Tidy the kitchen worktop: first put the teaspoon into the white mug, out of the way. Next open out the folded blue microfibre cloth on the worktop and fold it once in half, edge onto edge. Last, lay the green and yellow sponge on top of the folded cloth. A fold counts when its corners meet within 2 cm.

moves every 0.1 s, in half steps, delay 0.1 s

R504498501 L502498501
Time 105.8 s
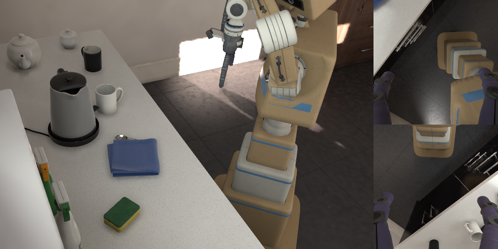C539 R551657603500600500470500405126t500426646i500574647e590614644 L548676542500600500530500595126t500575646i500426647e568611489

R505494503 L502494501e506492501
R503484503e498488499 L504484501e523476503
R503470503e498474499 L505468503e536456504
R504456501e498464499 L505456503e537444508
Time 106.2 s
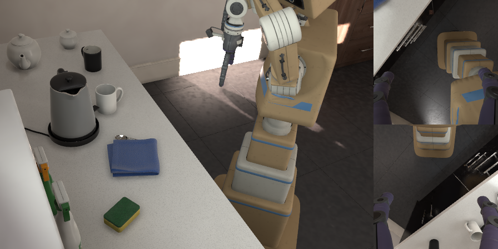C539 R551654603500600500470500405126t500426646i500574647e590611644 L548674542500600500530500595126t500575646i500426647e572606489

R504444501e500456498 L502444501e539438509
R504444501e502456500 L502442501e533440510
R502448501e502456500 L502446501e525444508
R502454501e500458498 L502454501e515450504
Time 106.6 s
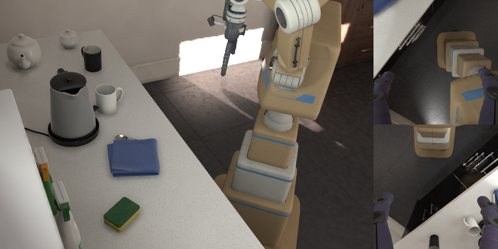C539 R551644603501600500470500405126t500426646i500574647e591604644 L548664542500600500530500595126t500575646i500426647e578597491

R502456501e498460499 L502456501e511454503
R502454501e498458499 L502454501e507454502
R505452503e502456500 L504452501e502454501
R505454503e502454500 L505454503e500456500
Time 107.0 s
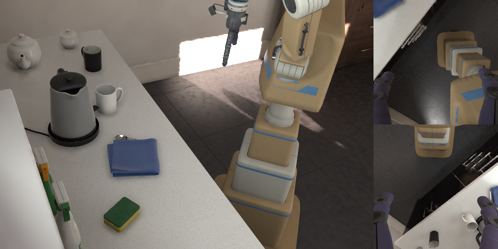C539 R551634602500600500470500405126t500426646i500574647e591593644 L548654542500600500530500595126t500575646i500426647e581584492

R505456503e501458498 L505456503e498458500
R502458501e500460498 L502456501e496458501
R502458501e498460499 L502456501e496458501
R504462501e498460499 L502460501e494458499
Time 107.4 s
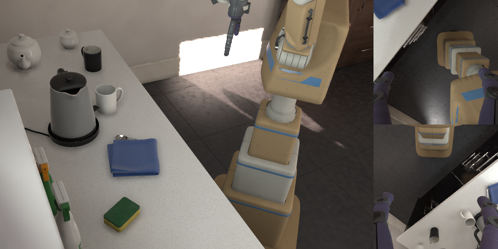C539 R551626602500600500470500405126t500426646i500574647e592584644 L548645542500600500530500595126t500575646i500426647e581576492

R505468503e498460499 L504468501e491460496
R505482503e498474499 L505482503e491476496
hold
L502496501
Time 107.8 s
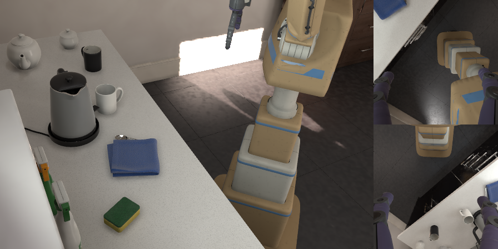C539 R551622603500600500470500405126t500426646i500574647e592578644 L548642542500600500530500595126t500575646i500426647e579571491

hold
hold
hold
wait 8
L496506501t500498500i500503500
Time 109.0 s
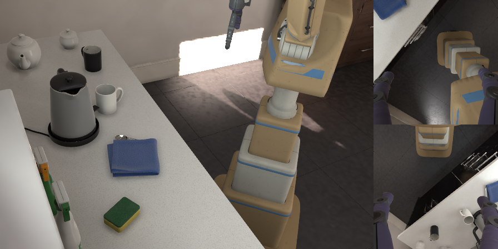C539 R551622603500600500470500405126t500426646i500574647e592578644 L548641542500600500530500595126t500575646i500426647e580571491

L489514498t500488500i500512500e477508497
Lt500488500i500512500e479508497
L498502500t500489500i500511500
Lt500493500i500511500
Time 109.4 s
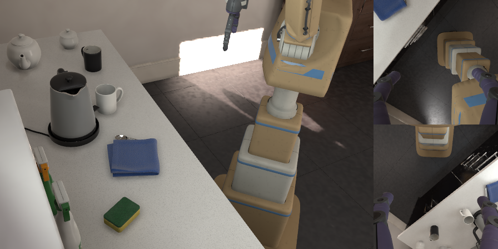C539 R551622603500600500470500405126t500426646i500574647e592579644 L546643541500600500530500595109t500563646i500438647e577572491

Lt500494500i500511500
Lt500495500i500511500
Lt500494499i500511499
L505496503t500493500i500511495
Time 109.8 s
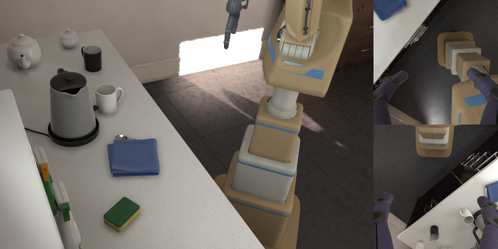C539 R551622603500600500470500405126t500426646i500574647e592578644 L546643541500600500530500595089t500556646i500450647e577572491

Lt500492500i500512491
L505494503t500492500i500513485
L505496503t500492496i500511488
Lt500492493i500510492
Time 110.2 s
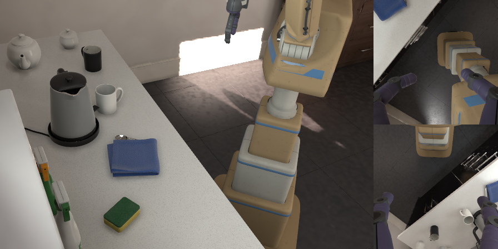C539 R551622603500600500470500405126t500426646i500574647e592578644 L546643542500600500530500595060t500544645i500468633e577572491

Lt500492490i500510497
Lt500488487i500506499
Lt500490490i500505500
L500494500502496501500t500492494i500505500
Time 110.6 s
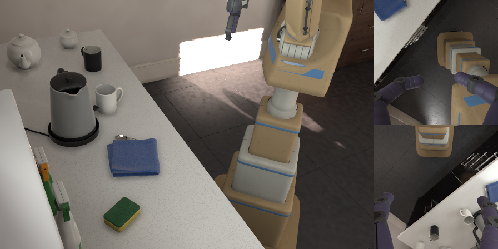C539 R551622603500600500470500405126t500426646i500574647e592578644 L546643542500600500530500595038t500531632i500477630e577572491

L495492497506488501500t500495498
L488488495511480502500t500495500
L479486491515472503500t500495500e510512475
L471482484519462504500e515516468
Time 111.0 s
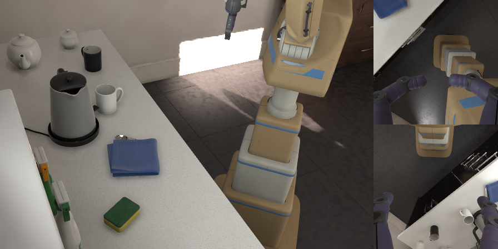C539 R551622603500600500470500405126t500426646i500574647e592578644 L543642540499600507518493598028t500525630i500481630e578574487

L466480477523454503500t500495498i500506497e517522459
L462480470529446499500t500501500i500501500e515532451
L456482463534440496500t500497499i500507498e516540447
L450484456537436493500t500498501i500497502e515548443
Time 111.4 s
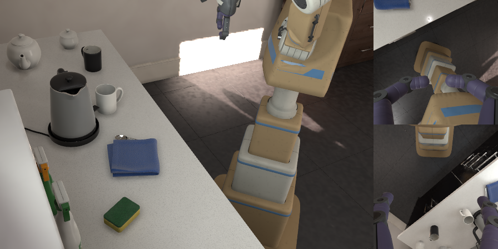C539 R551622603500600500470500405126t500426646i500574647e592578644 L536638536495597523487476596022t500522629i500483629e580578480

L446490447541430490500t500497500i500502500e512556439
L447500441543426483500t500499501i500496502e510566438
L446514439546424477500e504576441
L444528438548424470500i500497501e497586445
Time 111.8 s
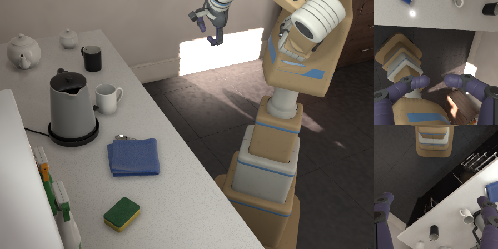C539 R551622602500600500470500405126t500426646i500574647e592578644 L524637525487587547441455567020t500520630i500483630e583589467

L443546442549426463500e490592451
L445564452549430455500e479598458
L446582466547434447500e470598468
L449600484545438440500e458602479
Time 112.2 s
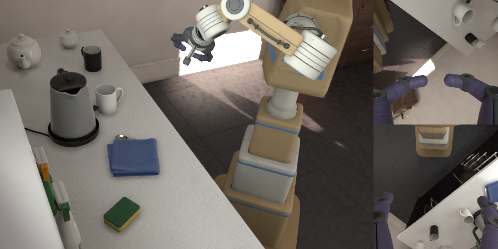C539 R551622602500600500470500405126t500426646i500574647e592578644 L511648515481571568407465512022t500520630i500481631e581608457

L454612505538446435500e448600490
L460622528533452432500e437596505
L466632547526458428500
L474628564516466428500e423576531
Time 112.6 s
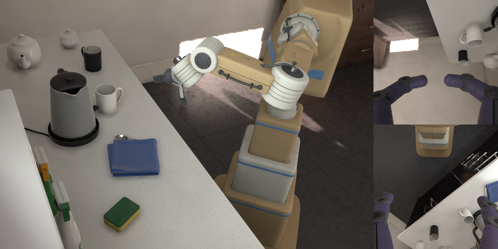C539 R551622602500600500470500405126t500426646i500574647e592578644 L501671517485560579405513472022t500520630i500481631e571629455

L485630576505470427500e415564541
L491620582494474432500e416552553
R505498503 L500612578484478436500e416534560
L504604569476482442500e418522569
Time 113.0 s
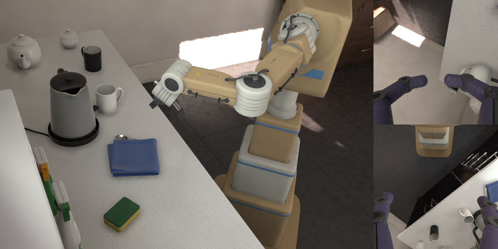C539 R551622603500600500470500405126t500426646i500574647e592578644 L498701534503563577435560454022t500520630i500481631e550644467

L504592557467482450500e421508573
L500584543459482458500e426498578
L494568524453482468500e433484578
L487554505451482477500e440474576
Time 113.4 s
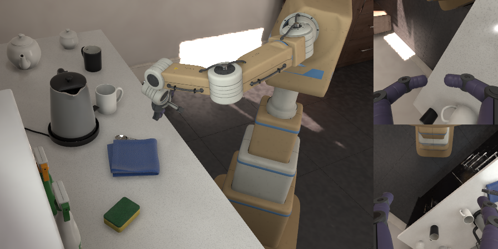C539 R551622603500600500470500405126t500426646i500574647e592578644 L498717542516576563459563434022t500520630i500481631e539645478

L477538491450482488500e452470573
L468524479449480494500e460466573
L462510470451480500500e464464571
L458498463456480505500e470464561
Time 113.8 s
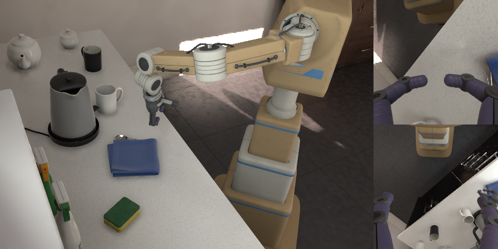C539 R551622603500600500470500405126t500426646i500574647e592578644 L491726538516593533475536410022t500520630i500481631e528637496

L456488461459482510500e478464555
L456478463464484513500e485468549
L461474468470486511500e486472545
L466474471474486512500e490476535
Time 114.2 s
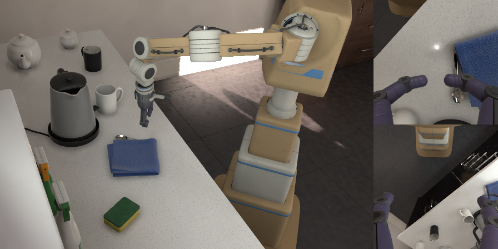C539 R551622603500600500470500405126t500426646i500574647e592578644 L481723530506599510485511402022t500520630i500481631e525630505

L474478479482490511500e495486530
L482482486487494507500e495488522
L494490491493496504500e497498515
hold
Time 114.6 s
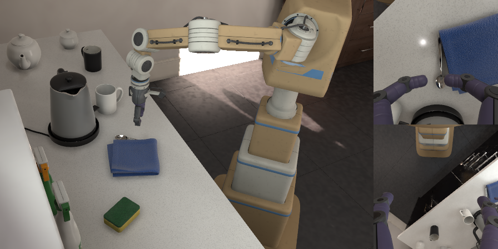C539 R551622603500600500470500405126t500426646i500574647e592579644 L476720526500600501490501400022t500520630i500481631e524627508

hold
L505496503
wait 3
L506496501
hold
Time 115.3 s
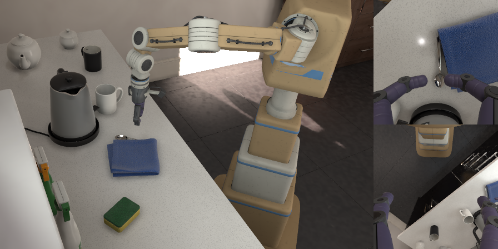C539 R551622603500600500470500405126t500426646i500574647e592579644 L476720526500600500491500400022t500520630i500481631e524627508

hold
hold
L504526501
L504552501498502500500
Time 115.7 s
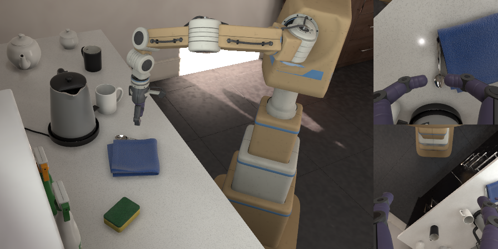C539 R551622603500600500470500405126t500426646i500574647e592579644 L477722526500600500491500400022t500520630i500481631e524628508

L504544501
hold
hold
hold
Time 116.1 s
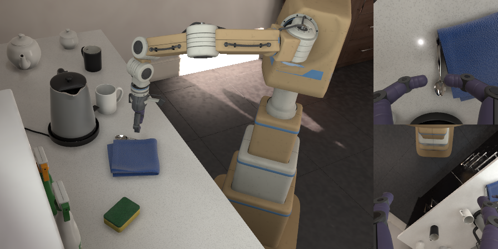C539 R551622603500600500470500405126t500426646i500574647e592579644 L476728526500600500490499401022t500520630i500481631e523632509

L504496501
hold
L503500487500502500500e500518498
L501502461500508500500e503520487
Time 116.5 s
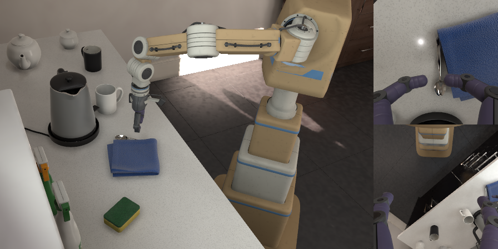C539 R551622603500600500470500405126t500426646i500574647e592579644 L476728525500600500489500401022t500520630i500481631e523633509

L499506428500514500500e505520476
L497508402500520500500e508524473
L497518402500518500500
L498528422500514500500
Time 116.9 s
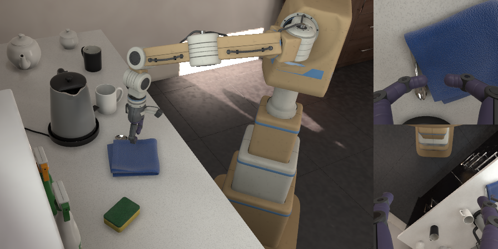C539 R551622602500600500470500405126t500426646i500574647e592578644 L475731507500600500478500402022t500520630i500481631e525637503

L501534454500510500500e500544516
L504530483e499540521
L506520499e500528516
L505508503499500502500
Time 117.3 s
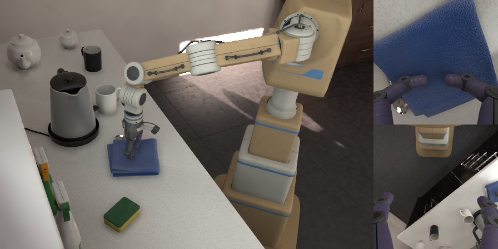C539 R551622603500600500470500405126t500426646i500574647e592578644 L474738501501600501474501404022t500520630i500481631e525644505

hold
L506496501
hold
hold
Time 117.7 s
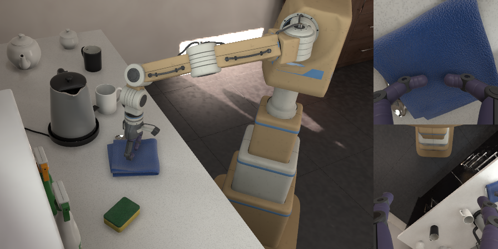C539 R551622602500600500470500405126t500426646i500574647e592578644 L474738501500600500474500404022t500520630i500481631e525644504

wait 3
L507496502
L509498504
L509500504
L507502502
L507502502
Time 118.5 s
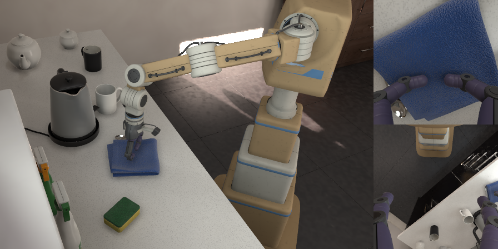C539 R551622603500600500470500405126t500426646i500574647e592578644 L474739502500600500474500404022t500520630i500481631e525644504

L506502501
L506504501
L505504503
L505502503
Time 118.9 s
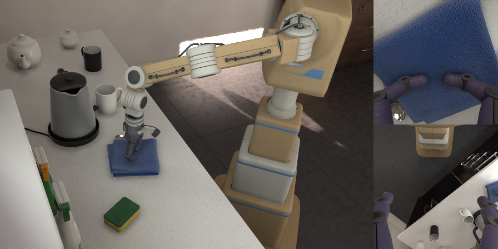C539 R551622603500600500470500405126t500426646i500574647e592578644 L474740501500600500474500404022t500520630i500481631e525646505

L505502503
L507504502
L507504502
L506504501
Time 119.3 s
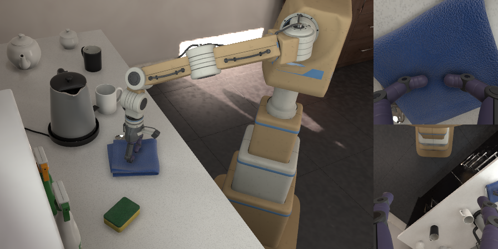C539 R551622603500600500470500405126t500426646i500574647e592578644 L474742502500600500474500404022t500520630i500481631e525647506

L506504501
L506494501
hold
hold
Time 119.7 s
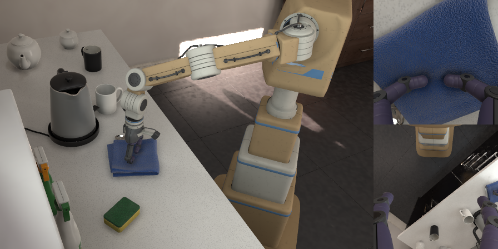C539 R551622603500600500470500405126t500426646i500574647e592578644 L474742502500600500474500404022t500519630i500481630e525647506

hold
L507496502
hold
L503496495500496502500
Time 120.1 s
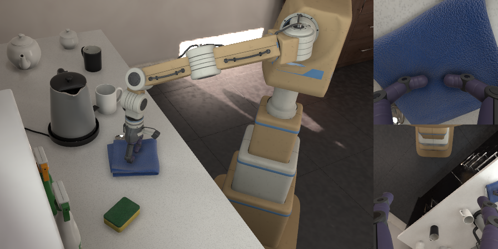C539 R551622603500600500470500405126t500426646i500574647e592578644 L474742502500600500474500404022t500519630i500481630e525647506

L496496484499490504500t500500501
L489496470498484509500t500501501
L480496460499478513500
L476498452499476515500
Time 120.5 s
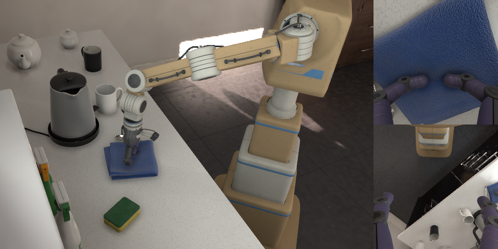C539 R551622603500600500470500405126t500426646i500574647e592578644 L472741497496600499481499402022t500519630i500481630e525648505

L476498452500474516500
L477496454500474516500
L476498450500472516500
L477498456501476514500
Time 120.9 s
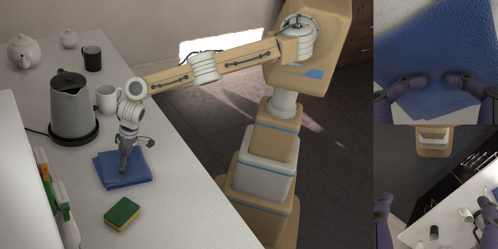C539 R551622603500600500470500405126t500426646i500574647e592578644 L465742487486599499500499400022t500519630i500481630e526651505

L482496469501482512500
L491496482500490508500i500499501
L500496492
L506486499500498502500e500490492
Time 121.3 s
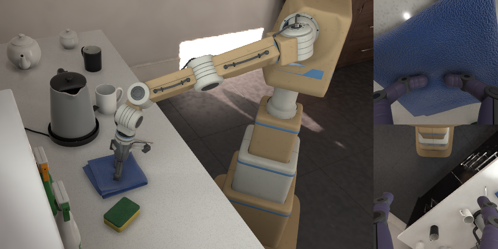C539 R551622603500600500470500405126t500426646i500574647e592578644 L461742481480598497511500401022t500519630i500481631e527656505

L506464501e496466483
L512446514500500500500
L522436538499504496500
L533440568500510490500i500501500
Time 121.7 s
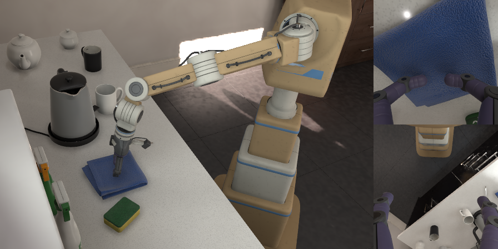C539 R551622602500600500470500405126t500426646i500574647e592578644 L461735482479598497512500401023t500520631i500480631e527649502

L545464592499514486500i500501499
L550486605500516484500t500499499
L552496613500516484500
L550498611502516483500e486490534
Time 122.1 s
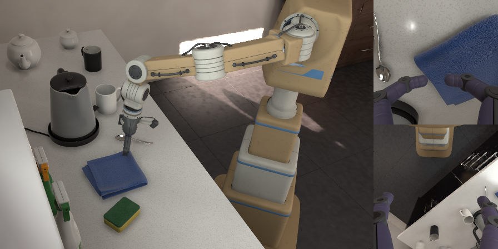C539 R551622603500600500470500405126t500426646i500574647e592578644 L469729500487599498502498400022t500520630i500481631e528640495

L548498612502516483500
L544496598503514485500
L537498577501512487500
L524498550502508491500
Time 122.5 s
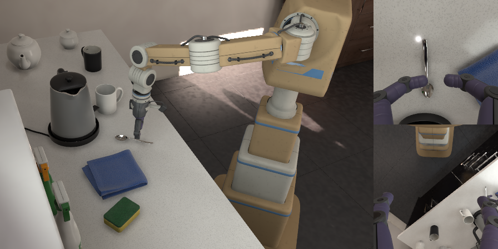C539 R551622603500600500470500405126t500426646i500574647e592578644 L478729520497600499492499400021t500519630i500481630e526638501

L514498523501504496500
L508496506
hold
hold
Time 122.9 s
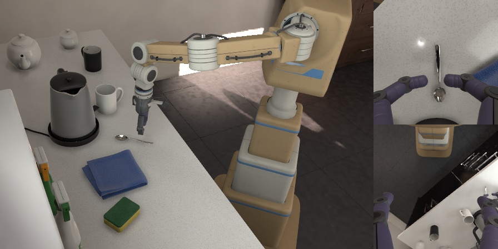C539 R551622602500600500470500405126t500426646i500574647e592578644 L480729525500600500489500401021t500519630i500481630e525638504

L502522501
L500546500500502500500
L500560498
L499556496500502502500
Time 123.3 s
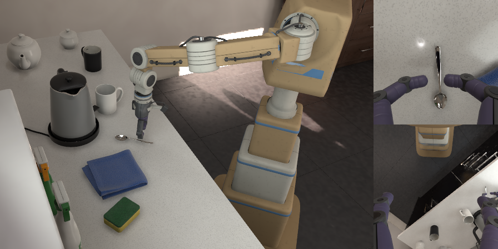C539 R551622603500600500470500405126t500426646i500574647e592578644 L479736525501600500488500401021t500519630i500481630e524641506

L501534498
L504510501
hold
hold
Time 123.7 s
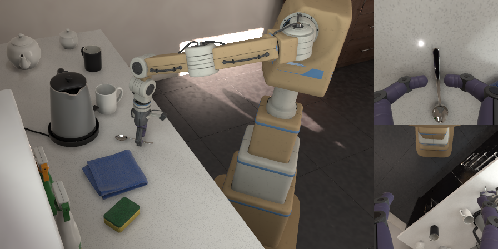C539 R551622602500600500470500405126t500426646i500574647e592578644 L479742524500600500488500401021t500519630i500481630e524646509

hold
L504498499
L506502499
L506504501
L506502501
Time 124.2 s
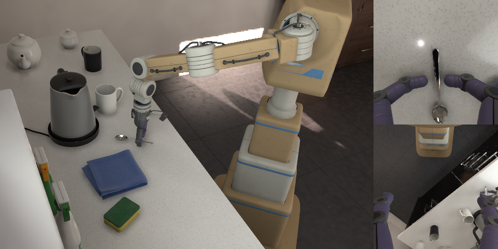C539 R551622603500600500470500405126t500426646i500574647e592578644 L479743524500600500488500401021t500519630i500481630e525647509

L504502501
L504502501
L505504503
L504504501
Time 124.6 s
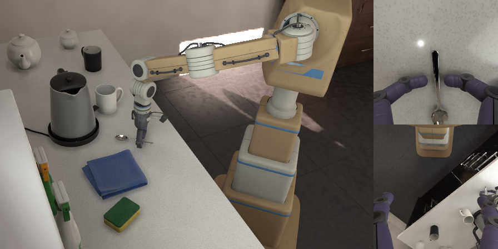C539 R551622603500600500470500405126t500426646i500574647e592578644 L479744524500600500488500401021t500519630i500481630e525648509

L504504501
L504496501
Lt500501501i500499501
hold
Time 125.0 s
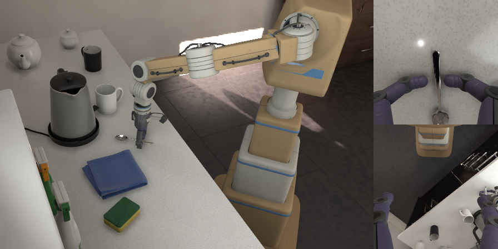C539 R551622603500600500470500405126t500426646i500574647e592578644 L479745524500600500488500401021t500519629i500482630e525648510

hold
hold
hold
Lt500495500i500504500
hold
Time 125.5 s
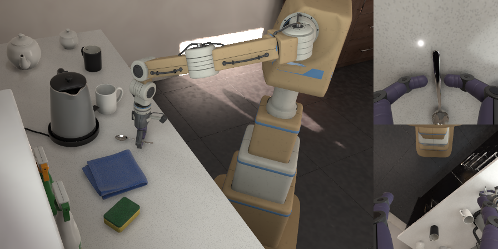C539 R551622603500600500470500405126t500426646i500574647e592578644 L479745524500600500488500401022t500519630i500481630e525648510

Li500505500
Lt500497500i500505500
L506498501i500504500
Lt500497500i500504500
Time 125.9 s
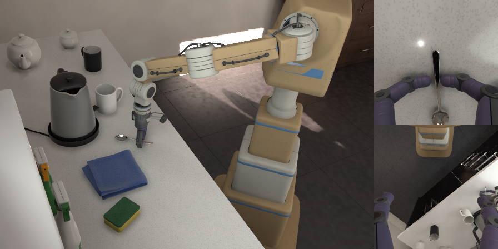C539 R551622603500600500470500405126t500426646i500574647e592578644 L479745524500600500488500401010t500514630i500487630e525648510

Lt500497500i500504500
Lt500497501i500504501
L504498501t500497501i500504501
Lt500500499i500502499
Lt500498497i500506496
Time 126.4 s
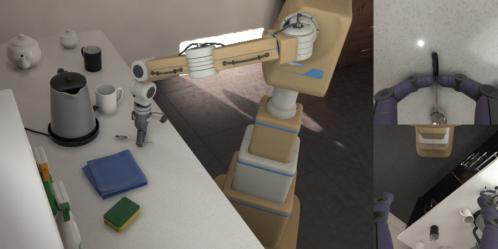C539 R551622603500600500470500405126t500426646i500574647e592578644 L479745524500600500488500401004t500511630i500491631e525648509

L504498501t500495495i500510493
Lt500494496
Lt500493497i500510495
Lt500496499i500506498
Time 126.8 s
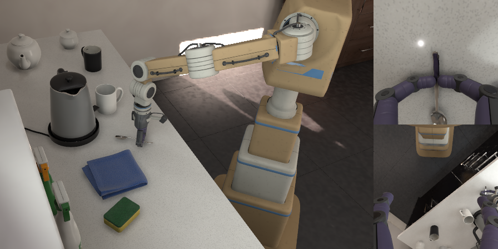C539 R551622603500600500470500405126t500426646i500574647e592578644 L479745524500600500488500401001t500510628i500493628e525648509

Lt500499500i500502500
Lt500499500
hold
hold
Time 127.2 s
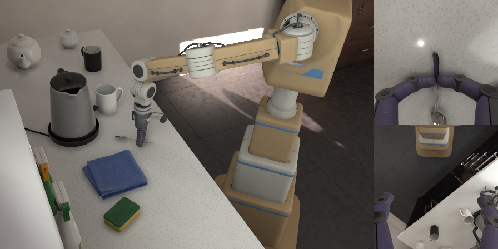C539 R551622603500600500470500405126t500426646i500574647e592578644 L479745524500600500488500401002t500511629i500492629e525648509

hold
hold
L504494501
L504488501
L504480501
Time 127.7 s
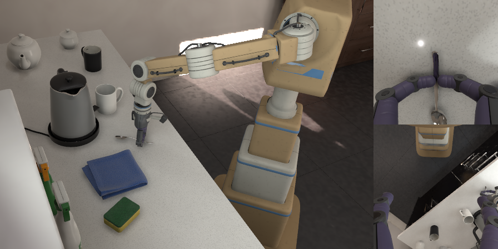C539 R551622603500600500470500405126t500426646i500574647e592578644 L479745524500600500488500401002t500511629i500492630e525648509

L505474505t500497499i500504498
L507462513
L511448520
L513434530
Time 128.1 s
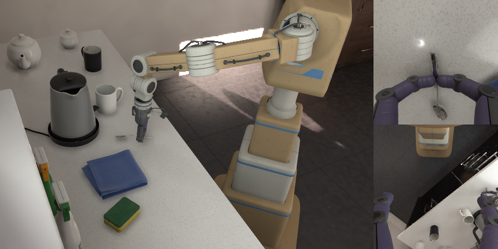C539 R551622603500600500470500405126t500426646i500574647e592578644 L479739525500600500488500401001t500509629i500492630e524645507

L515428536
L515424537e496448507
L515424537e495438512
L514436532e498452517
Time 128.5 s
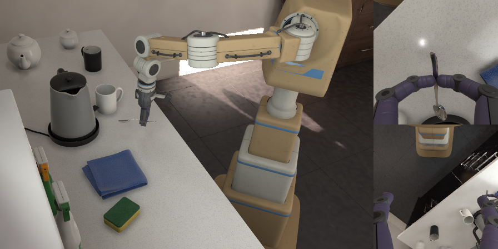C539 R551622603500600500470500405126t500426646i500574647e592578644 L482723533499600500488500401001t500509629i500492630e524633506

L511456522e498470517
L507474513
hold
hold
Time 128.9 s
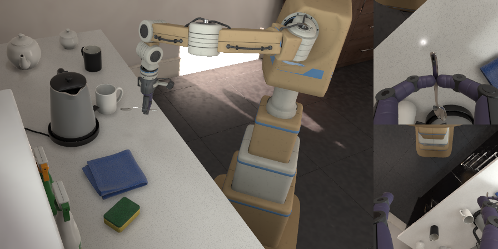C539 R551622603500600500470500405126t500426646i500574647e592578644 L483717536500600500488500401001t500509629i500492630e524628507

hold
hold
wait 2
L502498501
hold
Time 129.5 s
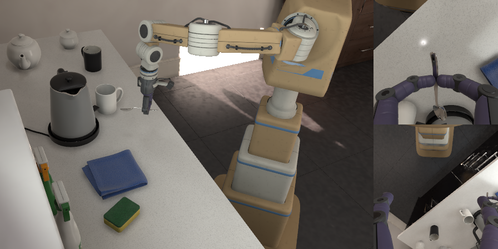C539 R551622603500600500470500405126t500426646i500574647e592578644 L483718536500600500488500401001t500509629i500492630e524629507

hold
hold
L500486508505486505500
L493478514509472512500
L488470519514458517500
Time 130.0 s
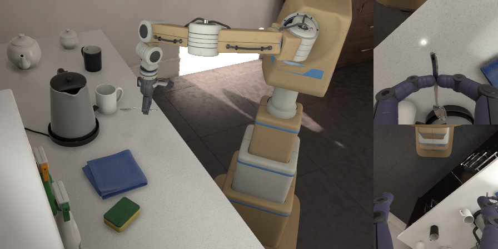C539 R551622603500600500470500405126t500426646i500574647e592578644 L482716537498600502493502400001t500509629i500492630e525628504

L487466524519448520500
L486462526524444521500
L484462529526442521500
L484462527527442518500
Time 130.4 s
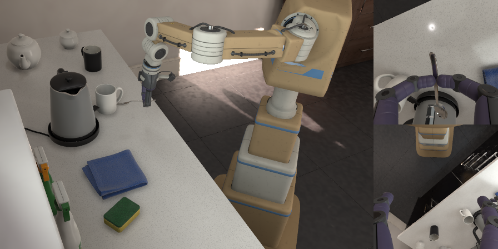C539 R551622602500600500470500405126t500426646i500574647e592578644 L478710542482598512528517405000t500509629i500492630e528629495

L484462529531444517500
L484462527534446514500e517504467
L484462527536446514500t500499500i500505497
L484464527538448511500
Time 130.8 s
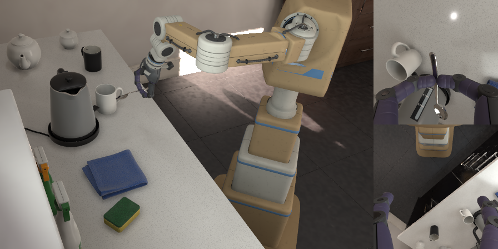C539 R551622603500600500470500405126t500426646i500574647e592578644 L474704547467592521555537426000t500509629i500492630e530630490

L484464529542450510500
L482466527544452510500
L479470526546452510500
L478474526547454507500
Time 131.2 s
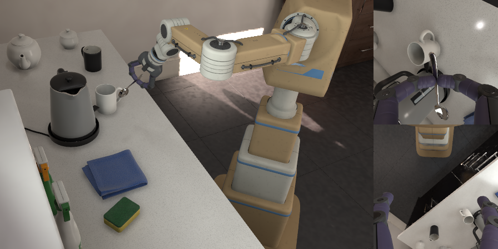C539 R551622603500600500470500405126t500426646i500574647e592578644 L470697552452582531573557462001t500510629i500492630e533632485

L475476525549458507500
L471478526551460506500
L467480526552462504500
L465484525554466503500e505528497
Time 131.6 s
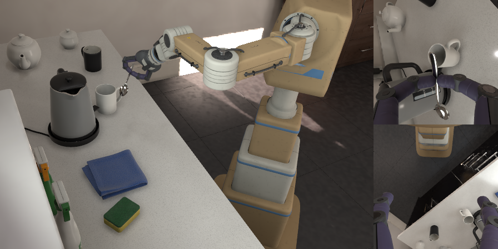C539 R551622603500600500470500405126t500426646i500574647e592578644 L464692557438568539576565508000t500510629i500493630e535638482

L463488525554468503500
L459494524556470503500
L455496527558472502500
L455498525560474500500
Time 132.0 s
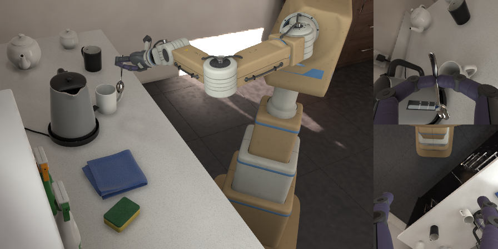C539 R551622603500600500470500405126t500426646i500574647e592578644 L454690563427549547568551553000t500510629i500493630e535646483

L453498526562476499500
L454500523560480500500
L457502525560484500500
L464500521549488500500
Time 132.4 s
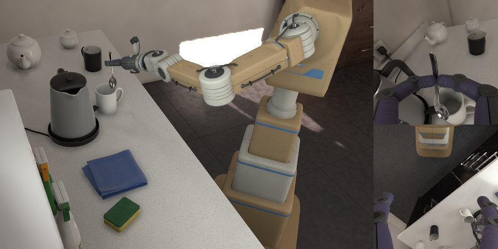C539 R551622603500600500470500405126t500426646i500574647e592578644 L443689568420530551558521579000t500510629i500493630e535657489

L473500517537492501500e501550537
L488498509521496501500
hold
hold
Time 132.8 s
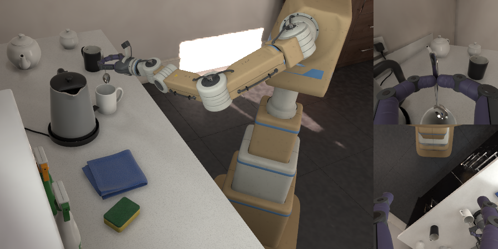C539 R551622603500600500470500405126t500426646i500574647e592578644 L438690571417519553554501584000t500510629i500493630e535664494

hold
L501510504
L499528502e507532521
L498548500e513548528
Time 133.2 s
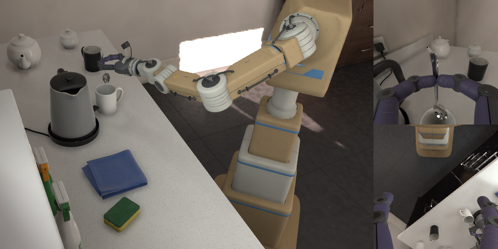C539 R551622603500600500470500405126t500426646i500574647e592578644 L438690571417519553554502584000t500510629i500493629e535664494

L500560498t500498499
L502566500
L502568501
L504558501
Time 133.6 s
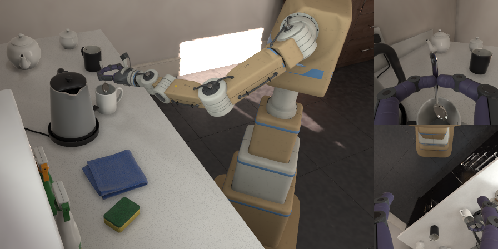C539 R551622603500600500470500405126t500426646i500574647e592578644 L437704571417519553554502584000t500509629i500494629e538674501

L504546501i500503499
L504538501
L502528501t500498500
L502520501500498500500
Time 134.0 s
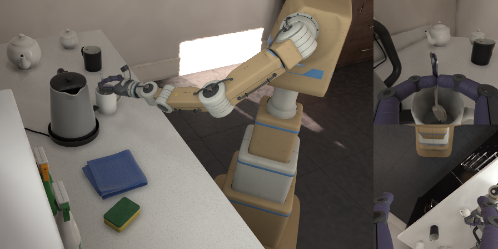C539 R551622603500600500470500405126t500426646i500574647e592578644 L437714571417519553554502584000t500509629i500494629e539678506

L504514501t500497499i500503498
L504504501i500504498
hold
hold
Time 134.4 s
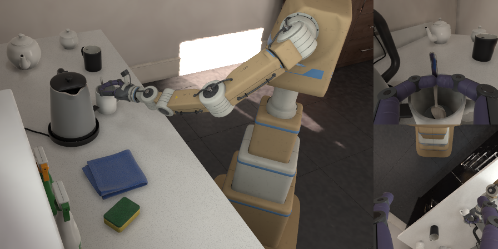C539 R551622603500600500470500405126t500426646i500574647e592578644 L437717570417519552554502584000t500508629i500495629e540679508

Lt500497499i500505498
Lt500496498i500505497
Li500506497
Lt500495497i500507496
Lt500496497
Lt500503500i500499499
Lt500513502i500486501
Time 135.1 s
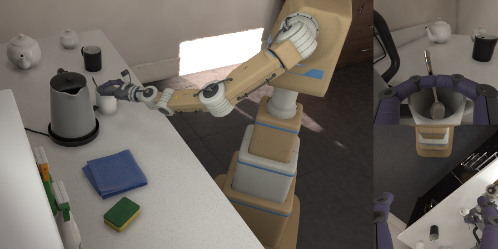C539 R551622603500600500470500405126t500426646i500574647e592578644 L437717571417519552553502585000t500508629i500495629e540679508

Lt500517502i500480501
Lt500515502i500481502
Li500489501
hold
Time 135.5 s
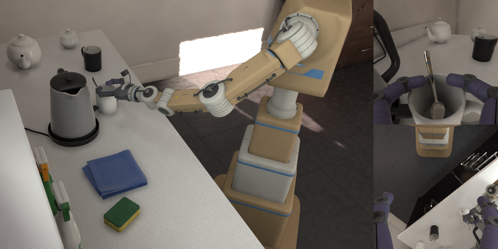C539 R551622603500600500470500405126t500426646i500574647e592578644 L437717571417519552553502585031t500524631i500477631e540679508

Li500499500
Lt500500499
hold
Lt500499499
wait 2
L511476495t500507500i500492501
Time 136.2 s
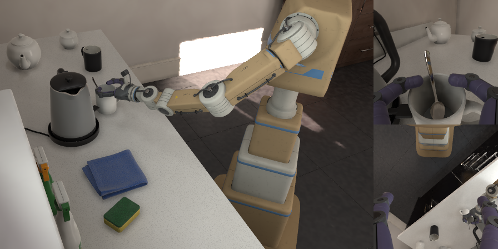C539 R551622603500600500470500405126t500426646i500574647e592578644 L437717571417519552553502585034t500526630i500475631e540679508

L522454489t500506500i500494500
L539436474496500499500t500508505i500483514
L553432464493500496500t500517514i500481514
L569442446483500488500t500520514
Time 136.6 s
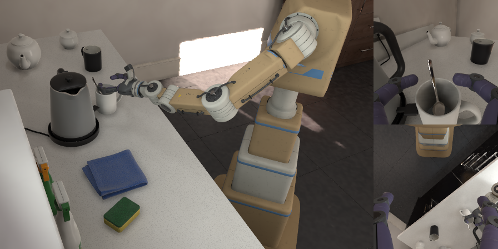C539 R551622602500600500470500405126t500426646i500574647e592578644 L444707566417521551553503585061t500536637i500459642e542675493

L580460433473500482500t500515509i500489504e527430399
L583472420466500479500i500495502e530420404
L580480415464500480500e532420418
L570488407460502481500t500502500i500499501
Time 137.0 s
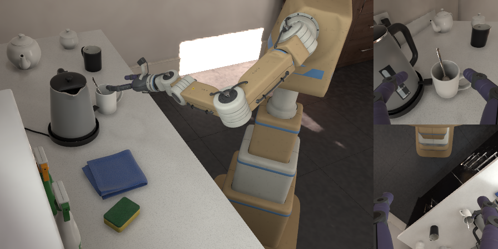C539 R551622602500600500470500405126t500426646i500574647e592578644 L459701550420541544553514583086t500551646i500448646e548660473

L554496402456506482500
L540502394447512486500
L527508391438518492500
L518512387437522493500
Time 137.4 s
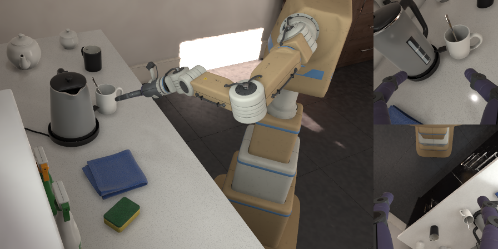C539 R551622603500600500470500405126t500426646i500574647e592578644 L467702531426559533559534573089t500553646i500448647e553650466

L509514387438522490500
L506516387439524488500
L505516386441526486500
L506518387445526485500
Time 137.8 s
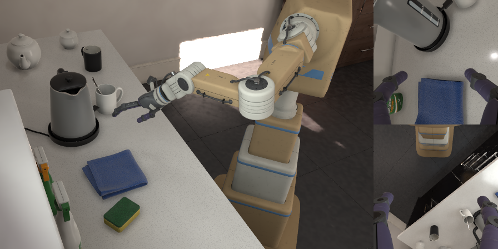C539 R551622603500600500470500405126t500426646i500574647e592578644 L469706507434573516572556541089t500553646i500448647e557644462

L508518387446526482500
L506516389446528480500
L506516387447532478500
L506516389451532475500
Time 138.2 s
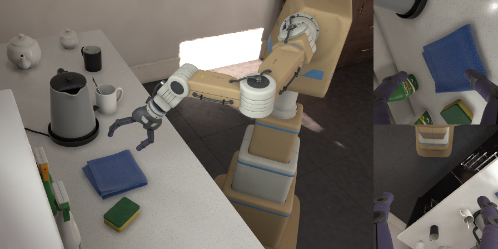C539 R551622602500600500470500405126t500426646i500574647e592578644 L469711484444583499583556504089t500553646i500448647e557642462

L506518389453532474500
L506518389452532471500e463502525
L506518389454534470500
L504516388457534467500
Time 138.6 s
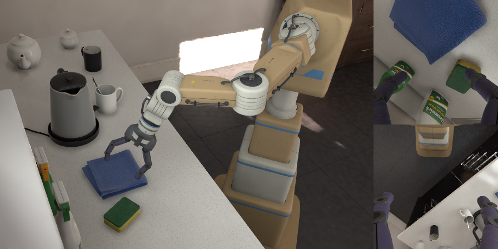C539 R551622602500600500470500405126t500426646i500574647e592578644 L470715460458589481588535468089t500553646i500448647e553642465

L505518394461534466500
L505512412468528471500
L505506435474520478500
L504500466485510489500
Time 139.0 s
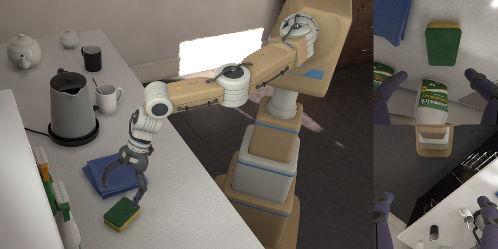C539 R551622602500600500470500405126t500426646i500574647e592578644 L470720438473590467582503442089t500553646i500448647e540643476

hold
L504494501496500501500
hold
hold
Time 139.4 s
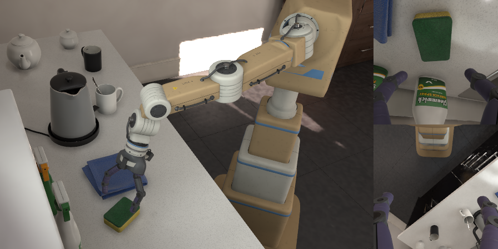C539 R551622603500600500470500405126t500426646i500574647e592578644 L470720436474590464580500441089t500553646i500448647e539643478

hold
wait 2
L508496506
hold
hold
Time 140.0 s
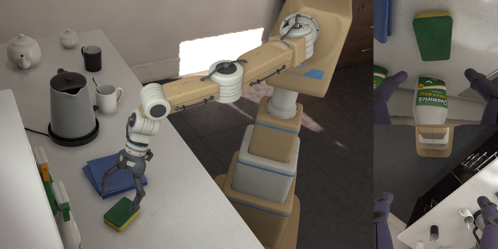C539 R551622603500600500470500405126t500426646i500574647e592578644 L470720436474590464581500441089t500553646i500448647e539643477

L507494502
hold
Lt500501500i500499500
Lt500506501i500494501
Lt500511502i500486501
Lt500519500i500482500
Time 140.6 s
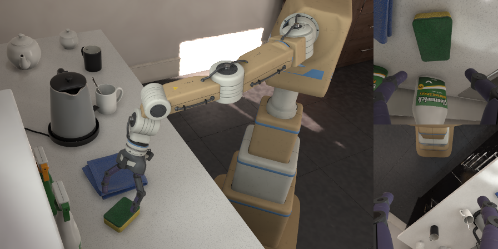C539 R551622603500600500470500405126t500426646i500574647e592578644 L470720436474590464581500441096t500557647i500444647e539643477

Lt500513500i500484499
Lt500508499i500491499
Lt500505499
Lt500503499
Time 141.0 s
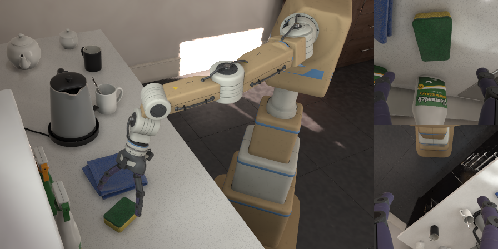C539 R551622603500600500470500405126t500426646i500574647e592578644 L470720436474590464581500441126t500572647i500426647e539643477

Lt500501499
L505498505t500487500i500512500
L505504505
L507512504t500489500i500511500
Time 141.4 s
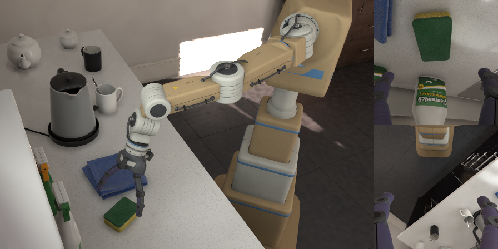C539 R551622603500600500470500405126t500426646i500574647e592578644 L470720436474590464581500441119t500568647i500432647e539644478

L508518506t500493499i500510499
L508520506t500494500i500511500
L506520507t500495500i500511500
L507520504t500494500i500505500
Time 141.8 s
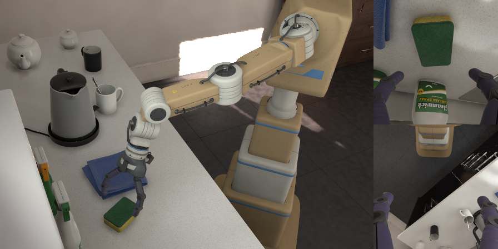C539 R551622603500600500470500405126t500426646i500574647e592578644 L470724437474590464581500441095t500557646i500446647e538646479

L508522506t500493500i500504500
L508522506t500499500i500501500
L506520507t500498501i500512500
L510526506500498500500t500499500i500502500
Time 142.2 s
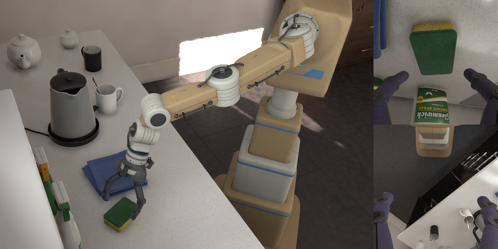C539 R551622603500600500470500405126t500426646i500574647e592578644 L470729437474590464581500441085t500552646i500450647e538649481

L510530506t500496500e470528555
Re493506498 L505522503e473530558
L503516503499502502500e485528541
L505514503e500524516
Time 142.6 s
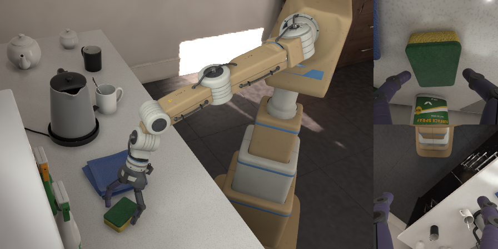C539 R551622603500600500470500405126t500426646i500574647e592578644 L470736437474590464581500441080t500549646i500453647e533655491

L509516504500500500500
L511510503
hold
L509496504
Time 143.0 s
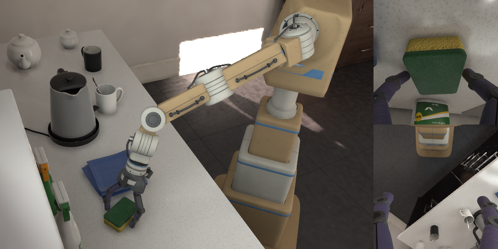C539 R551622602500600500470500405126t500426646i500574647e592578644 L470739437473590464581501441080t500549646i500452647e533657492

hold
hold
hold
Lt500496500i500506500
Lt500490500i500512500
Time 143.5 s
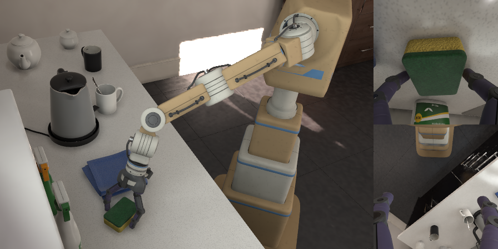C539 R551622603500600500470500405126t500426646i500574647e592578644 L470740437474590464581500441080t500549646i500452647e533657492

hold
Lt500492500i500512500
Lt500490500i500505500
Lt500496500i500505500
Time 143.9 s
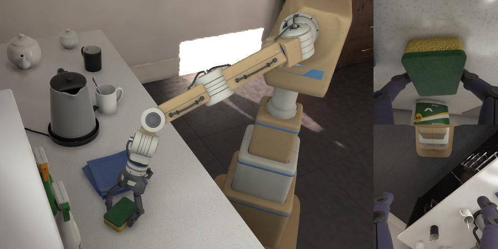C539 R551622603500600500470500405126t500426646i500574647e592578644 L470740437474590464581500441061t500540647i500463647e533657492

Lt500495499i500505499
Lt500498499i500503499
Lt500494499i500508499
Lt500492499i500511498
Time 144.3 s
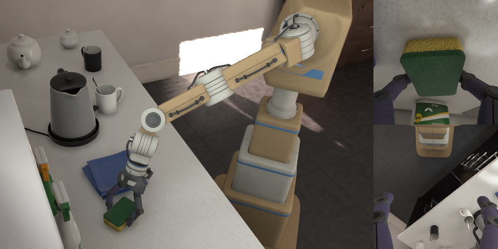C539 R551622603500600500470500405126t500426646i500574647e592578644 L470740437474590464581500441055t500536646i500465647e533657492

hold
Lt500492499i500511498
Lt500492498i500510498
hold
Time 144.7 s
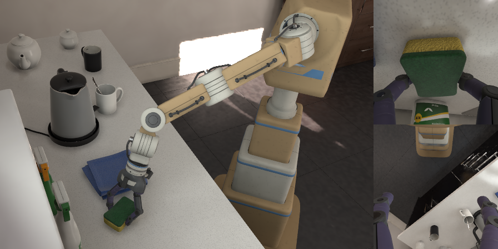C539 R551622603500600500470500405126t500426646i500574647e592578644 L470740437474590464581500441046t500532646i500470646e533657492

Lt500494499
Lt500496500i500507499
Lt500497500i500505500
L515488504500498500500t500498500i500503500e506480476
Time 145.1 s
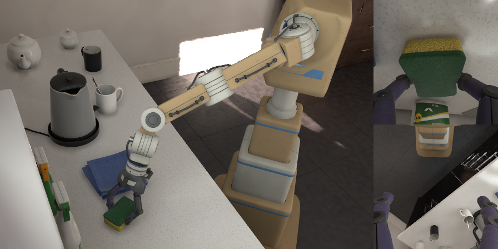C539 R551622603500600500470500405126t500426646i500574647e592578644 L470740437474590464581500441045t500531646i500470646e533657492

L518466508i500503500e520448438
L520438516500500500500t500498500i500503500e537426415
L525416527500502500500t500498500i500503500
L530420546502504500500
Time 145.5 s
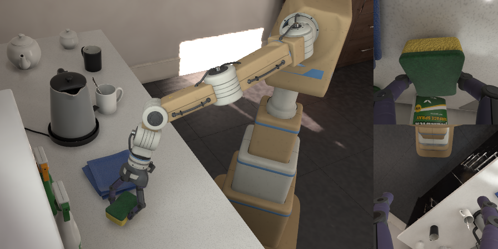C539 R551622602500600500470500405126t500426646i500574647e592578644 L472732439474589464581500441048t500532646i500468647e538648480

L529436575501510498500i500504499
L526462601501516498500
L524480614501518498500i500505499
L523488618503518497500t500495499i500508499
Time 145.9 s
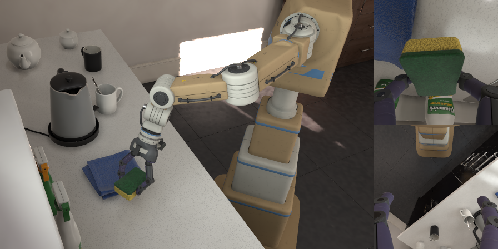C539 R551622603500600500470500405126t500426646i500574647e592578644 L477721454471589466576500435049t500532646i500467647e547639469

L521494620503518497500t500494498i500510498e482490512
L522494622503518497500t500494499
L523494622503516495500t500495499i500507498
L523494620501516496500t500497500i500505499
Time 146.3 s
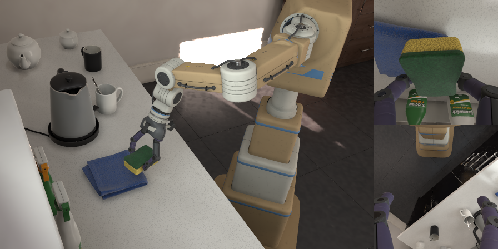C539 R551622603501600500470500405126t500426646i500574647e592578644 L481720478467590471567500426045t500531646i500469647e546637470

L522494622501518498500t500498500i500504500e458496541
L522496622501518498500i500503500e452484555
L517498621501518498500t500498500e446472567
L513498620502518500500i500503499e445466577
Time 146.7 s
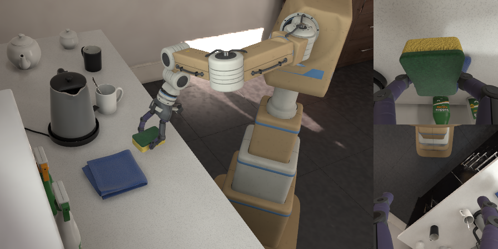C539 R551622603500600500470500405126t500426646i500574647e592578644 L486719505465590476556500417048t500532646i500468647e535634482

L508500617502518500500e450474582
L504504616500520500500t500497499i500504499e455486587
L497510616500522500500t500495499i500508499
L491514617500522500500t500492498i500512498
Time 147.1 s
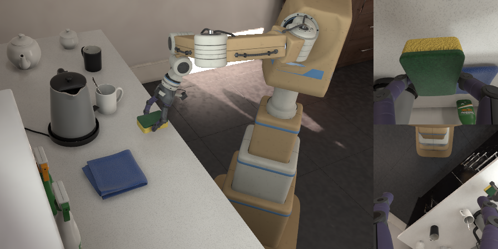C539 R551622603500600500470500405126t500426646i500574647e592578644 L486721529461590481544500410049t500532646i500467647e526630499

L487518614500522500500t500492498i500513497
L484520613500522502500i500510498
L482526611499524504500t500496499i500507499
L484534596499522504500t500497500i500504500
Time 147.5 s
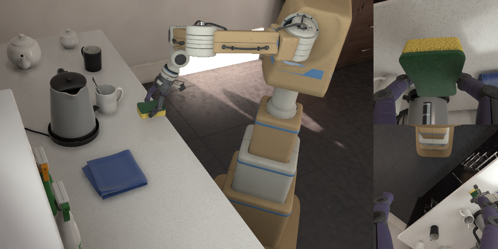C539 R551622603500600500470500405126t500426646i500574647e592578644 L483726552458590487529500404043t500530646i500470646e522635518

L491546564t500498500i500503500
L497552530t500498500
L502548508i500503499
L502534500t500498499
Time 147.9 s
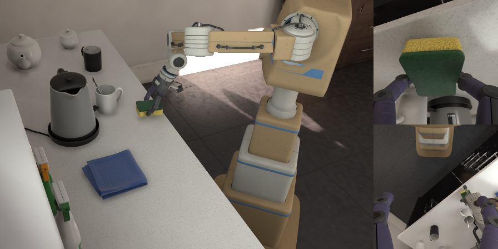C539 R551622603500600500470500405126t500426646i500574647e592578644 L481736561457590489524500403047t500531646i500468647e522642526

L504520499
L504508501i500505499
L504502501t500494499i500509498
Lt500491499i500513498
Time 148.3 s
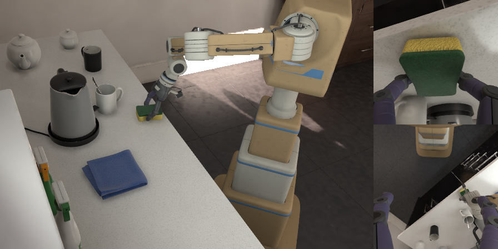C539 R551622603500600500470500405126t500426646i500574647e592578644 L481739561457590489524500403049t500532646i500467647e523645527

hold
Lt500493499i500510498
Lt500496499i500507499
Li500505499
L500496500t500498500i500504500
Li500503500
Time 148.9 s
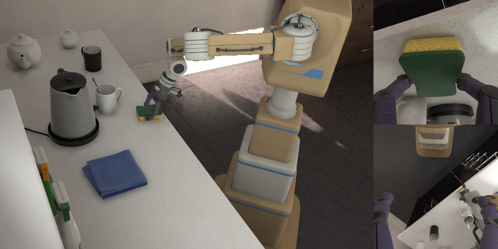C539 R551622603500600500470500405126t500426646i500574647e592578644 L481739561457590489524500403043t500530646i500471647e523645527

L502496500t500498500
Li500504499
Li500504499
Lt500498499i500504499
Lt500502500i500500499
Lt500510500i500492500
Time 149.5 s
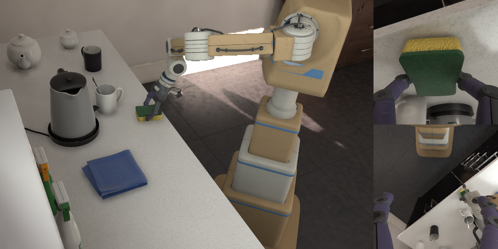C539 R551622603500600500470500405126t500426646i500574647e592578644 L481739561457590489524500403048t500532646i500467647e523645526

Lt500516500i500485500
Lt500515499i500486499
Li500490499
Lt500503499
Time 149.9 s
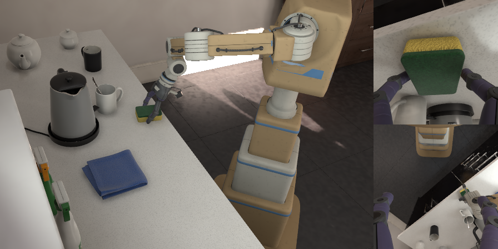C539 R551622603500600500470500405126t500426646i500574647e592578644 L481739561457590489524500403081t500549646i500452647e523645526

Li500499500
Lt500499500
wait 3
L502472500
L501444498t500495500i500506500
L500422482t500489500i500512500
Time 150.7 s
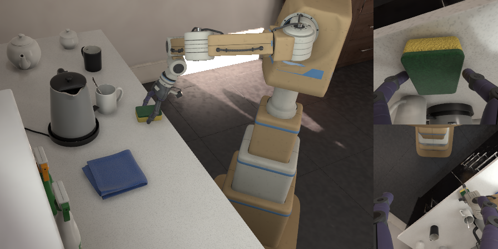C539 R551622603500600500470500405126t500426646i500574647e592578644 L481738561457590489524500403082t500549646i500451647e522644526

L494418460500498500500t500489500i500512500
L488442427500494500500t500491500i500512500
L482468399498492500500t500489500i500512500e510474423
L480490385498490500500t500489500i500512500e516486420
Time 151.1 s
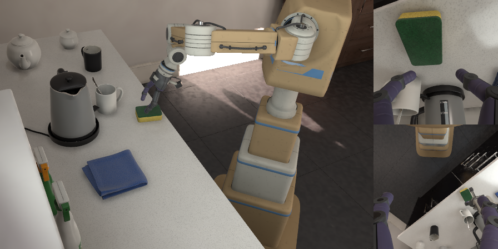C539 R551622603500600500470500405126t500426646i500574647e592578644 L479724553457589489525501403058t500538646i500463647e522635516

L478494386499490502500t500489500i500512500
L478496386499492502500t500499500i500503499
L478496384499492502500t500491498i500514496
L476498386499492502500t500496500i500503500
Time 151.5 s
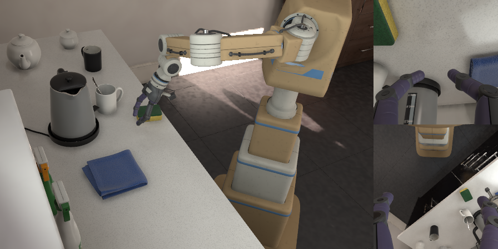C539 R551622602500600500470500405126t500426646i500574647e592578644 L473723529457589486532500405034t500526646i500476647e526633499

L473500387499490502500i500502501e527502448
L467502391499492502500t500499500i500502500e521502460
L463504392499492502500t500490497i500515495e520508471
L458510395499492504500t500498500i500504499e510514483
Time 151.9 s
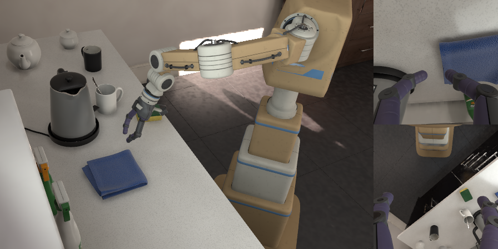C539 R551622602500600500470500405126t500426646i500574647e592578644 L467723506457588483537500407026t500522645i500480646e532633487

L452512394499492504500t500502501i500495502
L448516397499492504500
L448516404499492502500
L456514422497492503500
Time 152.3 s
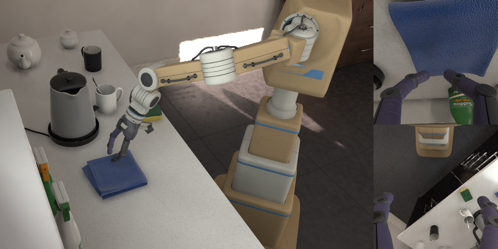C539 R551622602500600500470500405126t500426646i500574647e592578644 L455727482456588480543500410024t500521646i500480646e532639487

L468508444
L485502473499496504500
hold
hold
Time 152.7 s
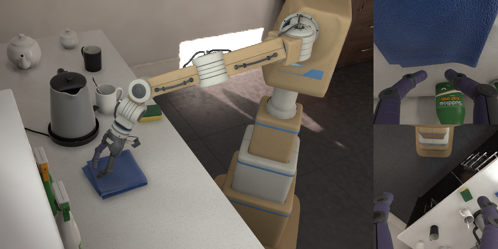C539 R551622603500600500470500405126t500426646i500574647e592578644 L448730471456587477546500411026t500522646i500479647e530644492

hold
hold
hold
hold
L505494505
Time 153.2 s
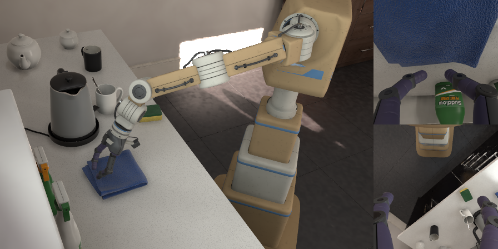C539 R551622603500600500470500405126t500426646i500574647e592578644 L448730471456587477546500411026t500522646i500479647e530644492

hold
hold
L507496502
hold
L506508501
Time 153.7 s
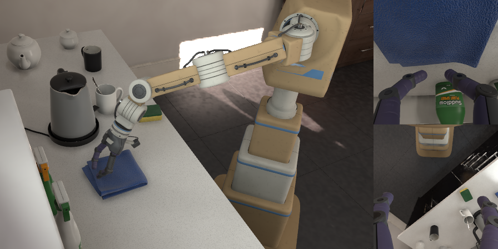C539 R551622603500600500470500405126t500426646i500574647e592578644 L448730472456587477546500411026t500522646i500479647e530644492

L508532500
L509542502
L507534504
L507516502
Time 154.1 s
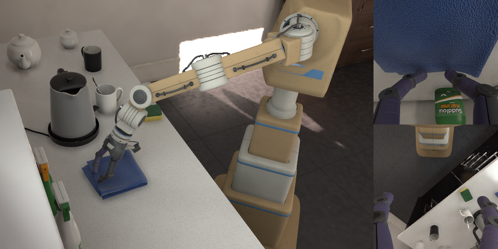C539 R551622603500600500470500405126t500426646i500574647e592578644 L449736472456587477546500411026t500522646i500479647e529650495

hold
hold
Lt500500501
hold
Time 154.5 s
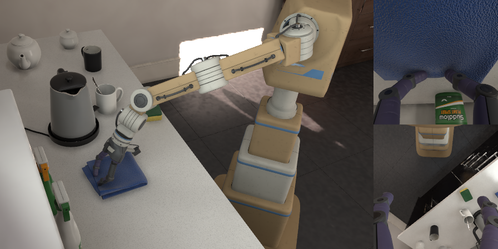C539 R551622603500600500470500405126t500426646i500574647e592578644 L449738472456587477546500411026t500521646i500479646e529650495

hold
hold
hold
L507494502498502499500
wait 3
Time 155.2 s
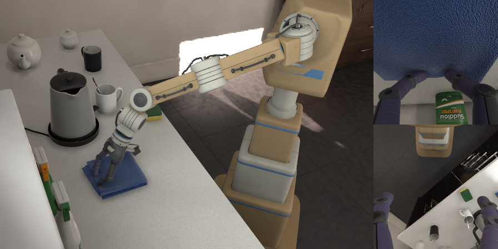C539 R551622603500600500470500405126t500426646i500574647e592578644 L449738472456587476546499411025t500521646i500479646e529650496

Li500499500
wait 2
Lt500494499i500504500
hold
Lt500494500i500504500
Lt500495500i500505500
Lt500495500i500505500
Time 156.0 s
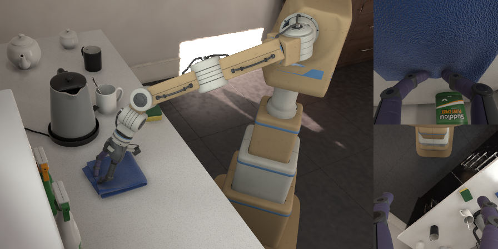C539 R551622603500600500470500405126t500426646i500574647e592578644 L449738472456587477546499411018t500516646i500482647e529650496

Lt500494500i500505500
Lt500494500i500506500
Lt500494500i500506500
Lt500494499i500506499
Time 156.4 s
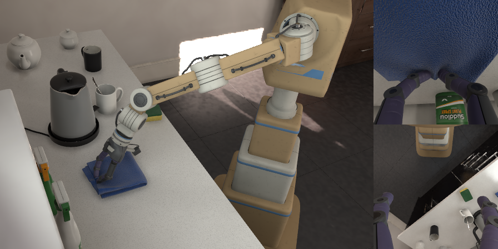C539 R551622603500600500470500405126t500426646i500574647e592578644 L449738472456587477546499411008t500510647i500486648e529650496

Lt500493499i500507499
Lt500493499i500508499
Lt500496499
Lt500490495i500516493
Lt500481490i500528485
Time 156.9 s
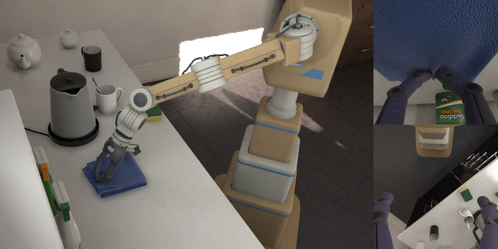C539 R551622603500600500470500405126t500426646i500574647e592578644 L449738472456587477546499411001t500507647i500489648e529650495

Lt500474485i500536477
Li500536478
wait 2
L516468517499498504500
L526440531499498506500
L530420540498500509500e521428443
L530424540498500507500e518442463
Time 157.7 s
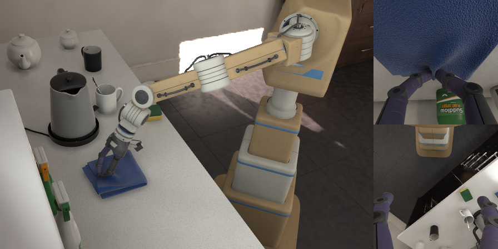C539 R551622603501600500470500405126t500426646i500574647e592578644 L451733474454586476547500411001t500506647i500489648e532644488

L521450528e510472483
hold
L502494501500500500500
L502498500
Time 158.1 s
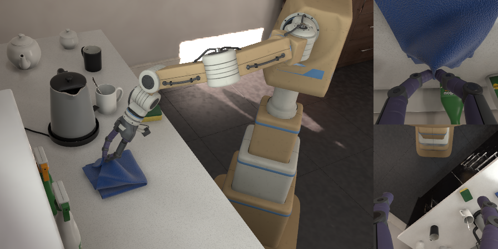C539 R551622603500600500470500405126t500426646i500574647e592578644 L455723480452584475546500411001t500506647i500489648e535636482

hold
hold
hold
hold
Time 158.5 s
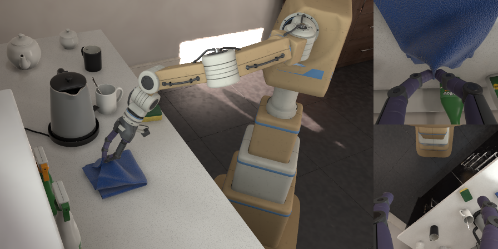C539 R551622602500600500470500405126t500426646i500574647e592578644 L455723479451584475546501411001t500506647i500489648e535636482

hold
hold
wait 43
Le502520500
Le507534494
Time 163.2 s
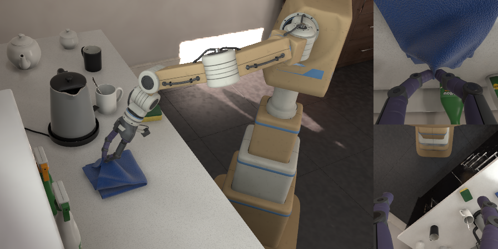C539 R551622603500600500470500405126t500426646i500574647e592578644 L455723479451584475546501411001t500506647i500489648e535637482

L504498501e507534494
Le507536496
Le506536499
Le508534498
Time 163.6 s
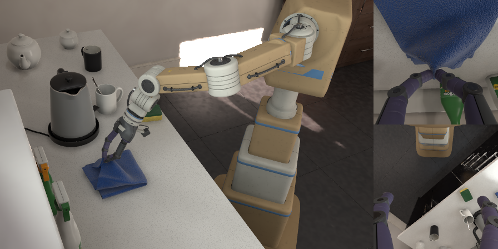C539 R551622603500600500470500405126t500426646i500574647e592578644 L455723479452584475546500411001t500506647i500489647e537644480

Le506532501
Le507536502
Le505534505
Le505534505
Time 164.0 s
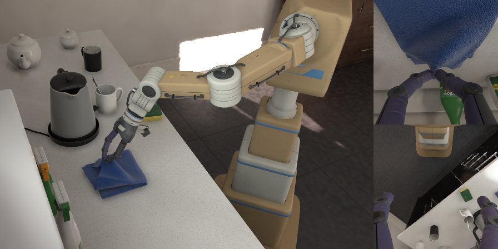C539 R551622603500600500470500405126t500426646i500574647e592578644 L455723479452584475546500411001t500506647i500489647e539651479

Le506534507
Le506538509
Le507538511
Le507540513
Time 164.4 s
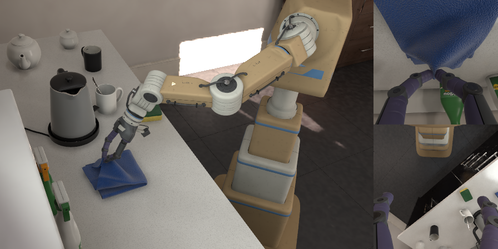C539 R551622603500600500470500405126t500426646i500574647e592578644 L455723479452584475546500411001t500506647i500489647e541656479

Le507536513
L503496503e506536515
Le507538519
Le507542521
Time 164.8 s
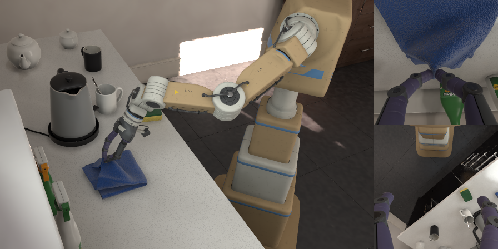C539 R551622603500600500470500405126t500426646i500574647e592578644 L455723479452584475546500411001t500506647i500489647e543665482

Le508540523
L505496503e508540525
Le509540529
Le507538529
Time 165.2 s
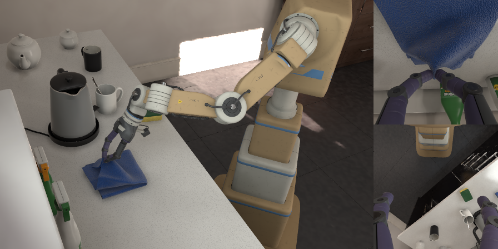C539 R551622603500600500470500405126t500426646i500574647e592578644 L455723479452584475546501411001t500506647i500489647e546674487

L508494506e510536526
L524486521497500505500e521536520
L540478540496500507500
L559470558493500512500
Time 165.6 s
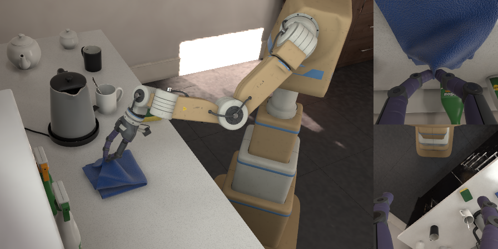C539 R551622603500600500470500405126t500426646i500574647e592578644 L457722482450583475546501411001t500506647i500489648e551682491

L570468567491500513500
L578474567491498514500
L583482564491498514500
L590496556492500516500
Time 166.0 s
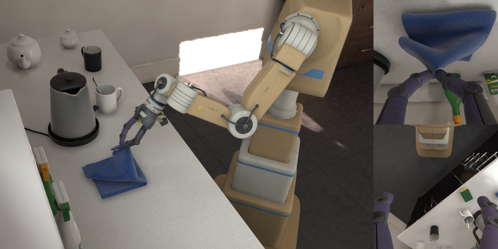C539 R551622603501600500470500405126t500426646i500574647e592578644 L471717494443576470547500412001t500506647i500489648e563694497

L592510548492500518500
L592524539493502520500
L591538536494504518500e498390356
L589548526496504515500e450384403
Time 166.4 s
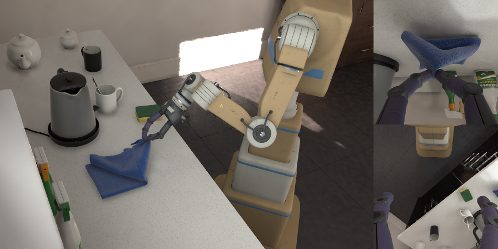C539 R551622602500600500470500405126t500426646i500574647e592578644 L489719502433565466546501411001t500506647i500489648e572684476

L578548514497500511500e436418458
L564544503498500509500
L558542500498500507500
L553540497498500507500
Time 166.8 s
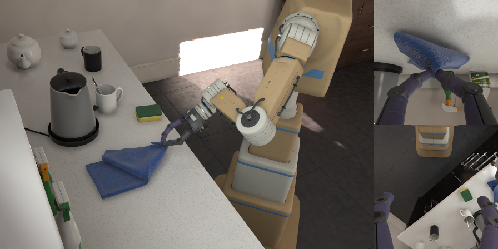C539 R551622603500600500470500405126t500426646i500574647e592578644 L502727505427559465545503411001t500506647i500489648e563674471

L548538501498500507500e486514518
L537530501498500507500e485508516
L526520504497500505500e487504513
L515508503
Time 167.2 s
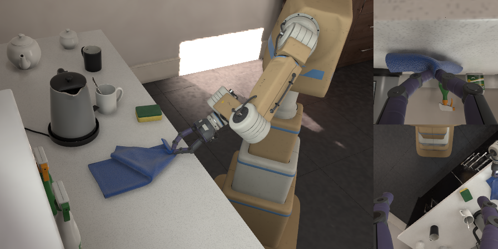C539 R551622602500600500470500405126t500426646i500574647e592578644 L511735505423553465544505410001t500506647i500489648e559675475

hold
hold
hold
hold
hold
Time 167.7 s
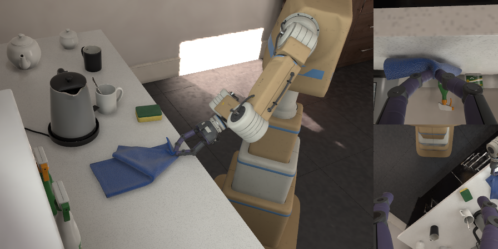C539 R551622603500600500470500405126t500426646i500574647e592578644 L512736505423553465544504410001t500506647i500489648e559675475

L502496500
hold
L502496500
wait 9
Lt500482489i500528484
Lt500499496i500509494
Lt500514499i500492498
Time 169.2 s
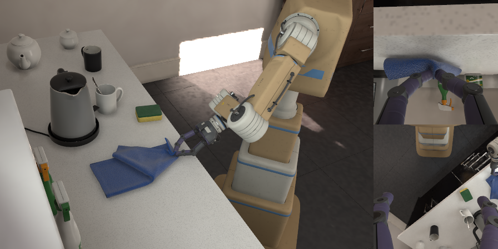C539 R551622603500600500470500405126t500426646i500574647e592578644 L512736505423553465544504410001t500506647i500489648e559675475

Lt500517500i500487500
Lt500518501i500485501
Lt500508501i500491501
Lt500501500i500497500
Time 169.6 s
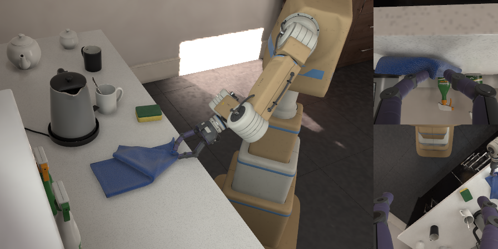C539 R551622603500600500470500405126t500426646i500574647e592578644 L512736505423553465544504410027t500523646i500480646e559675475

hold
Li500501500
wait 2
L510484506501500498500
L517470510505498495500
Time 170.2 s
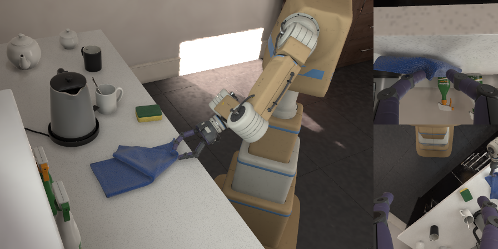C539 R551622603500600500470500405126t500426646i500574647e592578644 L513735505423554465544504410030t500524646i500477647e559675474

L515456513512494489500
L503452514521490485500
L483458514527486483500e550476459
L464468515532486486500e571516481
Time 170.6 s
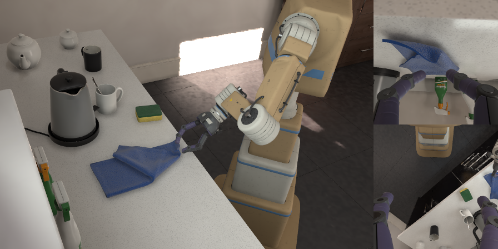C539 R551622603500600500470500405126t500426646i500574647e592578644 L514729507430563466550509414030t500524646i500477647e565671468

L452470514532486488500e602580521
L449470500530480489500e606630579
L450474489530474487500e563638631
L449480494529472485500
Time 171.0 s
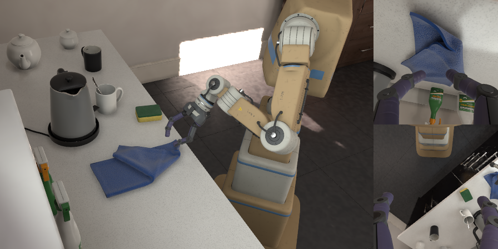C539 R551622603500600500470500405126t500426646i500574647e592578644 L504723508444579474564521426030t500524646i500477647e586693481

L438486501532468480500
L425492506535462475500
L412500511538458468500
L403508515535458467500
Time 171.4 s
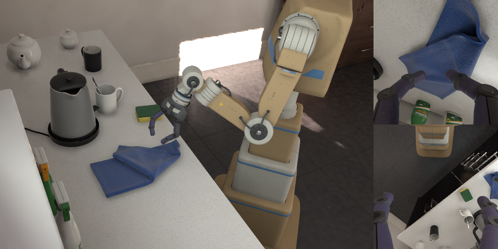C539 R551622603500600500470500405126t500426646i500574647e592578644 L492723508462591482581524447030t500524646i500477647e575701501

L405514517529460466500
L414518517525462469500
L421518515520466472500
L435516514515472478500
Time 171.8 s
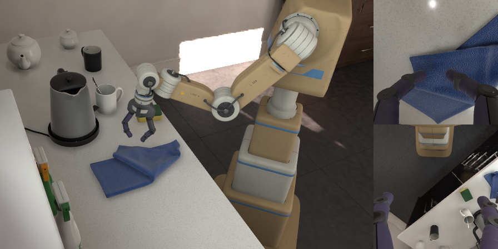C539 R551622603500600500470500405126t500426646i500574647e592578644 L471728512492600496597507478030t500524646i500477647e542685518

L453510511510478483500
L480502509
hold
L505496503500500500500
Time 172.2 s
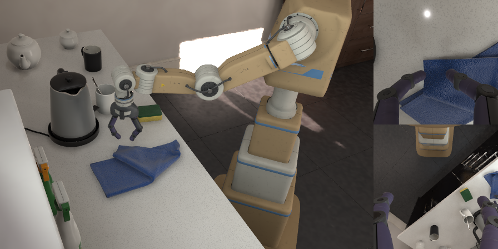C539 R551622603500600500470500405126t500426646i500574647e592578644 L465730513500600500599500488030t500524646i500477647e533673521

L504496501500500500500
hold
L502496493497500503500
L498494476489500507500
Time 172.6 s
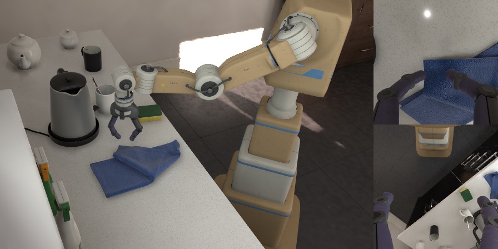C539 R551622603500600500470500405126t500426646i500574647e592578644 L465730513500600500599500488030t500524646i500477647e533673521

L494492450481500513500
L489492429471500517500
L486490415466500521500
L483490412464500523500
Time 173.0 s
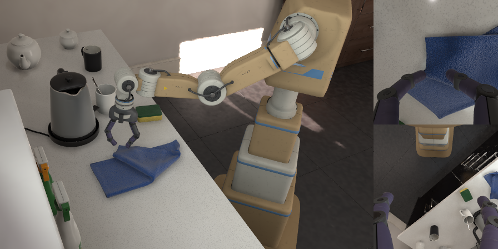C539 R551622602500600500470500405126t500426646i500574647e592578644 L461729499489598482599509488030t500524646i500477647e536676515

L483490414464500523500
L485492413464500523500
L486492419468502520500
L488492435473502517500
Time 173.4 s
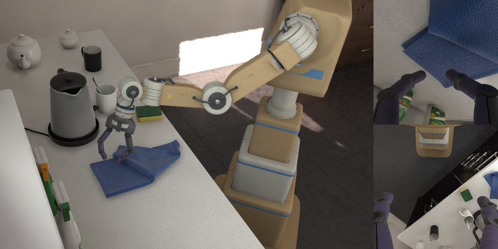C539 R551622603500600500470500405126t500426646i500574647e592578644 L457728481474588460596521484030t500524646i500477647e540679507

L493492454481500513500
L499494480
L503496495497500503500
hold
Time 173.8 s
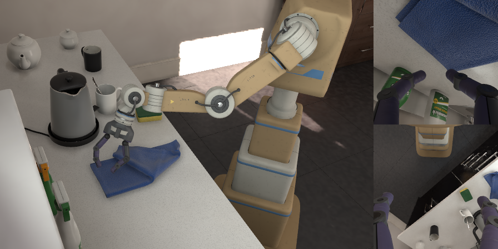C539 R551622602500600500470500405126t500426646i500574647e592578644 L455727474470583453595524482030t500524646i500477647e541680504

hold
hold
Le498492490
Le501488477
Le499484471
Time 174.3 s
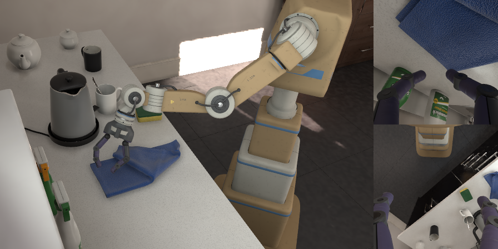C539 R551622603500600500470500405126t500426646i500574647e592578644 L455727474470583453595525482030t500524646i500477647e541680504

Le496482474
Le491478480
Le486472483
Le482466484
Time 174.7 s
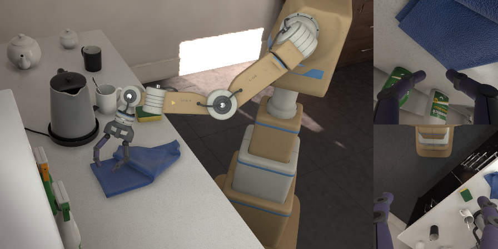C539 R551622602500600500470500405126t500426646i500574647e592578644 L455727475469582452595525481030t500524646i500477647e541675497

Le478460487
Le475456492
Le472452496
L504494501e471452501
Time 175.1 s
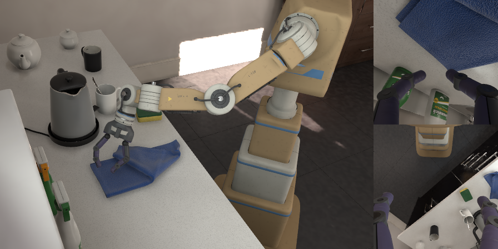C539 R551622603500600500470500405126t500426646i500574647e592578644 L455727474469582452595525481030t500524646i500477647e537668494

Le473452507
Le472450511
Le473452515
Le476460518
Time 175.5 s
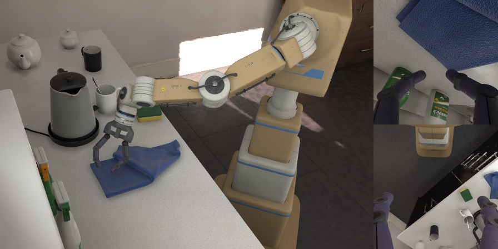C539 R551622603500600500470500405126t500426646i500574647e592578644 L455727475469582453595525481030t500524646i500477647e533661495

Le477464524
Le479470526
hold
L506494501
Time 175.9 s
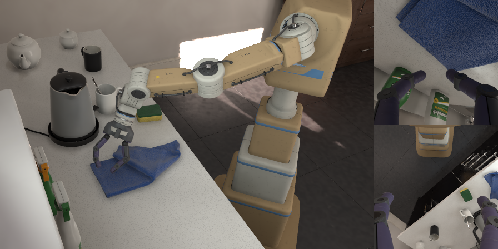C539 R551622603500600500470500405126t500426646i500574647e592578644 L455727475469583453595525482030t500524646i500477647e529653498

hold
hold
hold
Le493494514
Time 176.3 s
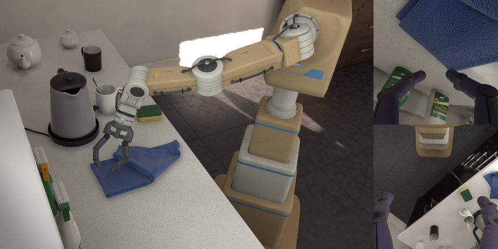C539 R551622602500600500470500405126t500426646i500574647e592578644 L455727474470583453595525482030t500524646i500477647e529653498

Le489488521
Le487484524
L505494503e488488526
Le488486526
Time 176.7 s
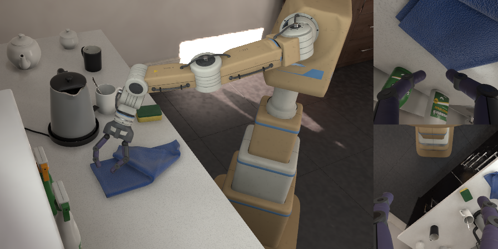C539 R551622603500600500470500405126t500426646i500574647e592578644 L455727474470583453595524482030t500524646i500477647e527650501

hold
Le491488521
L507494502
Le491488523
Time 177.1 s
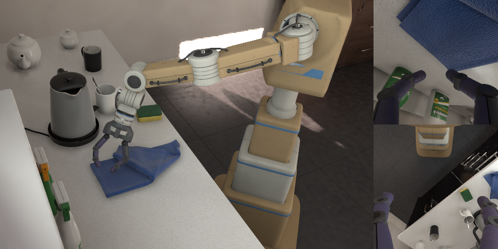C539 R551622602500600500470500405126t500426646i500574647e592578644 L455728475470583453595524482030t500524646i500477647e526648503

Le491488523
L506494501498500500500
Le494490518
L506494501e494488518
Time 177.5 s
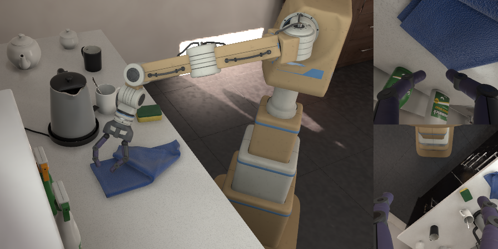C539 R551622603500600500470500405126t500426646i500574647e592578644 L455727475470583453595524481030t500524646i500477647e525645505

Le496486517
hold
hold
hold
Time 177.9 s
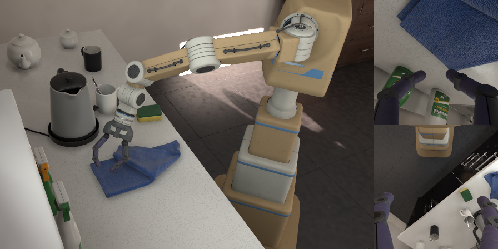C539 R551622603500600500470500405126t500426646i500574647e592578644 L455727475470583453595524481030t500524646i500477647e524641507

L511500522503502495500i500501500
L518504547505506488500t500496499i500506499
L522506573508510484500t500499500i500501500e493510531
L525508587510512481500t500496499i500505499e492520537
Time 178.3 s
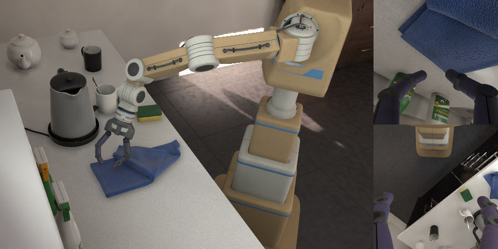C539 R551622602500600500470500405126t500426646i500574647e592578644 L456728480472585455596520479026t500522646i500480646e524641508

L528510592509512479500t500501500i500498500e495526547
L528510592511512479500
L528510592511512479500
L528508590512512481500
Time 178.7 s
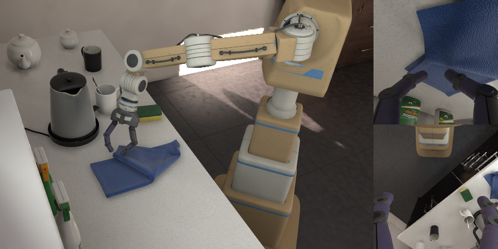C539 R551622603500600500470500405126t500426646i500574647e592578644 L461731499481591464596508472026t500522645i500479646e523644516

L527508578510510483500
L521504554507508488500
L513500530505506495500
L511496510
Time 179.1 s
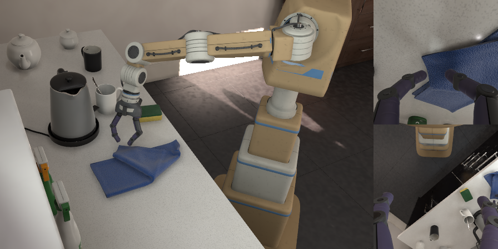C539 R551622603500600500470500405126t500426646i500574647e592578644 L465734514489595471594500465028t500522645i500478646e523648529

hold
hold
hold
hold
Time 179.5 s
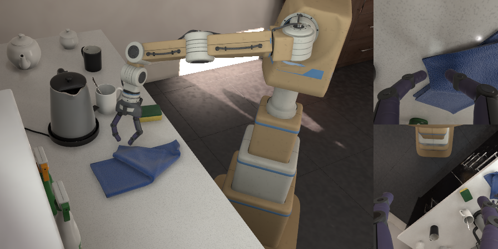C539 R551622602500600500470500405126t500426646i500574647e592578644 L465733513489595471594500465028t500522645i500478646e523647529

L513516501t500501501i500499501
L517534502
L515534501i500499500
L510520500
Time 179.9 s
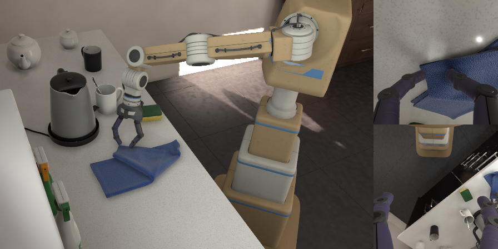C539 R551622603500600500470500405126t500426646i500574647e592578644 L466739514489595471594500465029t500523646i500477647e524652530

L507506502
hold
hold
hold
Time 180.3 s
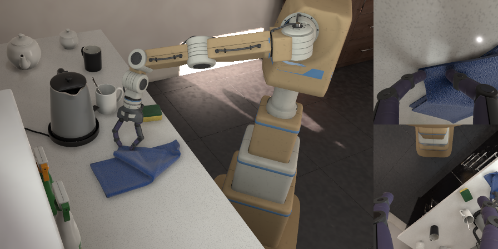C539 R551622603500600500470500405126t500426646i500574647e592578644 L466740514489595471594500465029t500523646i500478646e525653532

Li500499501
hold
Lt500501500
Lt500501499
Lt500495499i500504500
Lt500495500i500505500
Lt500496500
Lt500496500i500505500
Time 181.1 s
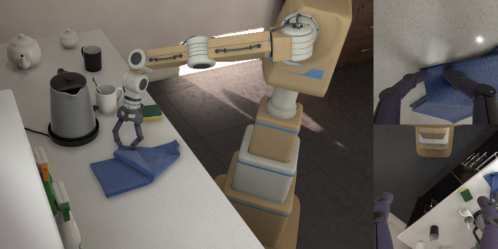C539 R551622603500600500470500405126t500426646i500574647e592578644 L466740514489595471594500465023t500520646i500481646e525653532

Lt500496500i500504500
Li500504500
Lt500496500i500504500
Lt500496500i500504500
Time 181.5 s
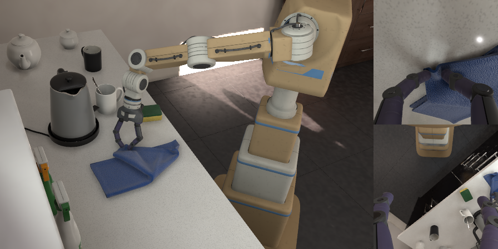C539 R551622603500600500470500405126t500426646i500574647e592578644 L466740514489595471594500465013t500516646i500486646e525654532

Lt500496500i500504500
Lt500496500i500504500
Lt500496500i500504500
Lt500496500i500504500
Lt500496500i500499500
Lt500495500
Lt500495500
Lt500497500
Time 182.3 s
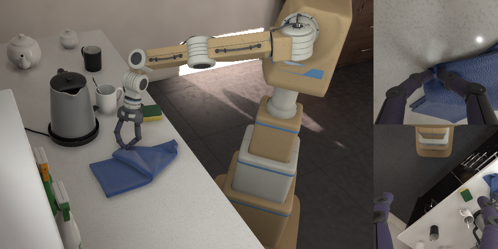C539 R551622603500600500470500405126t500426646i500574647e592578644 L466740514489595471594500465002t500507646i500488646e525653532

Lt500492496i500513495
Lt500484491i500525488
Lt500478487i500534481
hold
Li500532482
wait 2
L512480497500498500500
L511460495
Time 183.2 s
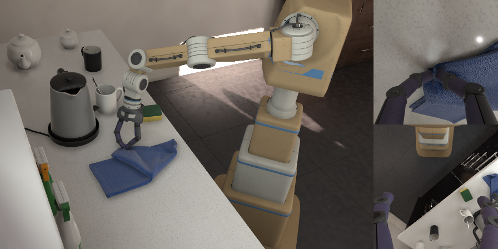C539 R551622603500600500470500405126t500426646i500574647e592578644 L466740514489595471594500465001t500507646i500489646e524652531

L511446493
L512446497
L512462499
L510482500
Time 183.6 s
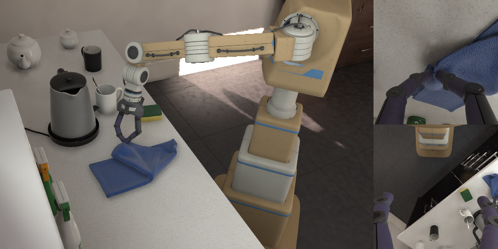C539 R551622602500600500470500405126t500426646i500574647e592578644 L466731513489595471594500466001t500507646i500489646e522644523

hold
hold
hold
hold
L509496502
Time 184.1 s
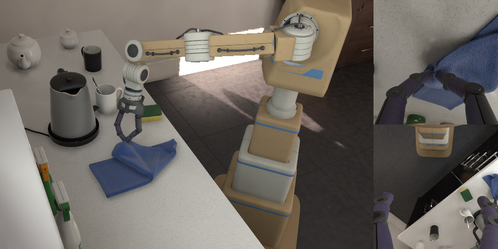C539 R551622603500600500470500405126t500426646i500574647e592578644 L467730512490595471594500466001t500507646i500489646e522643522

L513496501
hold
hold
hold
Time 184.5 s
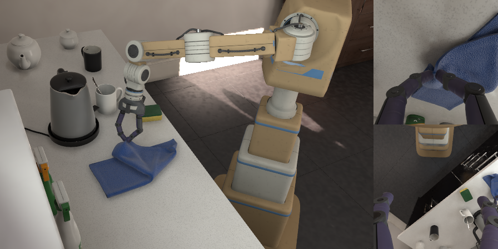C539 R551622602500600500470500405126t500426646i500574647e592578644 L467731512489595471594500466001t500507646i500489646e522642520

L504472493502502501500
L502446481503504505500
L499420471506506507500
L498408466508506508500
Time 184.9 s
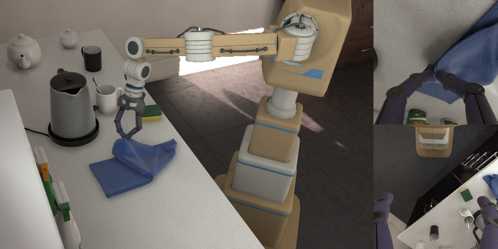C539 R551622603500600500470500405126t500426646i500574647e592578644 L466722509486595473593504464001t500507646i500489646e523636511

L503406452509508510500
L512420438508508508500
L524446420509508504500
L534476410510508500500t500479488
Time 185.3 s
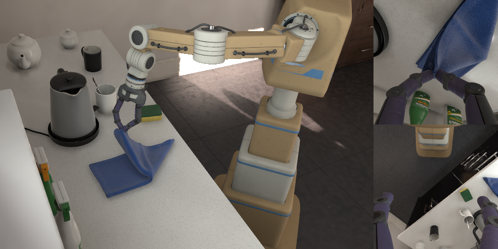C539 R551622603500600500470500405126t500426646i500574647e592578644 L466707499479596480591511459001t500507646i500489646e527628497

L541506406510508498500
L546522409507506496500
L554528419505506497500
L566530424505506497500e557514437
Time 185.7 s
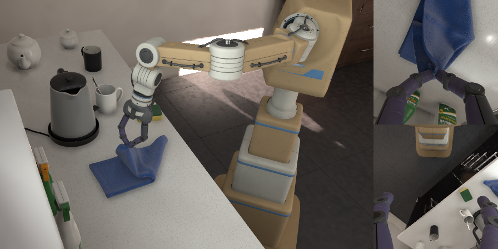C539 R551622602500600500470500405126t500426646i500574647e592578644 L474709480480597487589512456001t500507646i500489646e537628480

L579528434506506501500e577516426
L588526446506508507500e595522423
L598522462505508511500
L606520472503506514500
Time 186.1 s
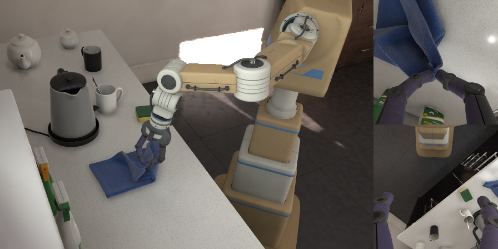C539 R551622602500600500470500405126t500426646i500574647e592578644 L490716467477597491586516451001t500507646i500489646e552632464

L605516485503506514500
L605516491503506514500
L603520493504508516500e635540480
L599522492504508517500
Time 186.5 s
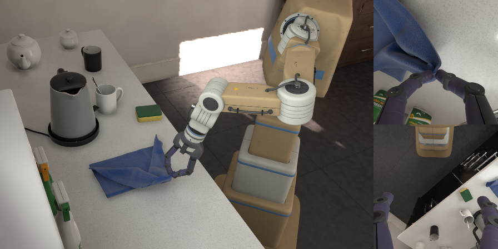C539 R551622603501600500470500405126t500426646i500574647e592578644 L510720463467594494582525448001t500507646i500489646e579638453

L586524491506506517500
L580526489508506515500i500532481
L570530491510506516500
L567534490509506518500e606536536
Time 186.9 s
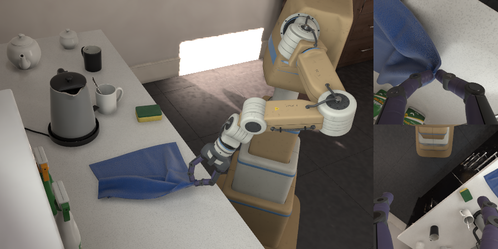C539 R551622603500600500470500405126t500426646i500574647e592578644 L527725461457590500576537446001t500507646i500489646e606645452

L565536488509506520500e596532540
L564536491509506520500e576512535
L553530491508504517500e551494523
L539520492505504511500e528488512
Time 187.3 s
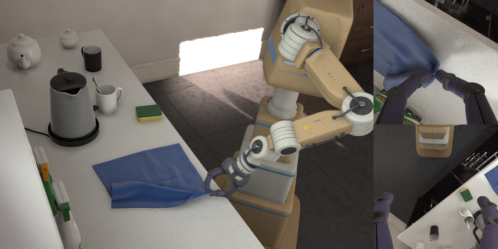C539 R551622603500600500470500405126t500426646i500574647e592578644 L539733459445583508568550446001t500507646i500489646e625650459

L522510497501502506500e512494505
Le502494500
L502498501500500502500
L500496502
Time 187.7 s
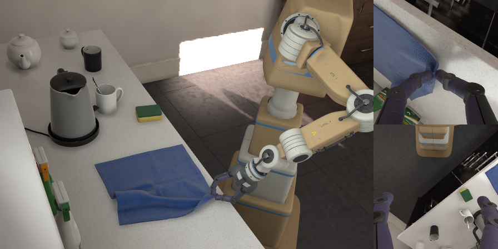C539 R551622603500600500470500405126t500426646i500574647e592578644 L542735458442581510565553446001t500507646i500489646e629648461

hold
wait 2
L500496502
L499496502
L499496502
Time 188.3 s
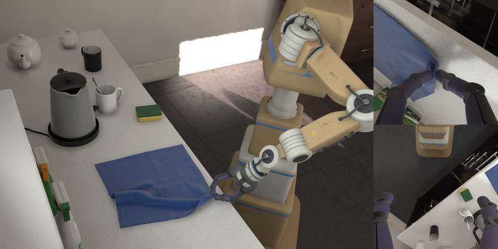C539 R551622603500600500470500405126t500426646i500574647e592578644 L542735458442581510565553446001t500507646i500489646e629648461

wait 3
Lt500483490i500528484
Lt500497496i500511493
Lt500512500i500494499
Lt500516501i500488501
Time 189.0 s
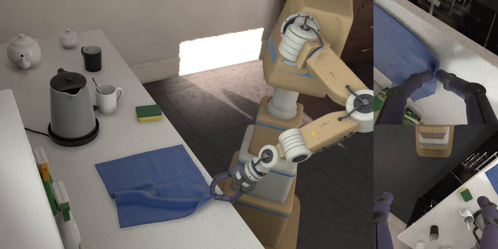C539 R551622603500600500470500405126t500426646i500574647e592578644 L542735458442581510565553446004t500509644i500489645e629648460

Lt500517502i500485502
Lt500509501i500490502
Lt500502500i500496500
hold
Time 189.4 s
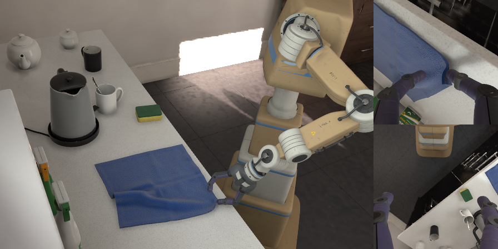C539 R551622603500600500470500405126t500426646i500574647e592578644 L542735458442581510565553446031t500524646i500477646e629648460

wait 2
L513480501e506476499
L524460498e510450498
L529438491498500499500e509422496
L517428484495502497500e492408492
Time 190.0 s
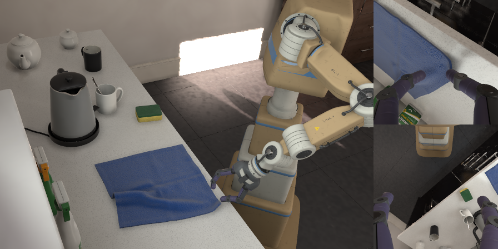C539 R551622603500600500470500405126t500426646i500574647e592578644 L544730457442581509565553446031t500524646i500477646e630643460

L474442478488504495500e455424476
L429462470481508490500
L401478464477508489500
L396484463476508487500
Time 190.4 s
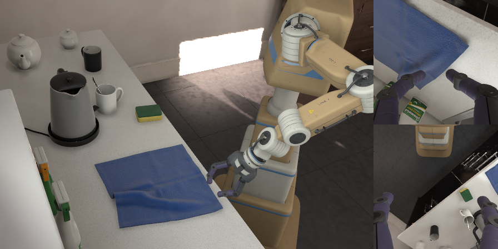C539 R551622602500600500470500405126t500426646i500574647e592578644 L534720451447585502566542438031t500524646i500477646e617628454

L397492467476508487500
L400498471477508489500
L397508476478508487500
L398516477478508487500
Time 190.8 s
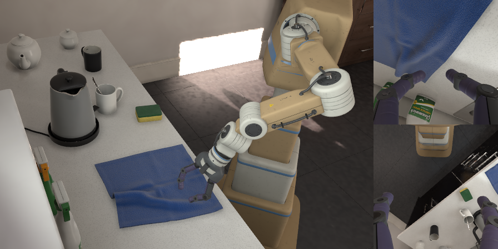C539 R551622603500600500470500405126t500426646i500574647e592578644 L515720445454588493565529429031t500524646i500477646e599629451

L396524480478508487500
L401530481478506487500
L401534483480506486500
L407534483480506486500
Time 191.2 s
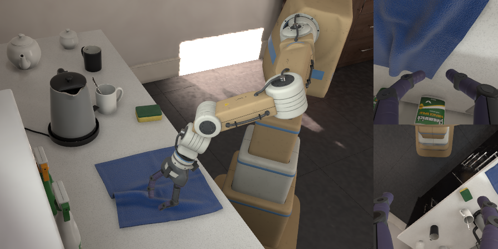C539 R551622602500600500470500405126t500426646i500574647e592578644 L492727440463591483562510422031t500524646i500476646e567637456

L423528488483506490500
L445518493488504493500
L474506494493502496500
hold
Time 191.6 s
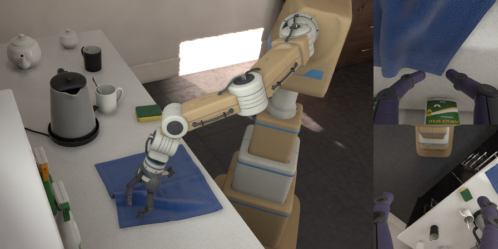C539 R551622603500600500470500405126t500426646i500574647e592578644 L479732439468592477560501420031t500524646i500476646e552643465

hold
hold
L502496501
hold
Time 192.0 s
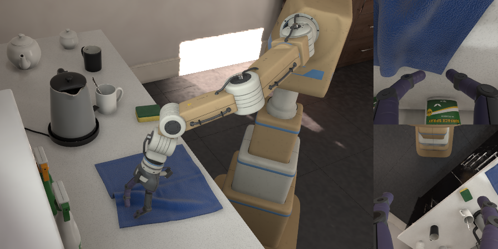C539 R551622602500600500470500405126t500426646i500574647e592578644 L479732438468592476560500420031t500524646i500476646e550644467

L503508503498500500500
L502530508499502502500
L502540510499502502500
L501530506
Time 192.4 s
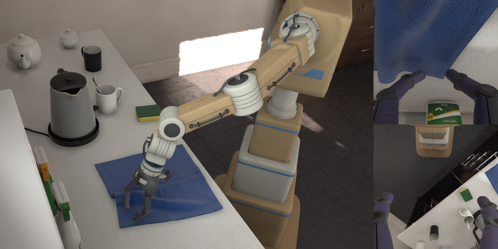C539 R551622603500600500470500405126t500426646i500574647e592578644 L478738439467591476559500419031t500524646i500476646e549647468

L503514503
hold
L505498503
hold
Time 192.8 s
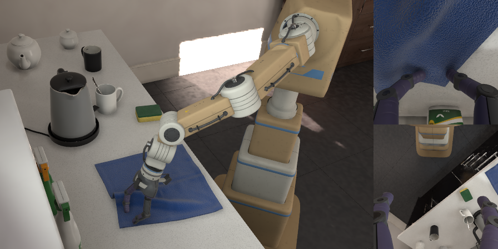C539 R551622603500600500470500405126t500426646i500574647e592578644 L478740439467591476559500419030t500524646i500477646e548648469

hold
Li500500501
hold
Li500501501
hold
L506500499500498500500
L508500492500494500500
L510498481500492498500
L512498474500490498500
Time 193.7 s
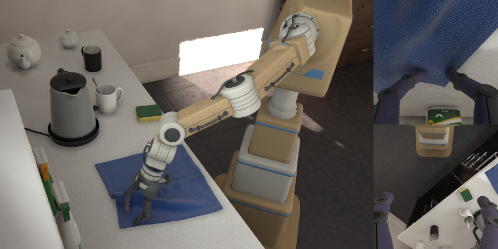C539 R551622603500600500470500405126t500426646i500574647e592578644 L478740438467591475561501420029t500523646i500477647e548649469

L511500470498488500500
L513498470498486500500
L514498472498488500500
L511500479500492500500t500501501i500499500
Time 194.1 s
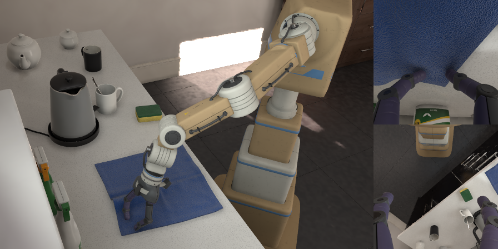C539 R551622603500600500470500405126t500426646i500574647e592578644 L480740432469591472567500425029t500523646i500477647e547650471

L509498486500494498500
hold
hold
hold
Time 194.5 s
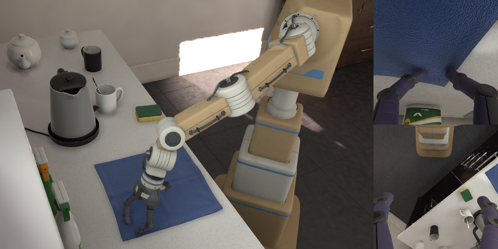C539 R551622603500600500470500405126t500426646i500574647e592578644 L480740429471591472570500428030t500523646i500477647e545651473

hold
L511478503t500502500
L515458511
L520444532499510496500t500501500e532450461
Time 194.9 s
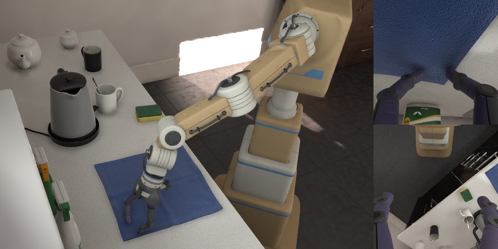C539 R551622602500600500470500405126t500426646i500574647e592578644 L481737429471591471570500428032t500524646i500476647e548648469

L529444559500522490500t500499500i500501500
L534458582500532482500
L534472599499540478500
L532482605501544477500
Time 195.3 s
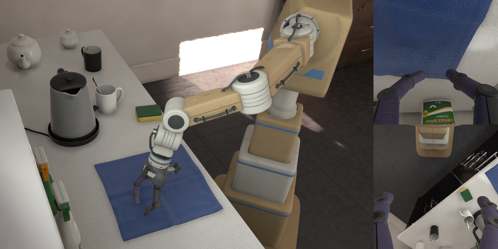C539 R551622603500600500470500405126t500426646i500574647e592578644 L487729444475594475554492416030t500524646i500477647e554640463

L534486607501546477500
L535488609503548477500
L535490609503548479500
L537494608503546479500
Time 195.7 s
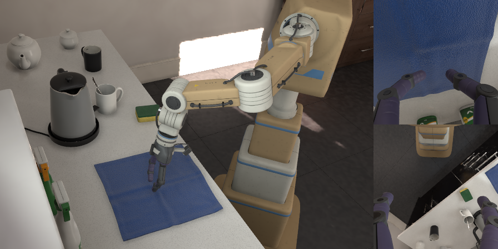C539 R551622602500600500470500405126t500426646i500574647e592578644 L494727465482597482522486403030t500523646i500477647e554639463

L536500606504546481500
L534504607506546482500
L536508606506546482500e467500525
L538510604506546482500
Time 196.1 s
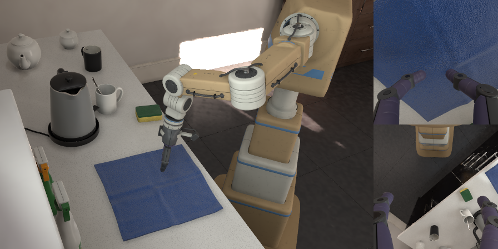C539 R551622603500600500470500405126t500426646i500574647e592578644 L502728487489599489489488401030t500523646i500477647e549639467

L536510605508546484500
L538514604509546486500
L537514600509544487500
L530512583508536490500
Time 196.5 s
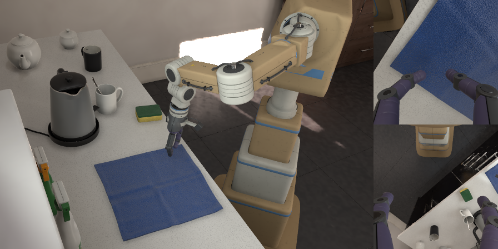C539 R551622603500600500470500405126t500426646i500574647e592578644 L508731505496600495460494408030t500523646i500477647e544640472

L523506560506526492500
L514502534505516497500
L507498513
hold
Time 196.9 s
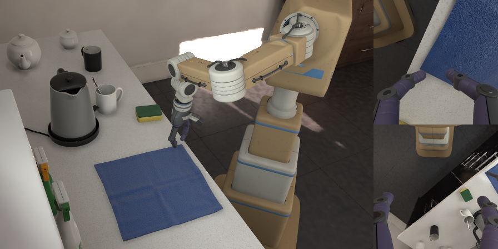C539 R551622603500600500470500405126t500426646i500574647e592578644 L512733516500600499446499416030t500523646i500477647e540643477

hold
L499518502
L497538503
L500538502
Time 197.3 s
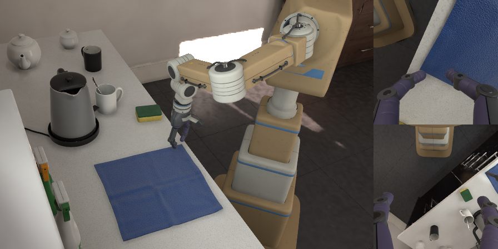C539 R551622603500600500470500405126t500426646i500574647e592578644 L512736516500600500446500416030t500523646i500477647e540643477

L502524501
hold
hold
Li500499500
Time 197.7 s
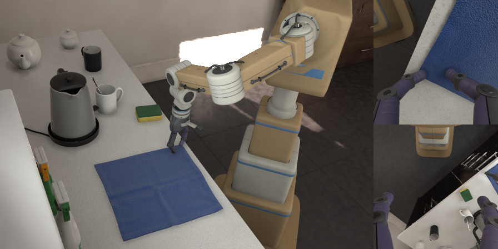C539 R551622603500600500470500405126t500426646i500574647e592578644 L511740516500600500446500416029t500524646i500478646e539646478

L502500500
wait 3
Lt500495500i500504500
hold
Lt500495500i500505500
Lt500495500i500504500
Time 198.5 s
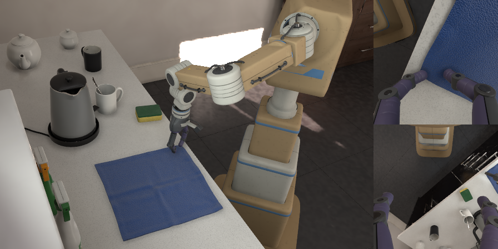C539 R551622603500600500470500405126t500426646i500574647e592578644 L511740516500600500446500416023t500519646i500480646e539646478

Lt500495500i500504500
Lt500495500i500504500
Lt500495500i500504500
Lt500495500i500504500
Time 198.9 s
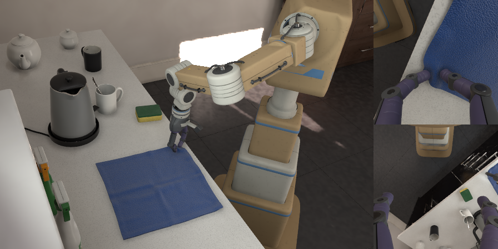C539 R551622603500600500470500405126t500426646i500574647e592578644 L511740516499600500446500416014t500514646i500484646e539646478

Lt500495500i500504500
Lt500495500i500499500
Lt500495500
Lt500495500
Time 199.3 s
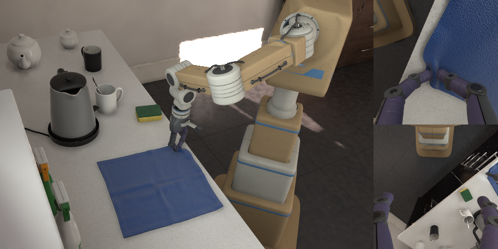C539 R551622603500600500470500405126t500426646i500574647e592578644 L511740516499600500446500416006t500508646i500486646e539646478

Lt500495500
Lt500495500
Lt500496498i500506498
Lt500488493i500519492
Lt500481488i500531485
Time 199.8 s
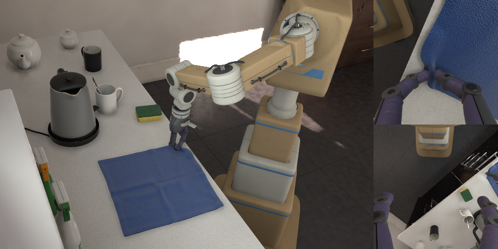C539 R551622603500600500470500405126t500426646i500574647e592578644 L511740516500600500446500416003t500504646i500485646e539646478

Lt500479487i500533483
Li500532483
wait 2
L513476495500490498500
L521452487500480498500
L522428472500470500500e523460468
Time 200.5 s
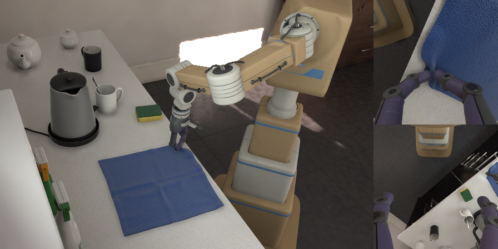C539 R551622603500600500470500405126t500426646i500574647e592578644 L512737515500600500449500414001t500504645i500486646e541644476

L518418456500464500500e532452461
L503428436500456500500e536452460
L485444419500448500500e537466466
L470462411500446502500
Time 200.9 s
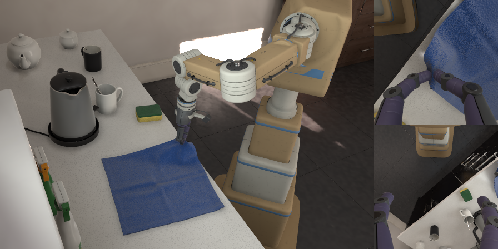C539 R551622603500600500470500405126t500426646i500574647e592578644 L514723504500600500475500403001t500504645i500486646e548635467

L465472408500448502500
L460480405499450502500
L462488404499452502500
L467498405499448504500
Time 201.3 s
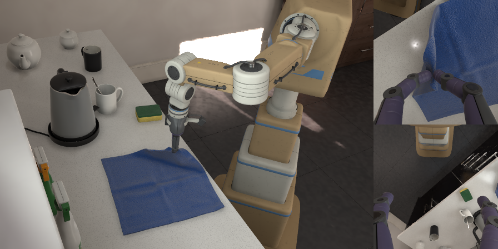C539 R551622602500600500470500405126t500426646i500574647e592578644 L506719487499600501507501400001t500504645i500486646e552634464

L468506401499442504500
L473516404499440506500
L477524407502438508500
L486532409502434510500
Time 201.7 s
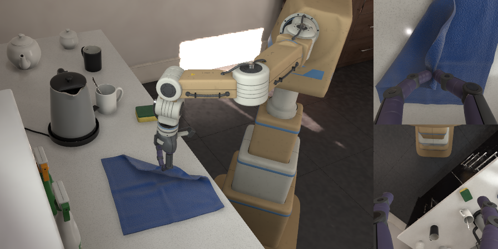C539 R551622603500600500470500405126t500426646i500574647e592578644 L498721465496600501550503413001t500504645i500486646e552636465

L495534413502432510500
L509530420502432510500
L520522431504438507500
L521512458501460506500
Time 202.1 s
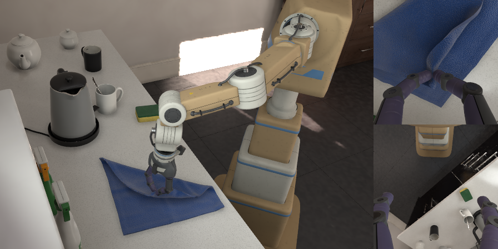C539 R551622602500600500470500405126t500426646i500574647e592578644 L497728447490599501583509446001t500504645i500486646e552640465

L513502485
L504496501499498502500
hold
hold
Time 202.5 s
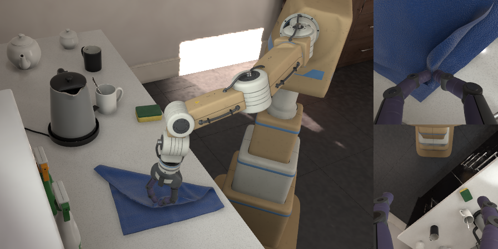C539 R551622603500600500470500405126t500426646i500574647e592578644 L498730443488599500589511456001t500504645i500486646e554640464

hold
hold
hold
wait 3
L524494496502486500500
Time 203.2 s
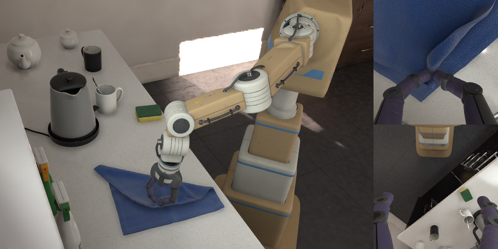C539 R551622603500600500470500405126t500426646i500574647e592578644 L498730443488599500589511456001t500504645i500486646e554640464

L545492489504472501500
L567488480507456502500
L577486479507446502500
L575484486507442502500
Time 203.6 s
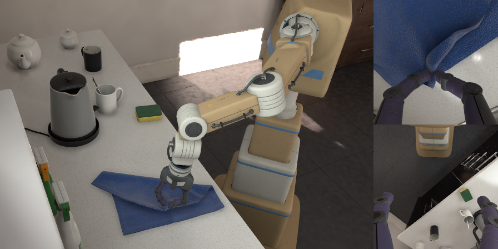C539 R551622602500600500470500405126t500426646i500574647e592578644 L508728440487599500597513478001t500504645i500486646e562638459

L569482498509442502500
L560484510509444502500
L556488519511446502500e556494486
L555494530509454502500e555500491
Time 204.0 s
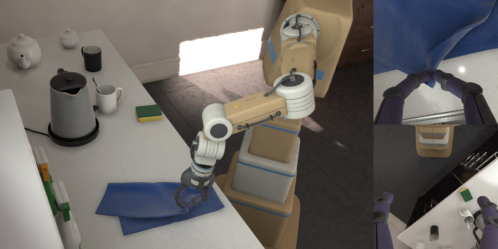C539 R551622603500600500470500405126t500426646i500574647e592578644 L522726440485599500596514523001t500504645i500486646e580634452

L552498537506462501500
L541500535506472501500
L531502527504480501500
L516498517502490501500
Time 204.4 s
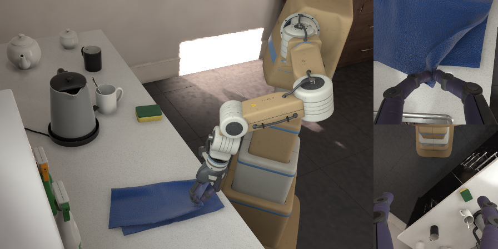C539 R551622603500600500470500405126t500426646i500574647e592578644 L530726446484599500589514544001t500504645i500486646e590633451

L508496506502496500500
hold
hold
hold
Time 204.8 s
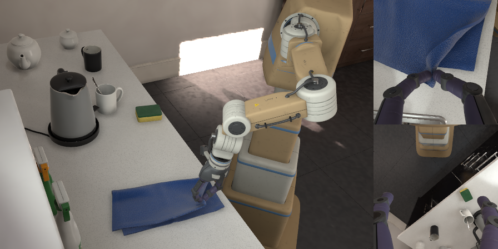C539 R551622603500600500470500405126t500426646i500574647e592578644 L531726447485599501588513546001t500504645i500486646e590633451

hold
hold
L513500511500498508500
L522504521502494516500
L531512527502492524500
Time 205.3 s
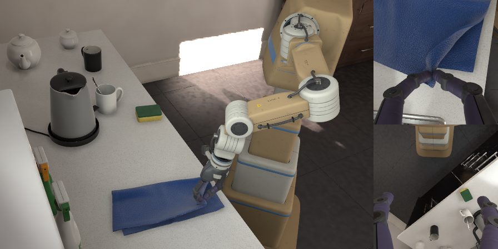C539 R551622603500600500470500405126t500426646i500574647e592578644 L533727449480598501586517547001t500504645i500486646e595633451

L534520529505490528500
L529528526504492526500t500480488
L521534518503494520500
L515532513504496516500e535526508
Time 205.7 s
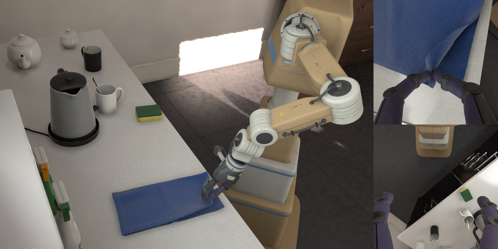C539 R551622603500600500470500405126t500426646i500574647e592578644 L537732453465594501580529552001t500504645i500486646e606635452

L512522507503498512500
L509508504501498506500
L505500503
hold
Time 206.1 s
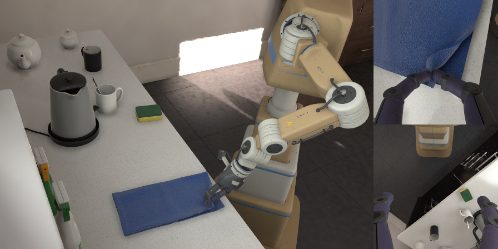C539 R551622603500600500470500405126t500426646i500574647e592578644 L539736454460591502577533554001t500503645i500486646e612639453

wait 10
Lt500482489i500529484
Lt500494495i500518492
Lt500511500i500500499
Lt500519501i500491501
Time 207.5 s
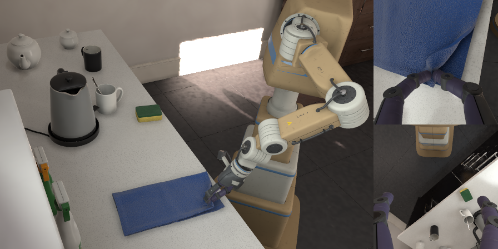C539 R551622603500600500470500405126t500426646i500574647e592578644 L539736454460591502577533554002t500505645i500487646e612639453

Lt500520501i500489501
Lt500513501
Lt500504501i500496501
Lt500499500
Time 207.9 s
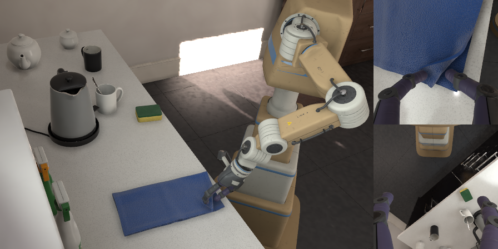C539 R551622603500600500470500405126t500426646i500574647e592578644 L539736454460591502577533554031t500525646i500477646e612639453

hold
hold
hold
L504474501
L505450503
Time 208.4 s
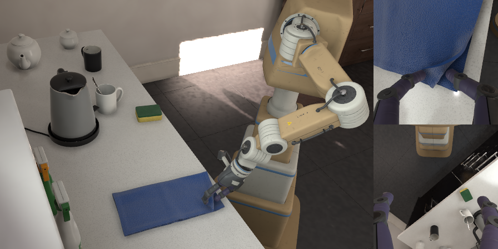C539 R551622602500600500470500405126t500426646i500574647e592578644 L539735454460591502577533554030t500524646i500477647e612638453

L505424505
L501412512498504500500t500506500i500494499
L485422532493516498500t500518500i500482499
L467442559486530495500t500528500i500472500
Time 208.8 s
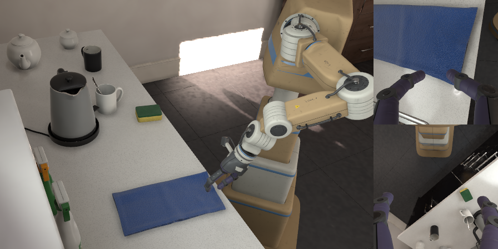C539 R551622603500600500470500405126t500426646i500574647e592578644 L539721455460591502578534552036t500527646i500474647e616632454

L450464582482544492500
L441480595477552491500e392506481
L436490600477556491500
L438490600479556491500
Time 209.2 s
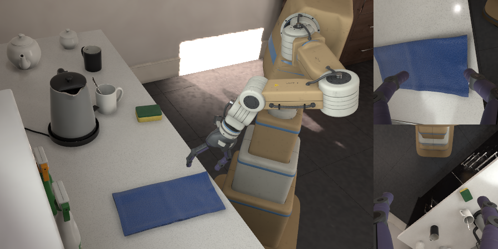C539 R551622603500600500470500405126t500426646i500574647e592578644 L527715474465594501593534515087t500552646i500449647e596630451

L441494603481556488500
L441494605481556490500
L441498605481556490500
L443500602481556490500
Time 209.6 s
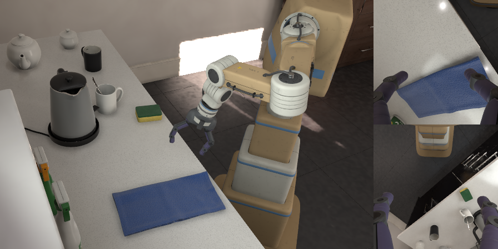C539 R551622603500600500470500405126t500426646i500574647e592578644 L517715493472596501594528479087t500552646i500448647e574633454

L445504604486552491500
L447506603488548493500e385508579
L449508605488546493500e392492590
L449510605488544493500e401474600
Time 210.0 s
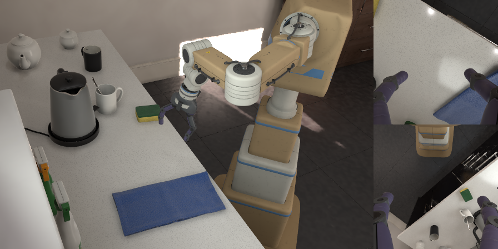C539 R551622603500600500470500405126t500426646i500574647e592578644 L504717516479598499578517440087t500552646i500448647e543637473

Re493508498 L452514606490544492500e413470608
L453514602490544494500e428474612
L453518602492544494500e440490617
L453516604492544494500e451504619
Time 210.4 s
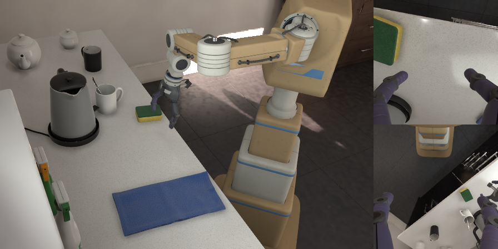C539 R551622603500600500470500405126t500426646i500574647e592578644 L494721537484599498557507418087t500552646i500448647e527632496

L456520605494544493500e462512622
L457520603494542493500
L465514585495534495500
L476510561497526497500
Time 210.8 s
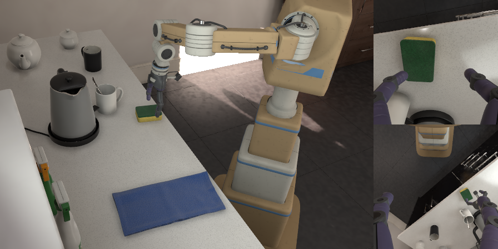C539 R551622603500600500470500405126t500426646i500574647e592577644 L486725556489599497534501406087t500552646i500448647e522633515

L490504533500516498500
hold
hold
hold
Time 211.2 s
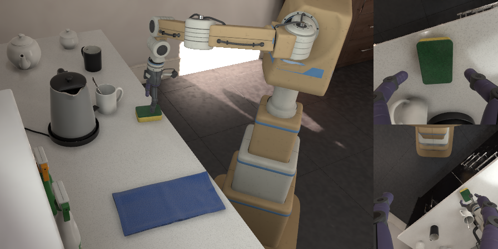C539 R551622603500600500470500405126t500426646i500574647e592577643 L483726562490599497524500403087t500552646i500448647e522635526

L502498501
hold
L502508501t500495500i500502500
L504528501500496500500t500491500i500508500
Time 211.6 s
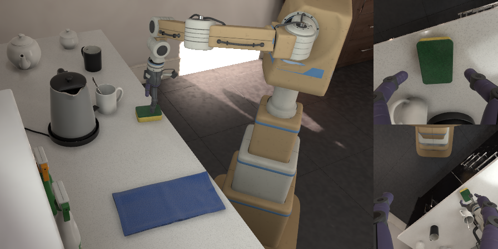C539 R551622603500600500470500405126t500426646i500574647e592577643 L483727562490599498525500403087t500552646i500449647e522635526

L504544499t500496500i500502500
L504546499498496500500t500496500i500506500
L502538501t500503500i500499500
L502528501
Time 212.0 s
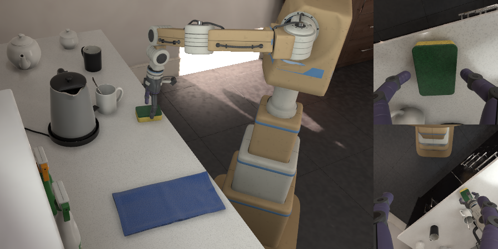C539 R551622602500600500470500405126t500426646i500574647e592577643 L483735562490599497527499404076t500546646i500454647e522640528

L504518501
L504506501
hold
hold
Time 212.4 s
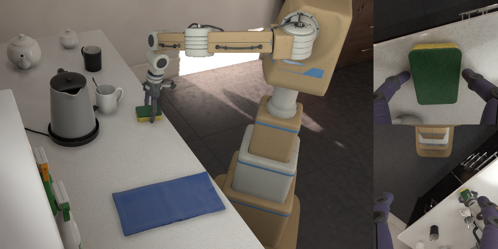C539 R551622603500600500470500405126t500426646i500574647e592577643 L483739562490599497527499404080t500549646i500452647e523643530

Lt500488500i500511500
hold
Lt500489500i500511500
Lt500499500i500501500
Lt500496500i500507499
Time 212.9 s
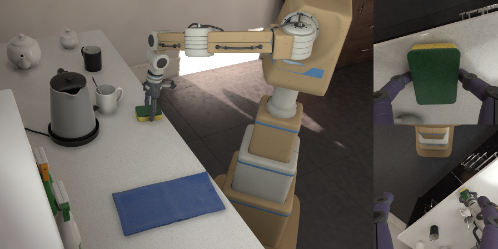C539 R551622603500600500470500405126t500426646i500574647e592577643 L483739562490599497527499404061t500538646i500461647e523643530

Lt500493499i500511498
hold
Lt500492499i500511499
Lt500492499i500510499
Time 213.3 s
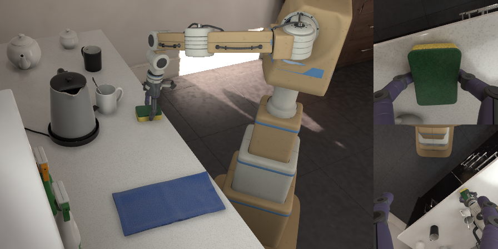C539 R551622603500600500470500405126t500426646i500574647e592577643 L483739562490599497527499404053t500535646i500466646e523643530

Li500510499
Lt500492499i500510499
hold
Lt500493499i500509498
L506496501i500508498
Lt500496499i500506499
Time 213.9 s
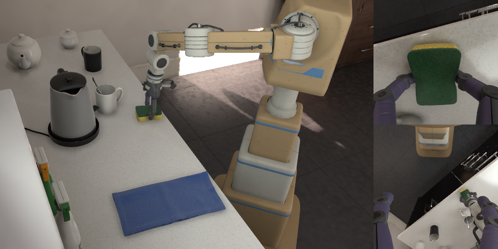C539 R551622603500600500470500405126t500426646i500574647e592577643 L483739562490599497527499404044t500531646i500470646e523643530

Lt500497500i500504500
Lt500498500i500502500
hold
Lt500498500i500503500
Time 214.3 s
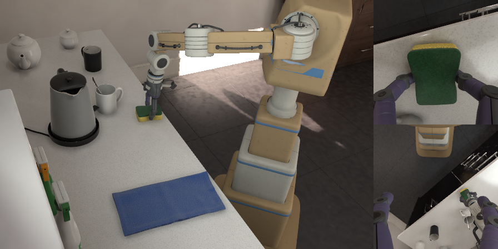C539 R551622603500600500470500405126t500426646i500574647e592577643 L483739562490599497527499404047t500532646i500469647e523643530

Li500503500
L504490499t500497499i500504499
L504470499t500496499i500505499
L505446495i500506499
L508428482t500493499i500510498
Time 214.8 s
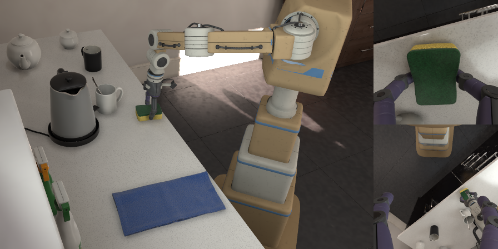C539 R551622603500600500470500405126t500426646i500574647e592577643 L483735562490599497527500404049t500532646i500467647e522640527

L512430458t500492499i500511498
L519450427500498500500t500493499
Re494506501 L527474401t500496499i500507499e514478404
L528488388500496498500i500505499e521484398
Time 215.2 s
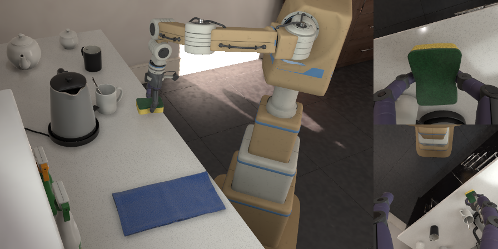C539 R551622603500600500470500405126t500426646i500574647e592577643 L485724554489599497528500404044t500530646i500469647e522634517

L530494386500496498500t500498499i500504499e528492405
L529496390e535498405
L529494390500498500500i500504500e542498410
L530498388500496498500t500497500e547500413
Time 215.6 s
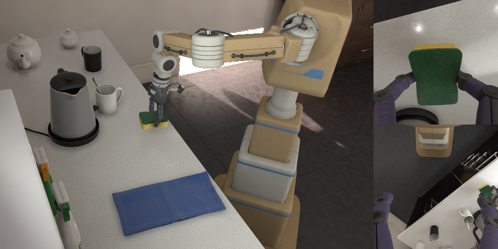C539 R551622603500600500470500405126t500426646i500574647e592578644 L490723527489599497530500405047t500532646i500468647e530632490

L529496390t500496499i500506499e549500424
L528496388500496500500e555504429
L527496391t500495499e558504432
L528494388
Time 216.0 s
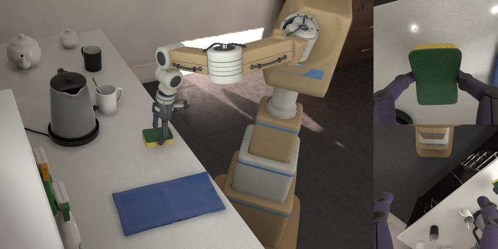C539 R551622602500600500470500405126t500426646i500574647e592578644 L495723504490599497532501405047t500531646i500468647e542632474

L529494390500498500500
L529496390498496499500
L528496388498496499500
L527496391498496500500
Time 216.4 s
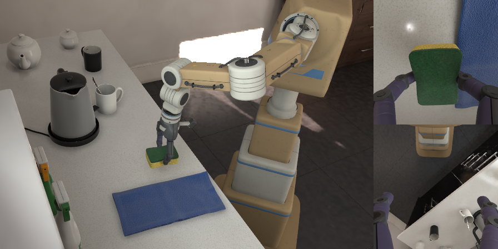C539 R551622602500600500470500405126t500426646i500574647e592578644 L499723484490599497533501406047t500531646i500468647e551633465

L527498391t500497500
L528504394500498500500i500505499
L525518408500498500500
L517540442498498500500
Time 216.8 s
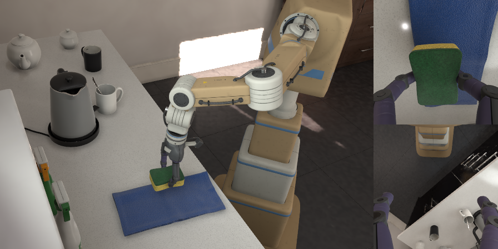C539 R551622602500600500470500405126t500426646i500574647e592578644 L504724459490600498535501406048t500532646i500468647e562635459

L510554473
L504550493
L502534501i500506499
L503520503
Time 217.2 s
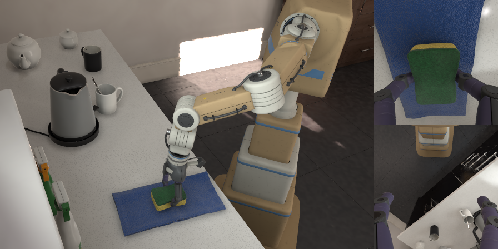C539 R551622603500600500470500405126t500426646i500574647e592578644 L506733453491600497536500407048t500532646i500467647e560637460

L503510503t500495499
hold
hold
L502498501t500496499
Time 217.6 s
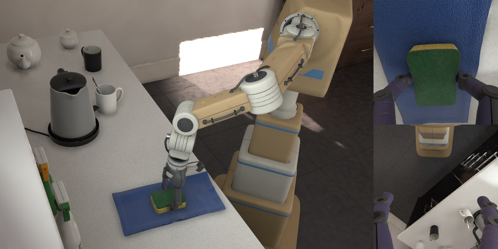C539 R551622603500600500470500405126t500426646i500574647e592578644 L506737453490599497536500407047t500531646i500468647e559638460

hold
Lt500497499i500505499
Lt500504500i500498500
Lt500514500i500487500
Lt500519500i500483500
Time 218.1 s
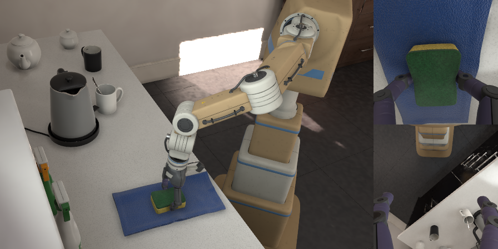C539 R551622603500600500470500405126t500426646i500574647e592578644 L505737453490599497536500407049t500533646i500467647e559638460

Lt500517500i500484500
Lt500509500i500491500
Lt500502500
hold
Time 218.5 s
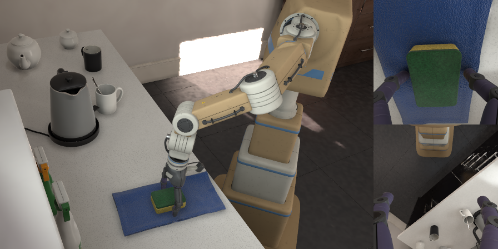C539 R551622602500600500470500405126t500426646i500574647e592578644 L505737453490599497536500407086t500552646i500449647e559638460

L504490501
L504472501
L505450503
L505430503
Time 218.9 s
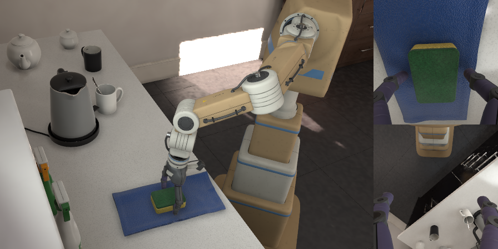C539 R551622602500600500470500405126t500426646i500574647e592578644 L506732453490599496536500407086t500552646i500449647e561637459

L512420505
L527416510
L541426515
L541448515
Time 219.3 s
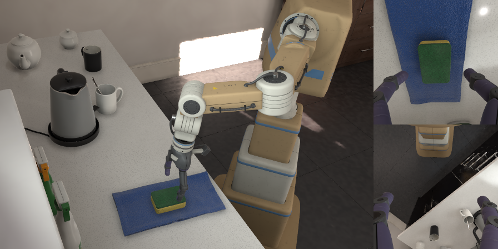C539 R551622603501600500470500405126t500426646i500574647e592578644 L509719454489599496536500407086t500552646i500449647e566635457

L534472512
L528482512
Re497504497 L527482510e517488496
L527480510e519484495
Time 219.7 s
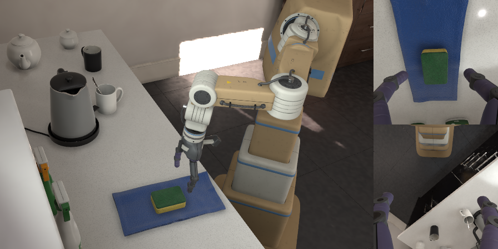C539 R551622603500600500470500405126t500426646i500574647e592578644 L515713456490599496536500407086t500552646i500449647e573636454

L531480511e521484495
Re498502499 L543472516e533476492
L565460523e555464491
L572456524e558458494
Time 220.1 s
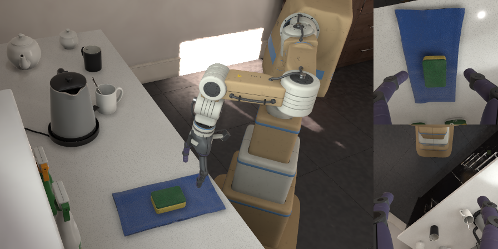C539 R551622602501600500470500405126t500426646i500574647e592578644 L524707458490599496536500407086t500552646i500449647e582630452

L563460522e549460498
L539476515
L516488508
L505496503
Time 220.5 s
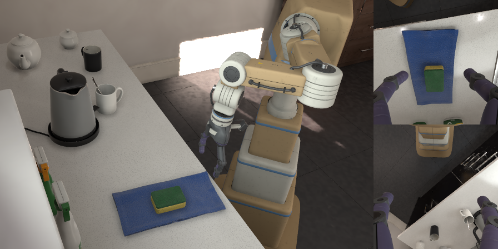C539 R551622603500600500470500405126t500426646i500574647e592578644 L533702461490599496536500407086t500552646i500449647e589625452

hold
hold
hold
hold
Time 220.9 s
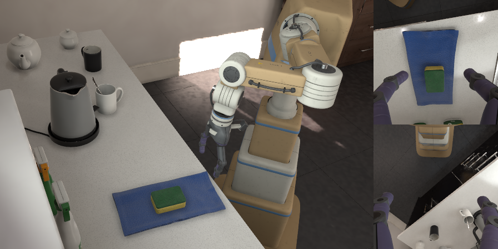C539 R551622602500600500470500405126t500426646i500574647e592578644 L533702461490599496536500407086t500552646i500449647e589624452

hold
hold
hold
hold
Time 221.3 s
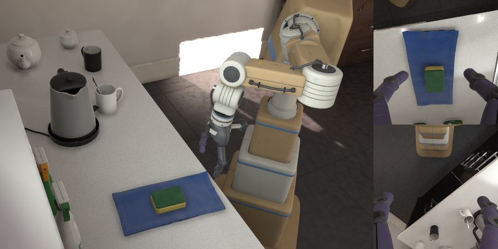C539 R551622603500600500470500405126t500426646i500574647e592578644 L533702461490599496536500407086t500552646i500449647e589624452

hold
hold
hold
hold
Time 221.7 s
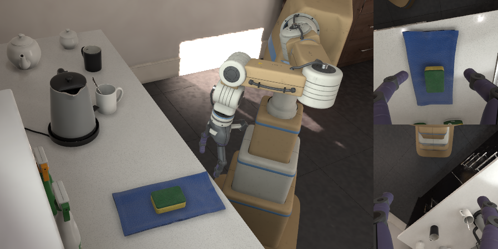C539 R551622603500600500470500405126t500426646i500574647e592578644 L533702461490599496536500407086t500552646i500449647e589624452

done
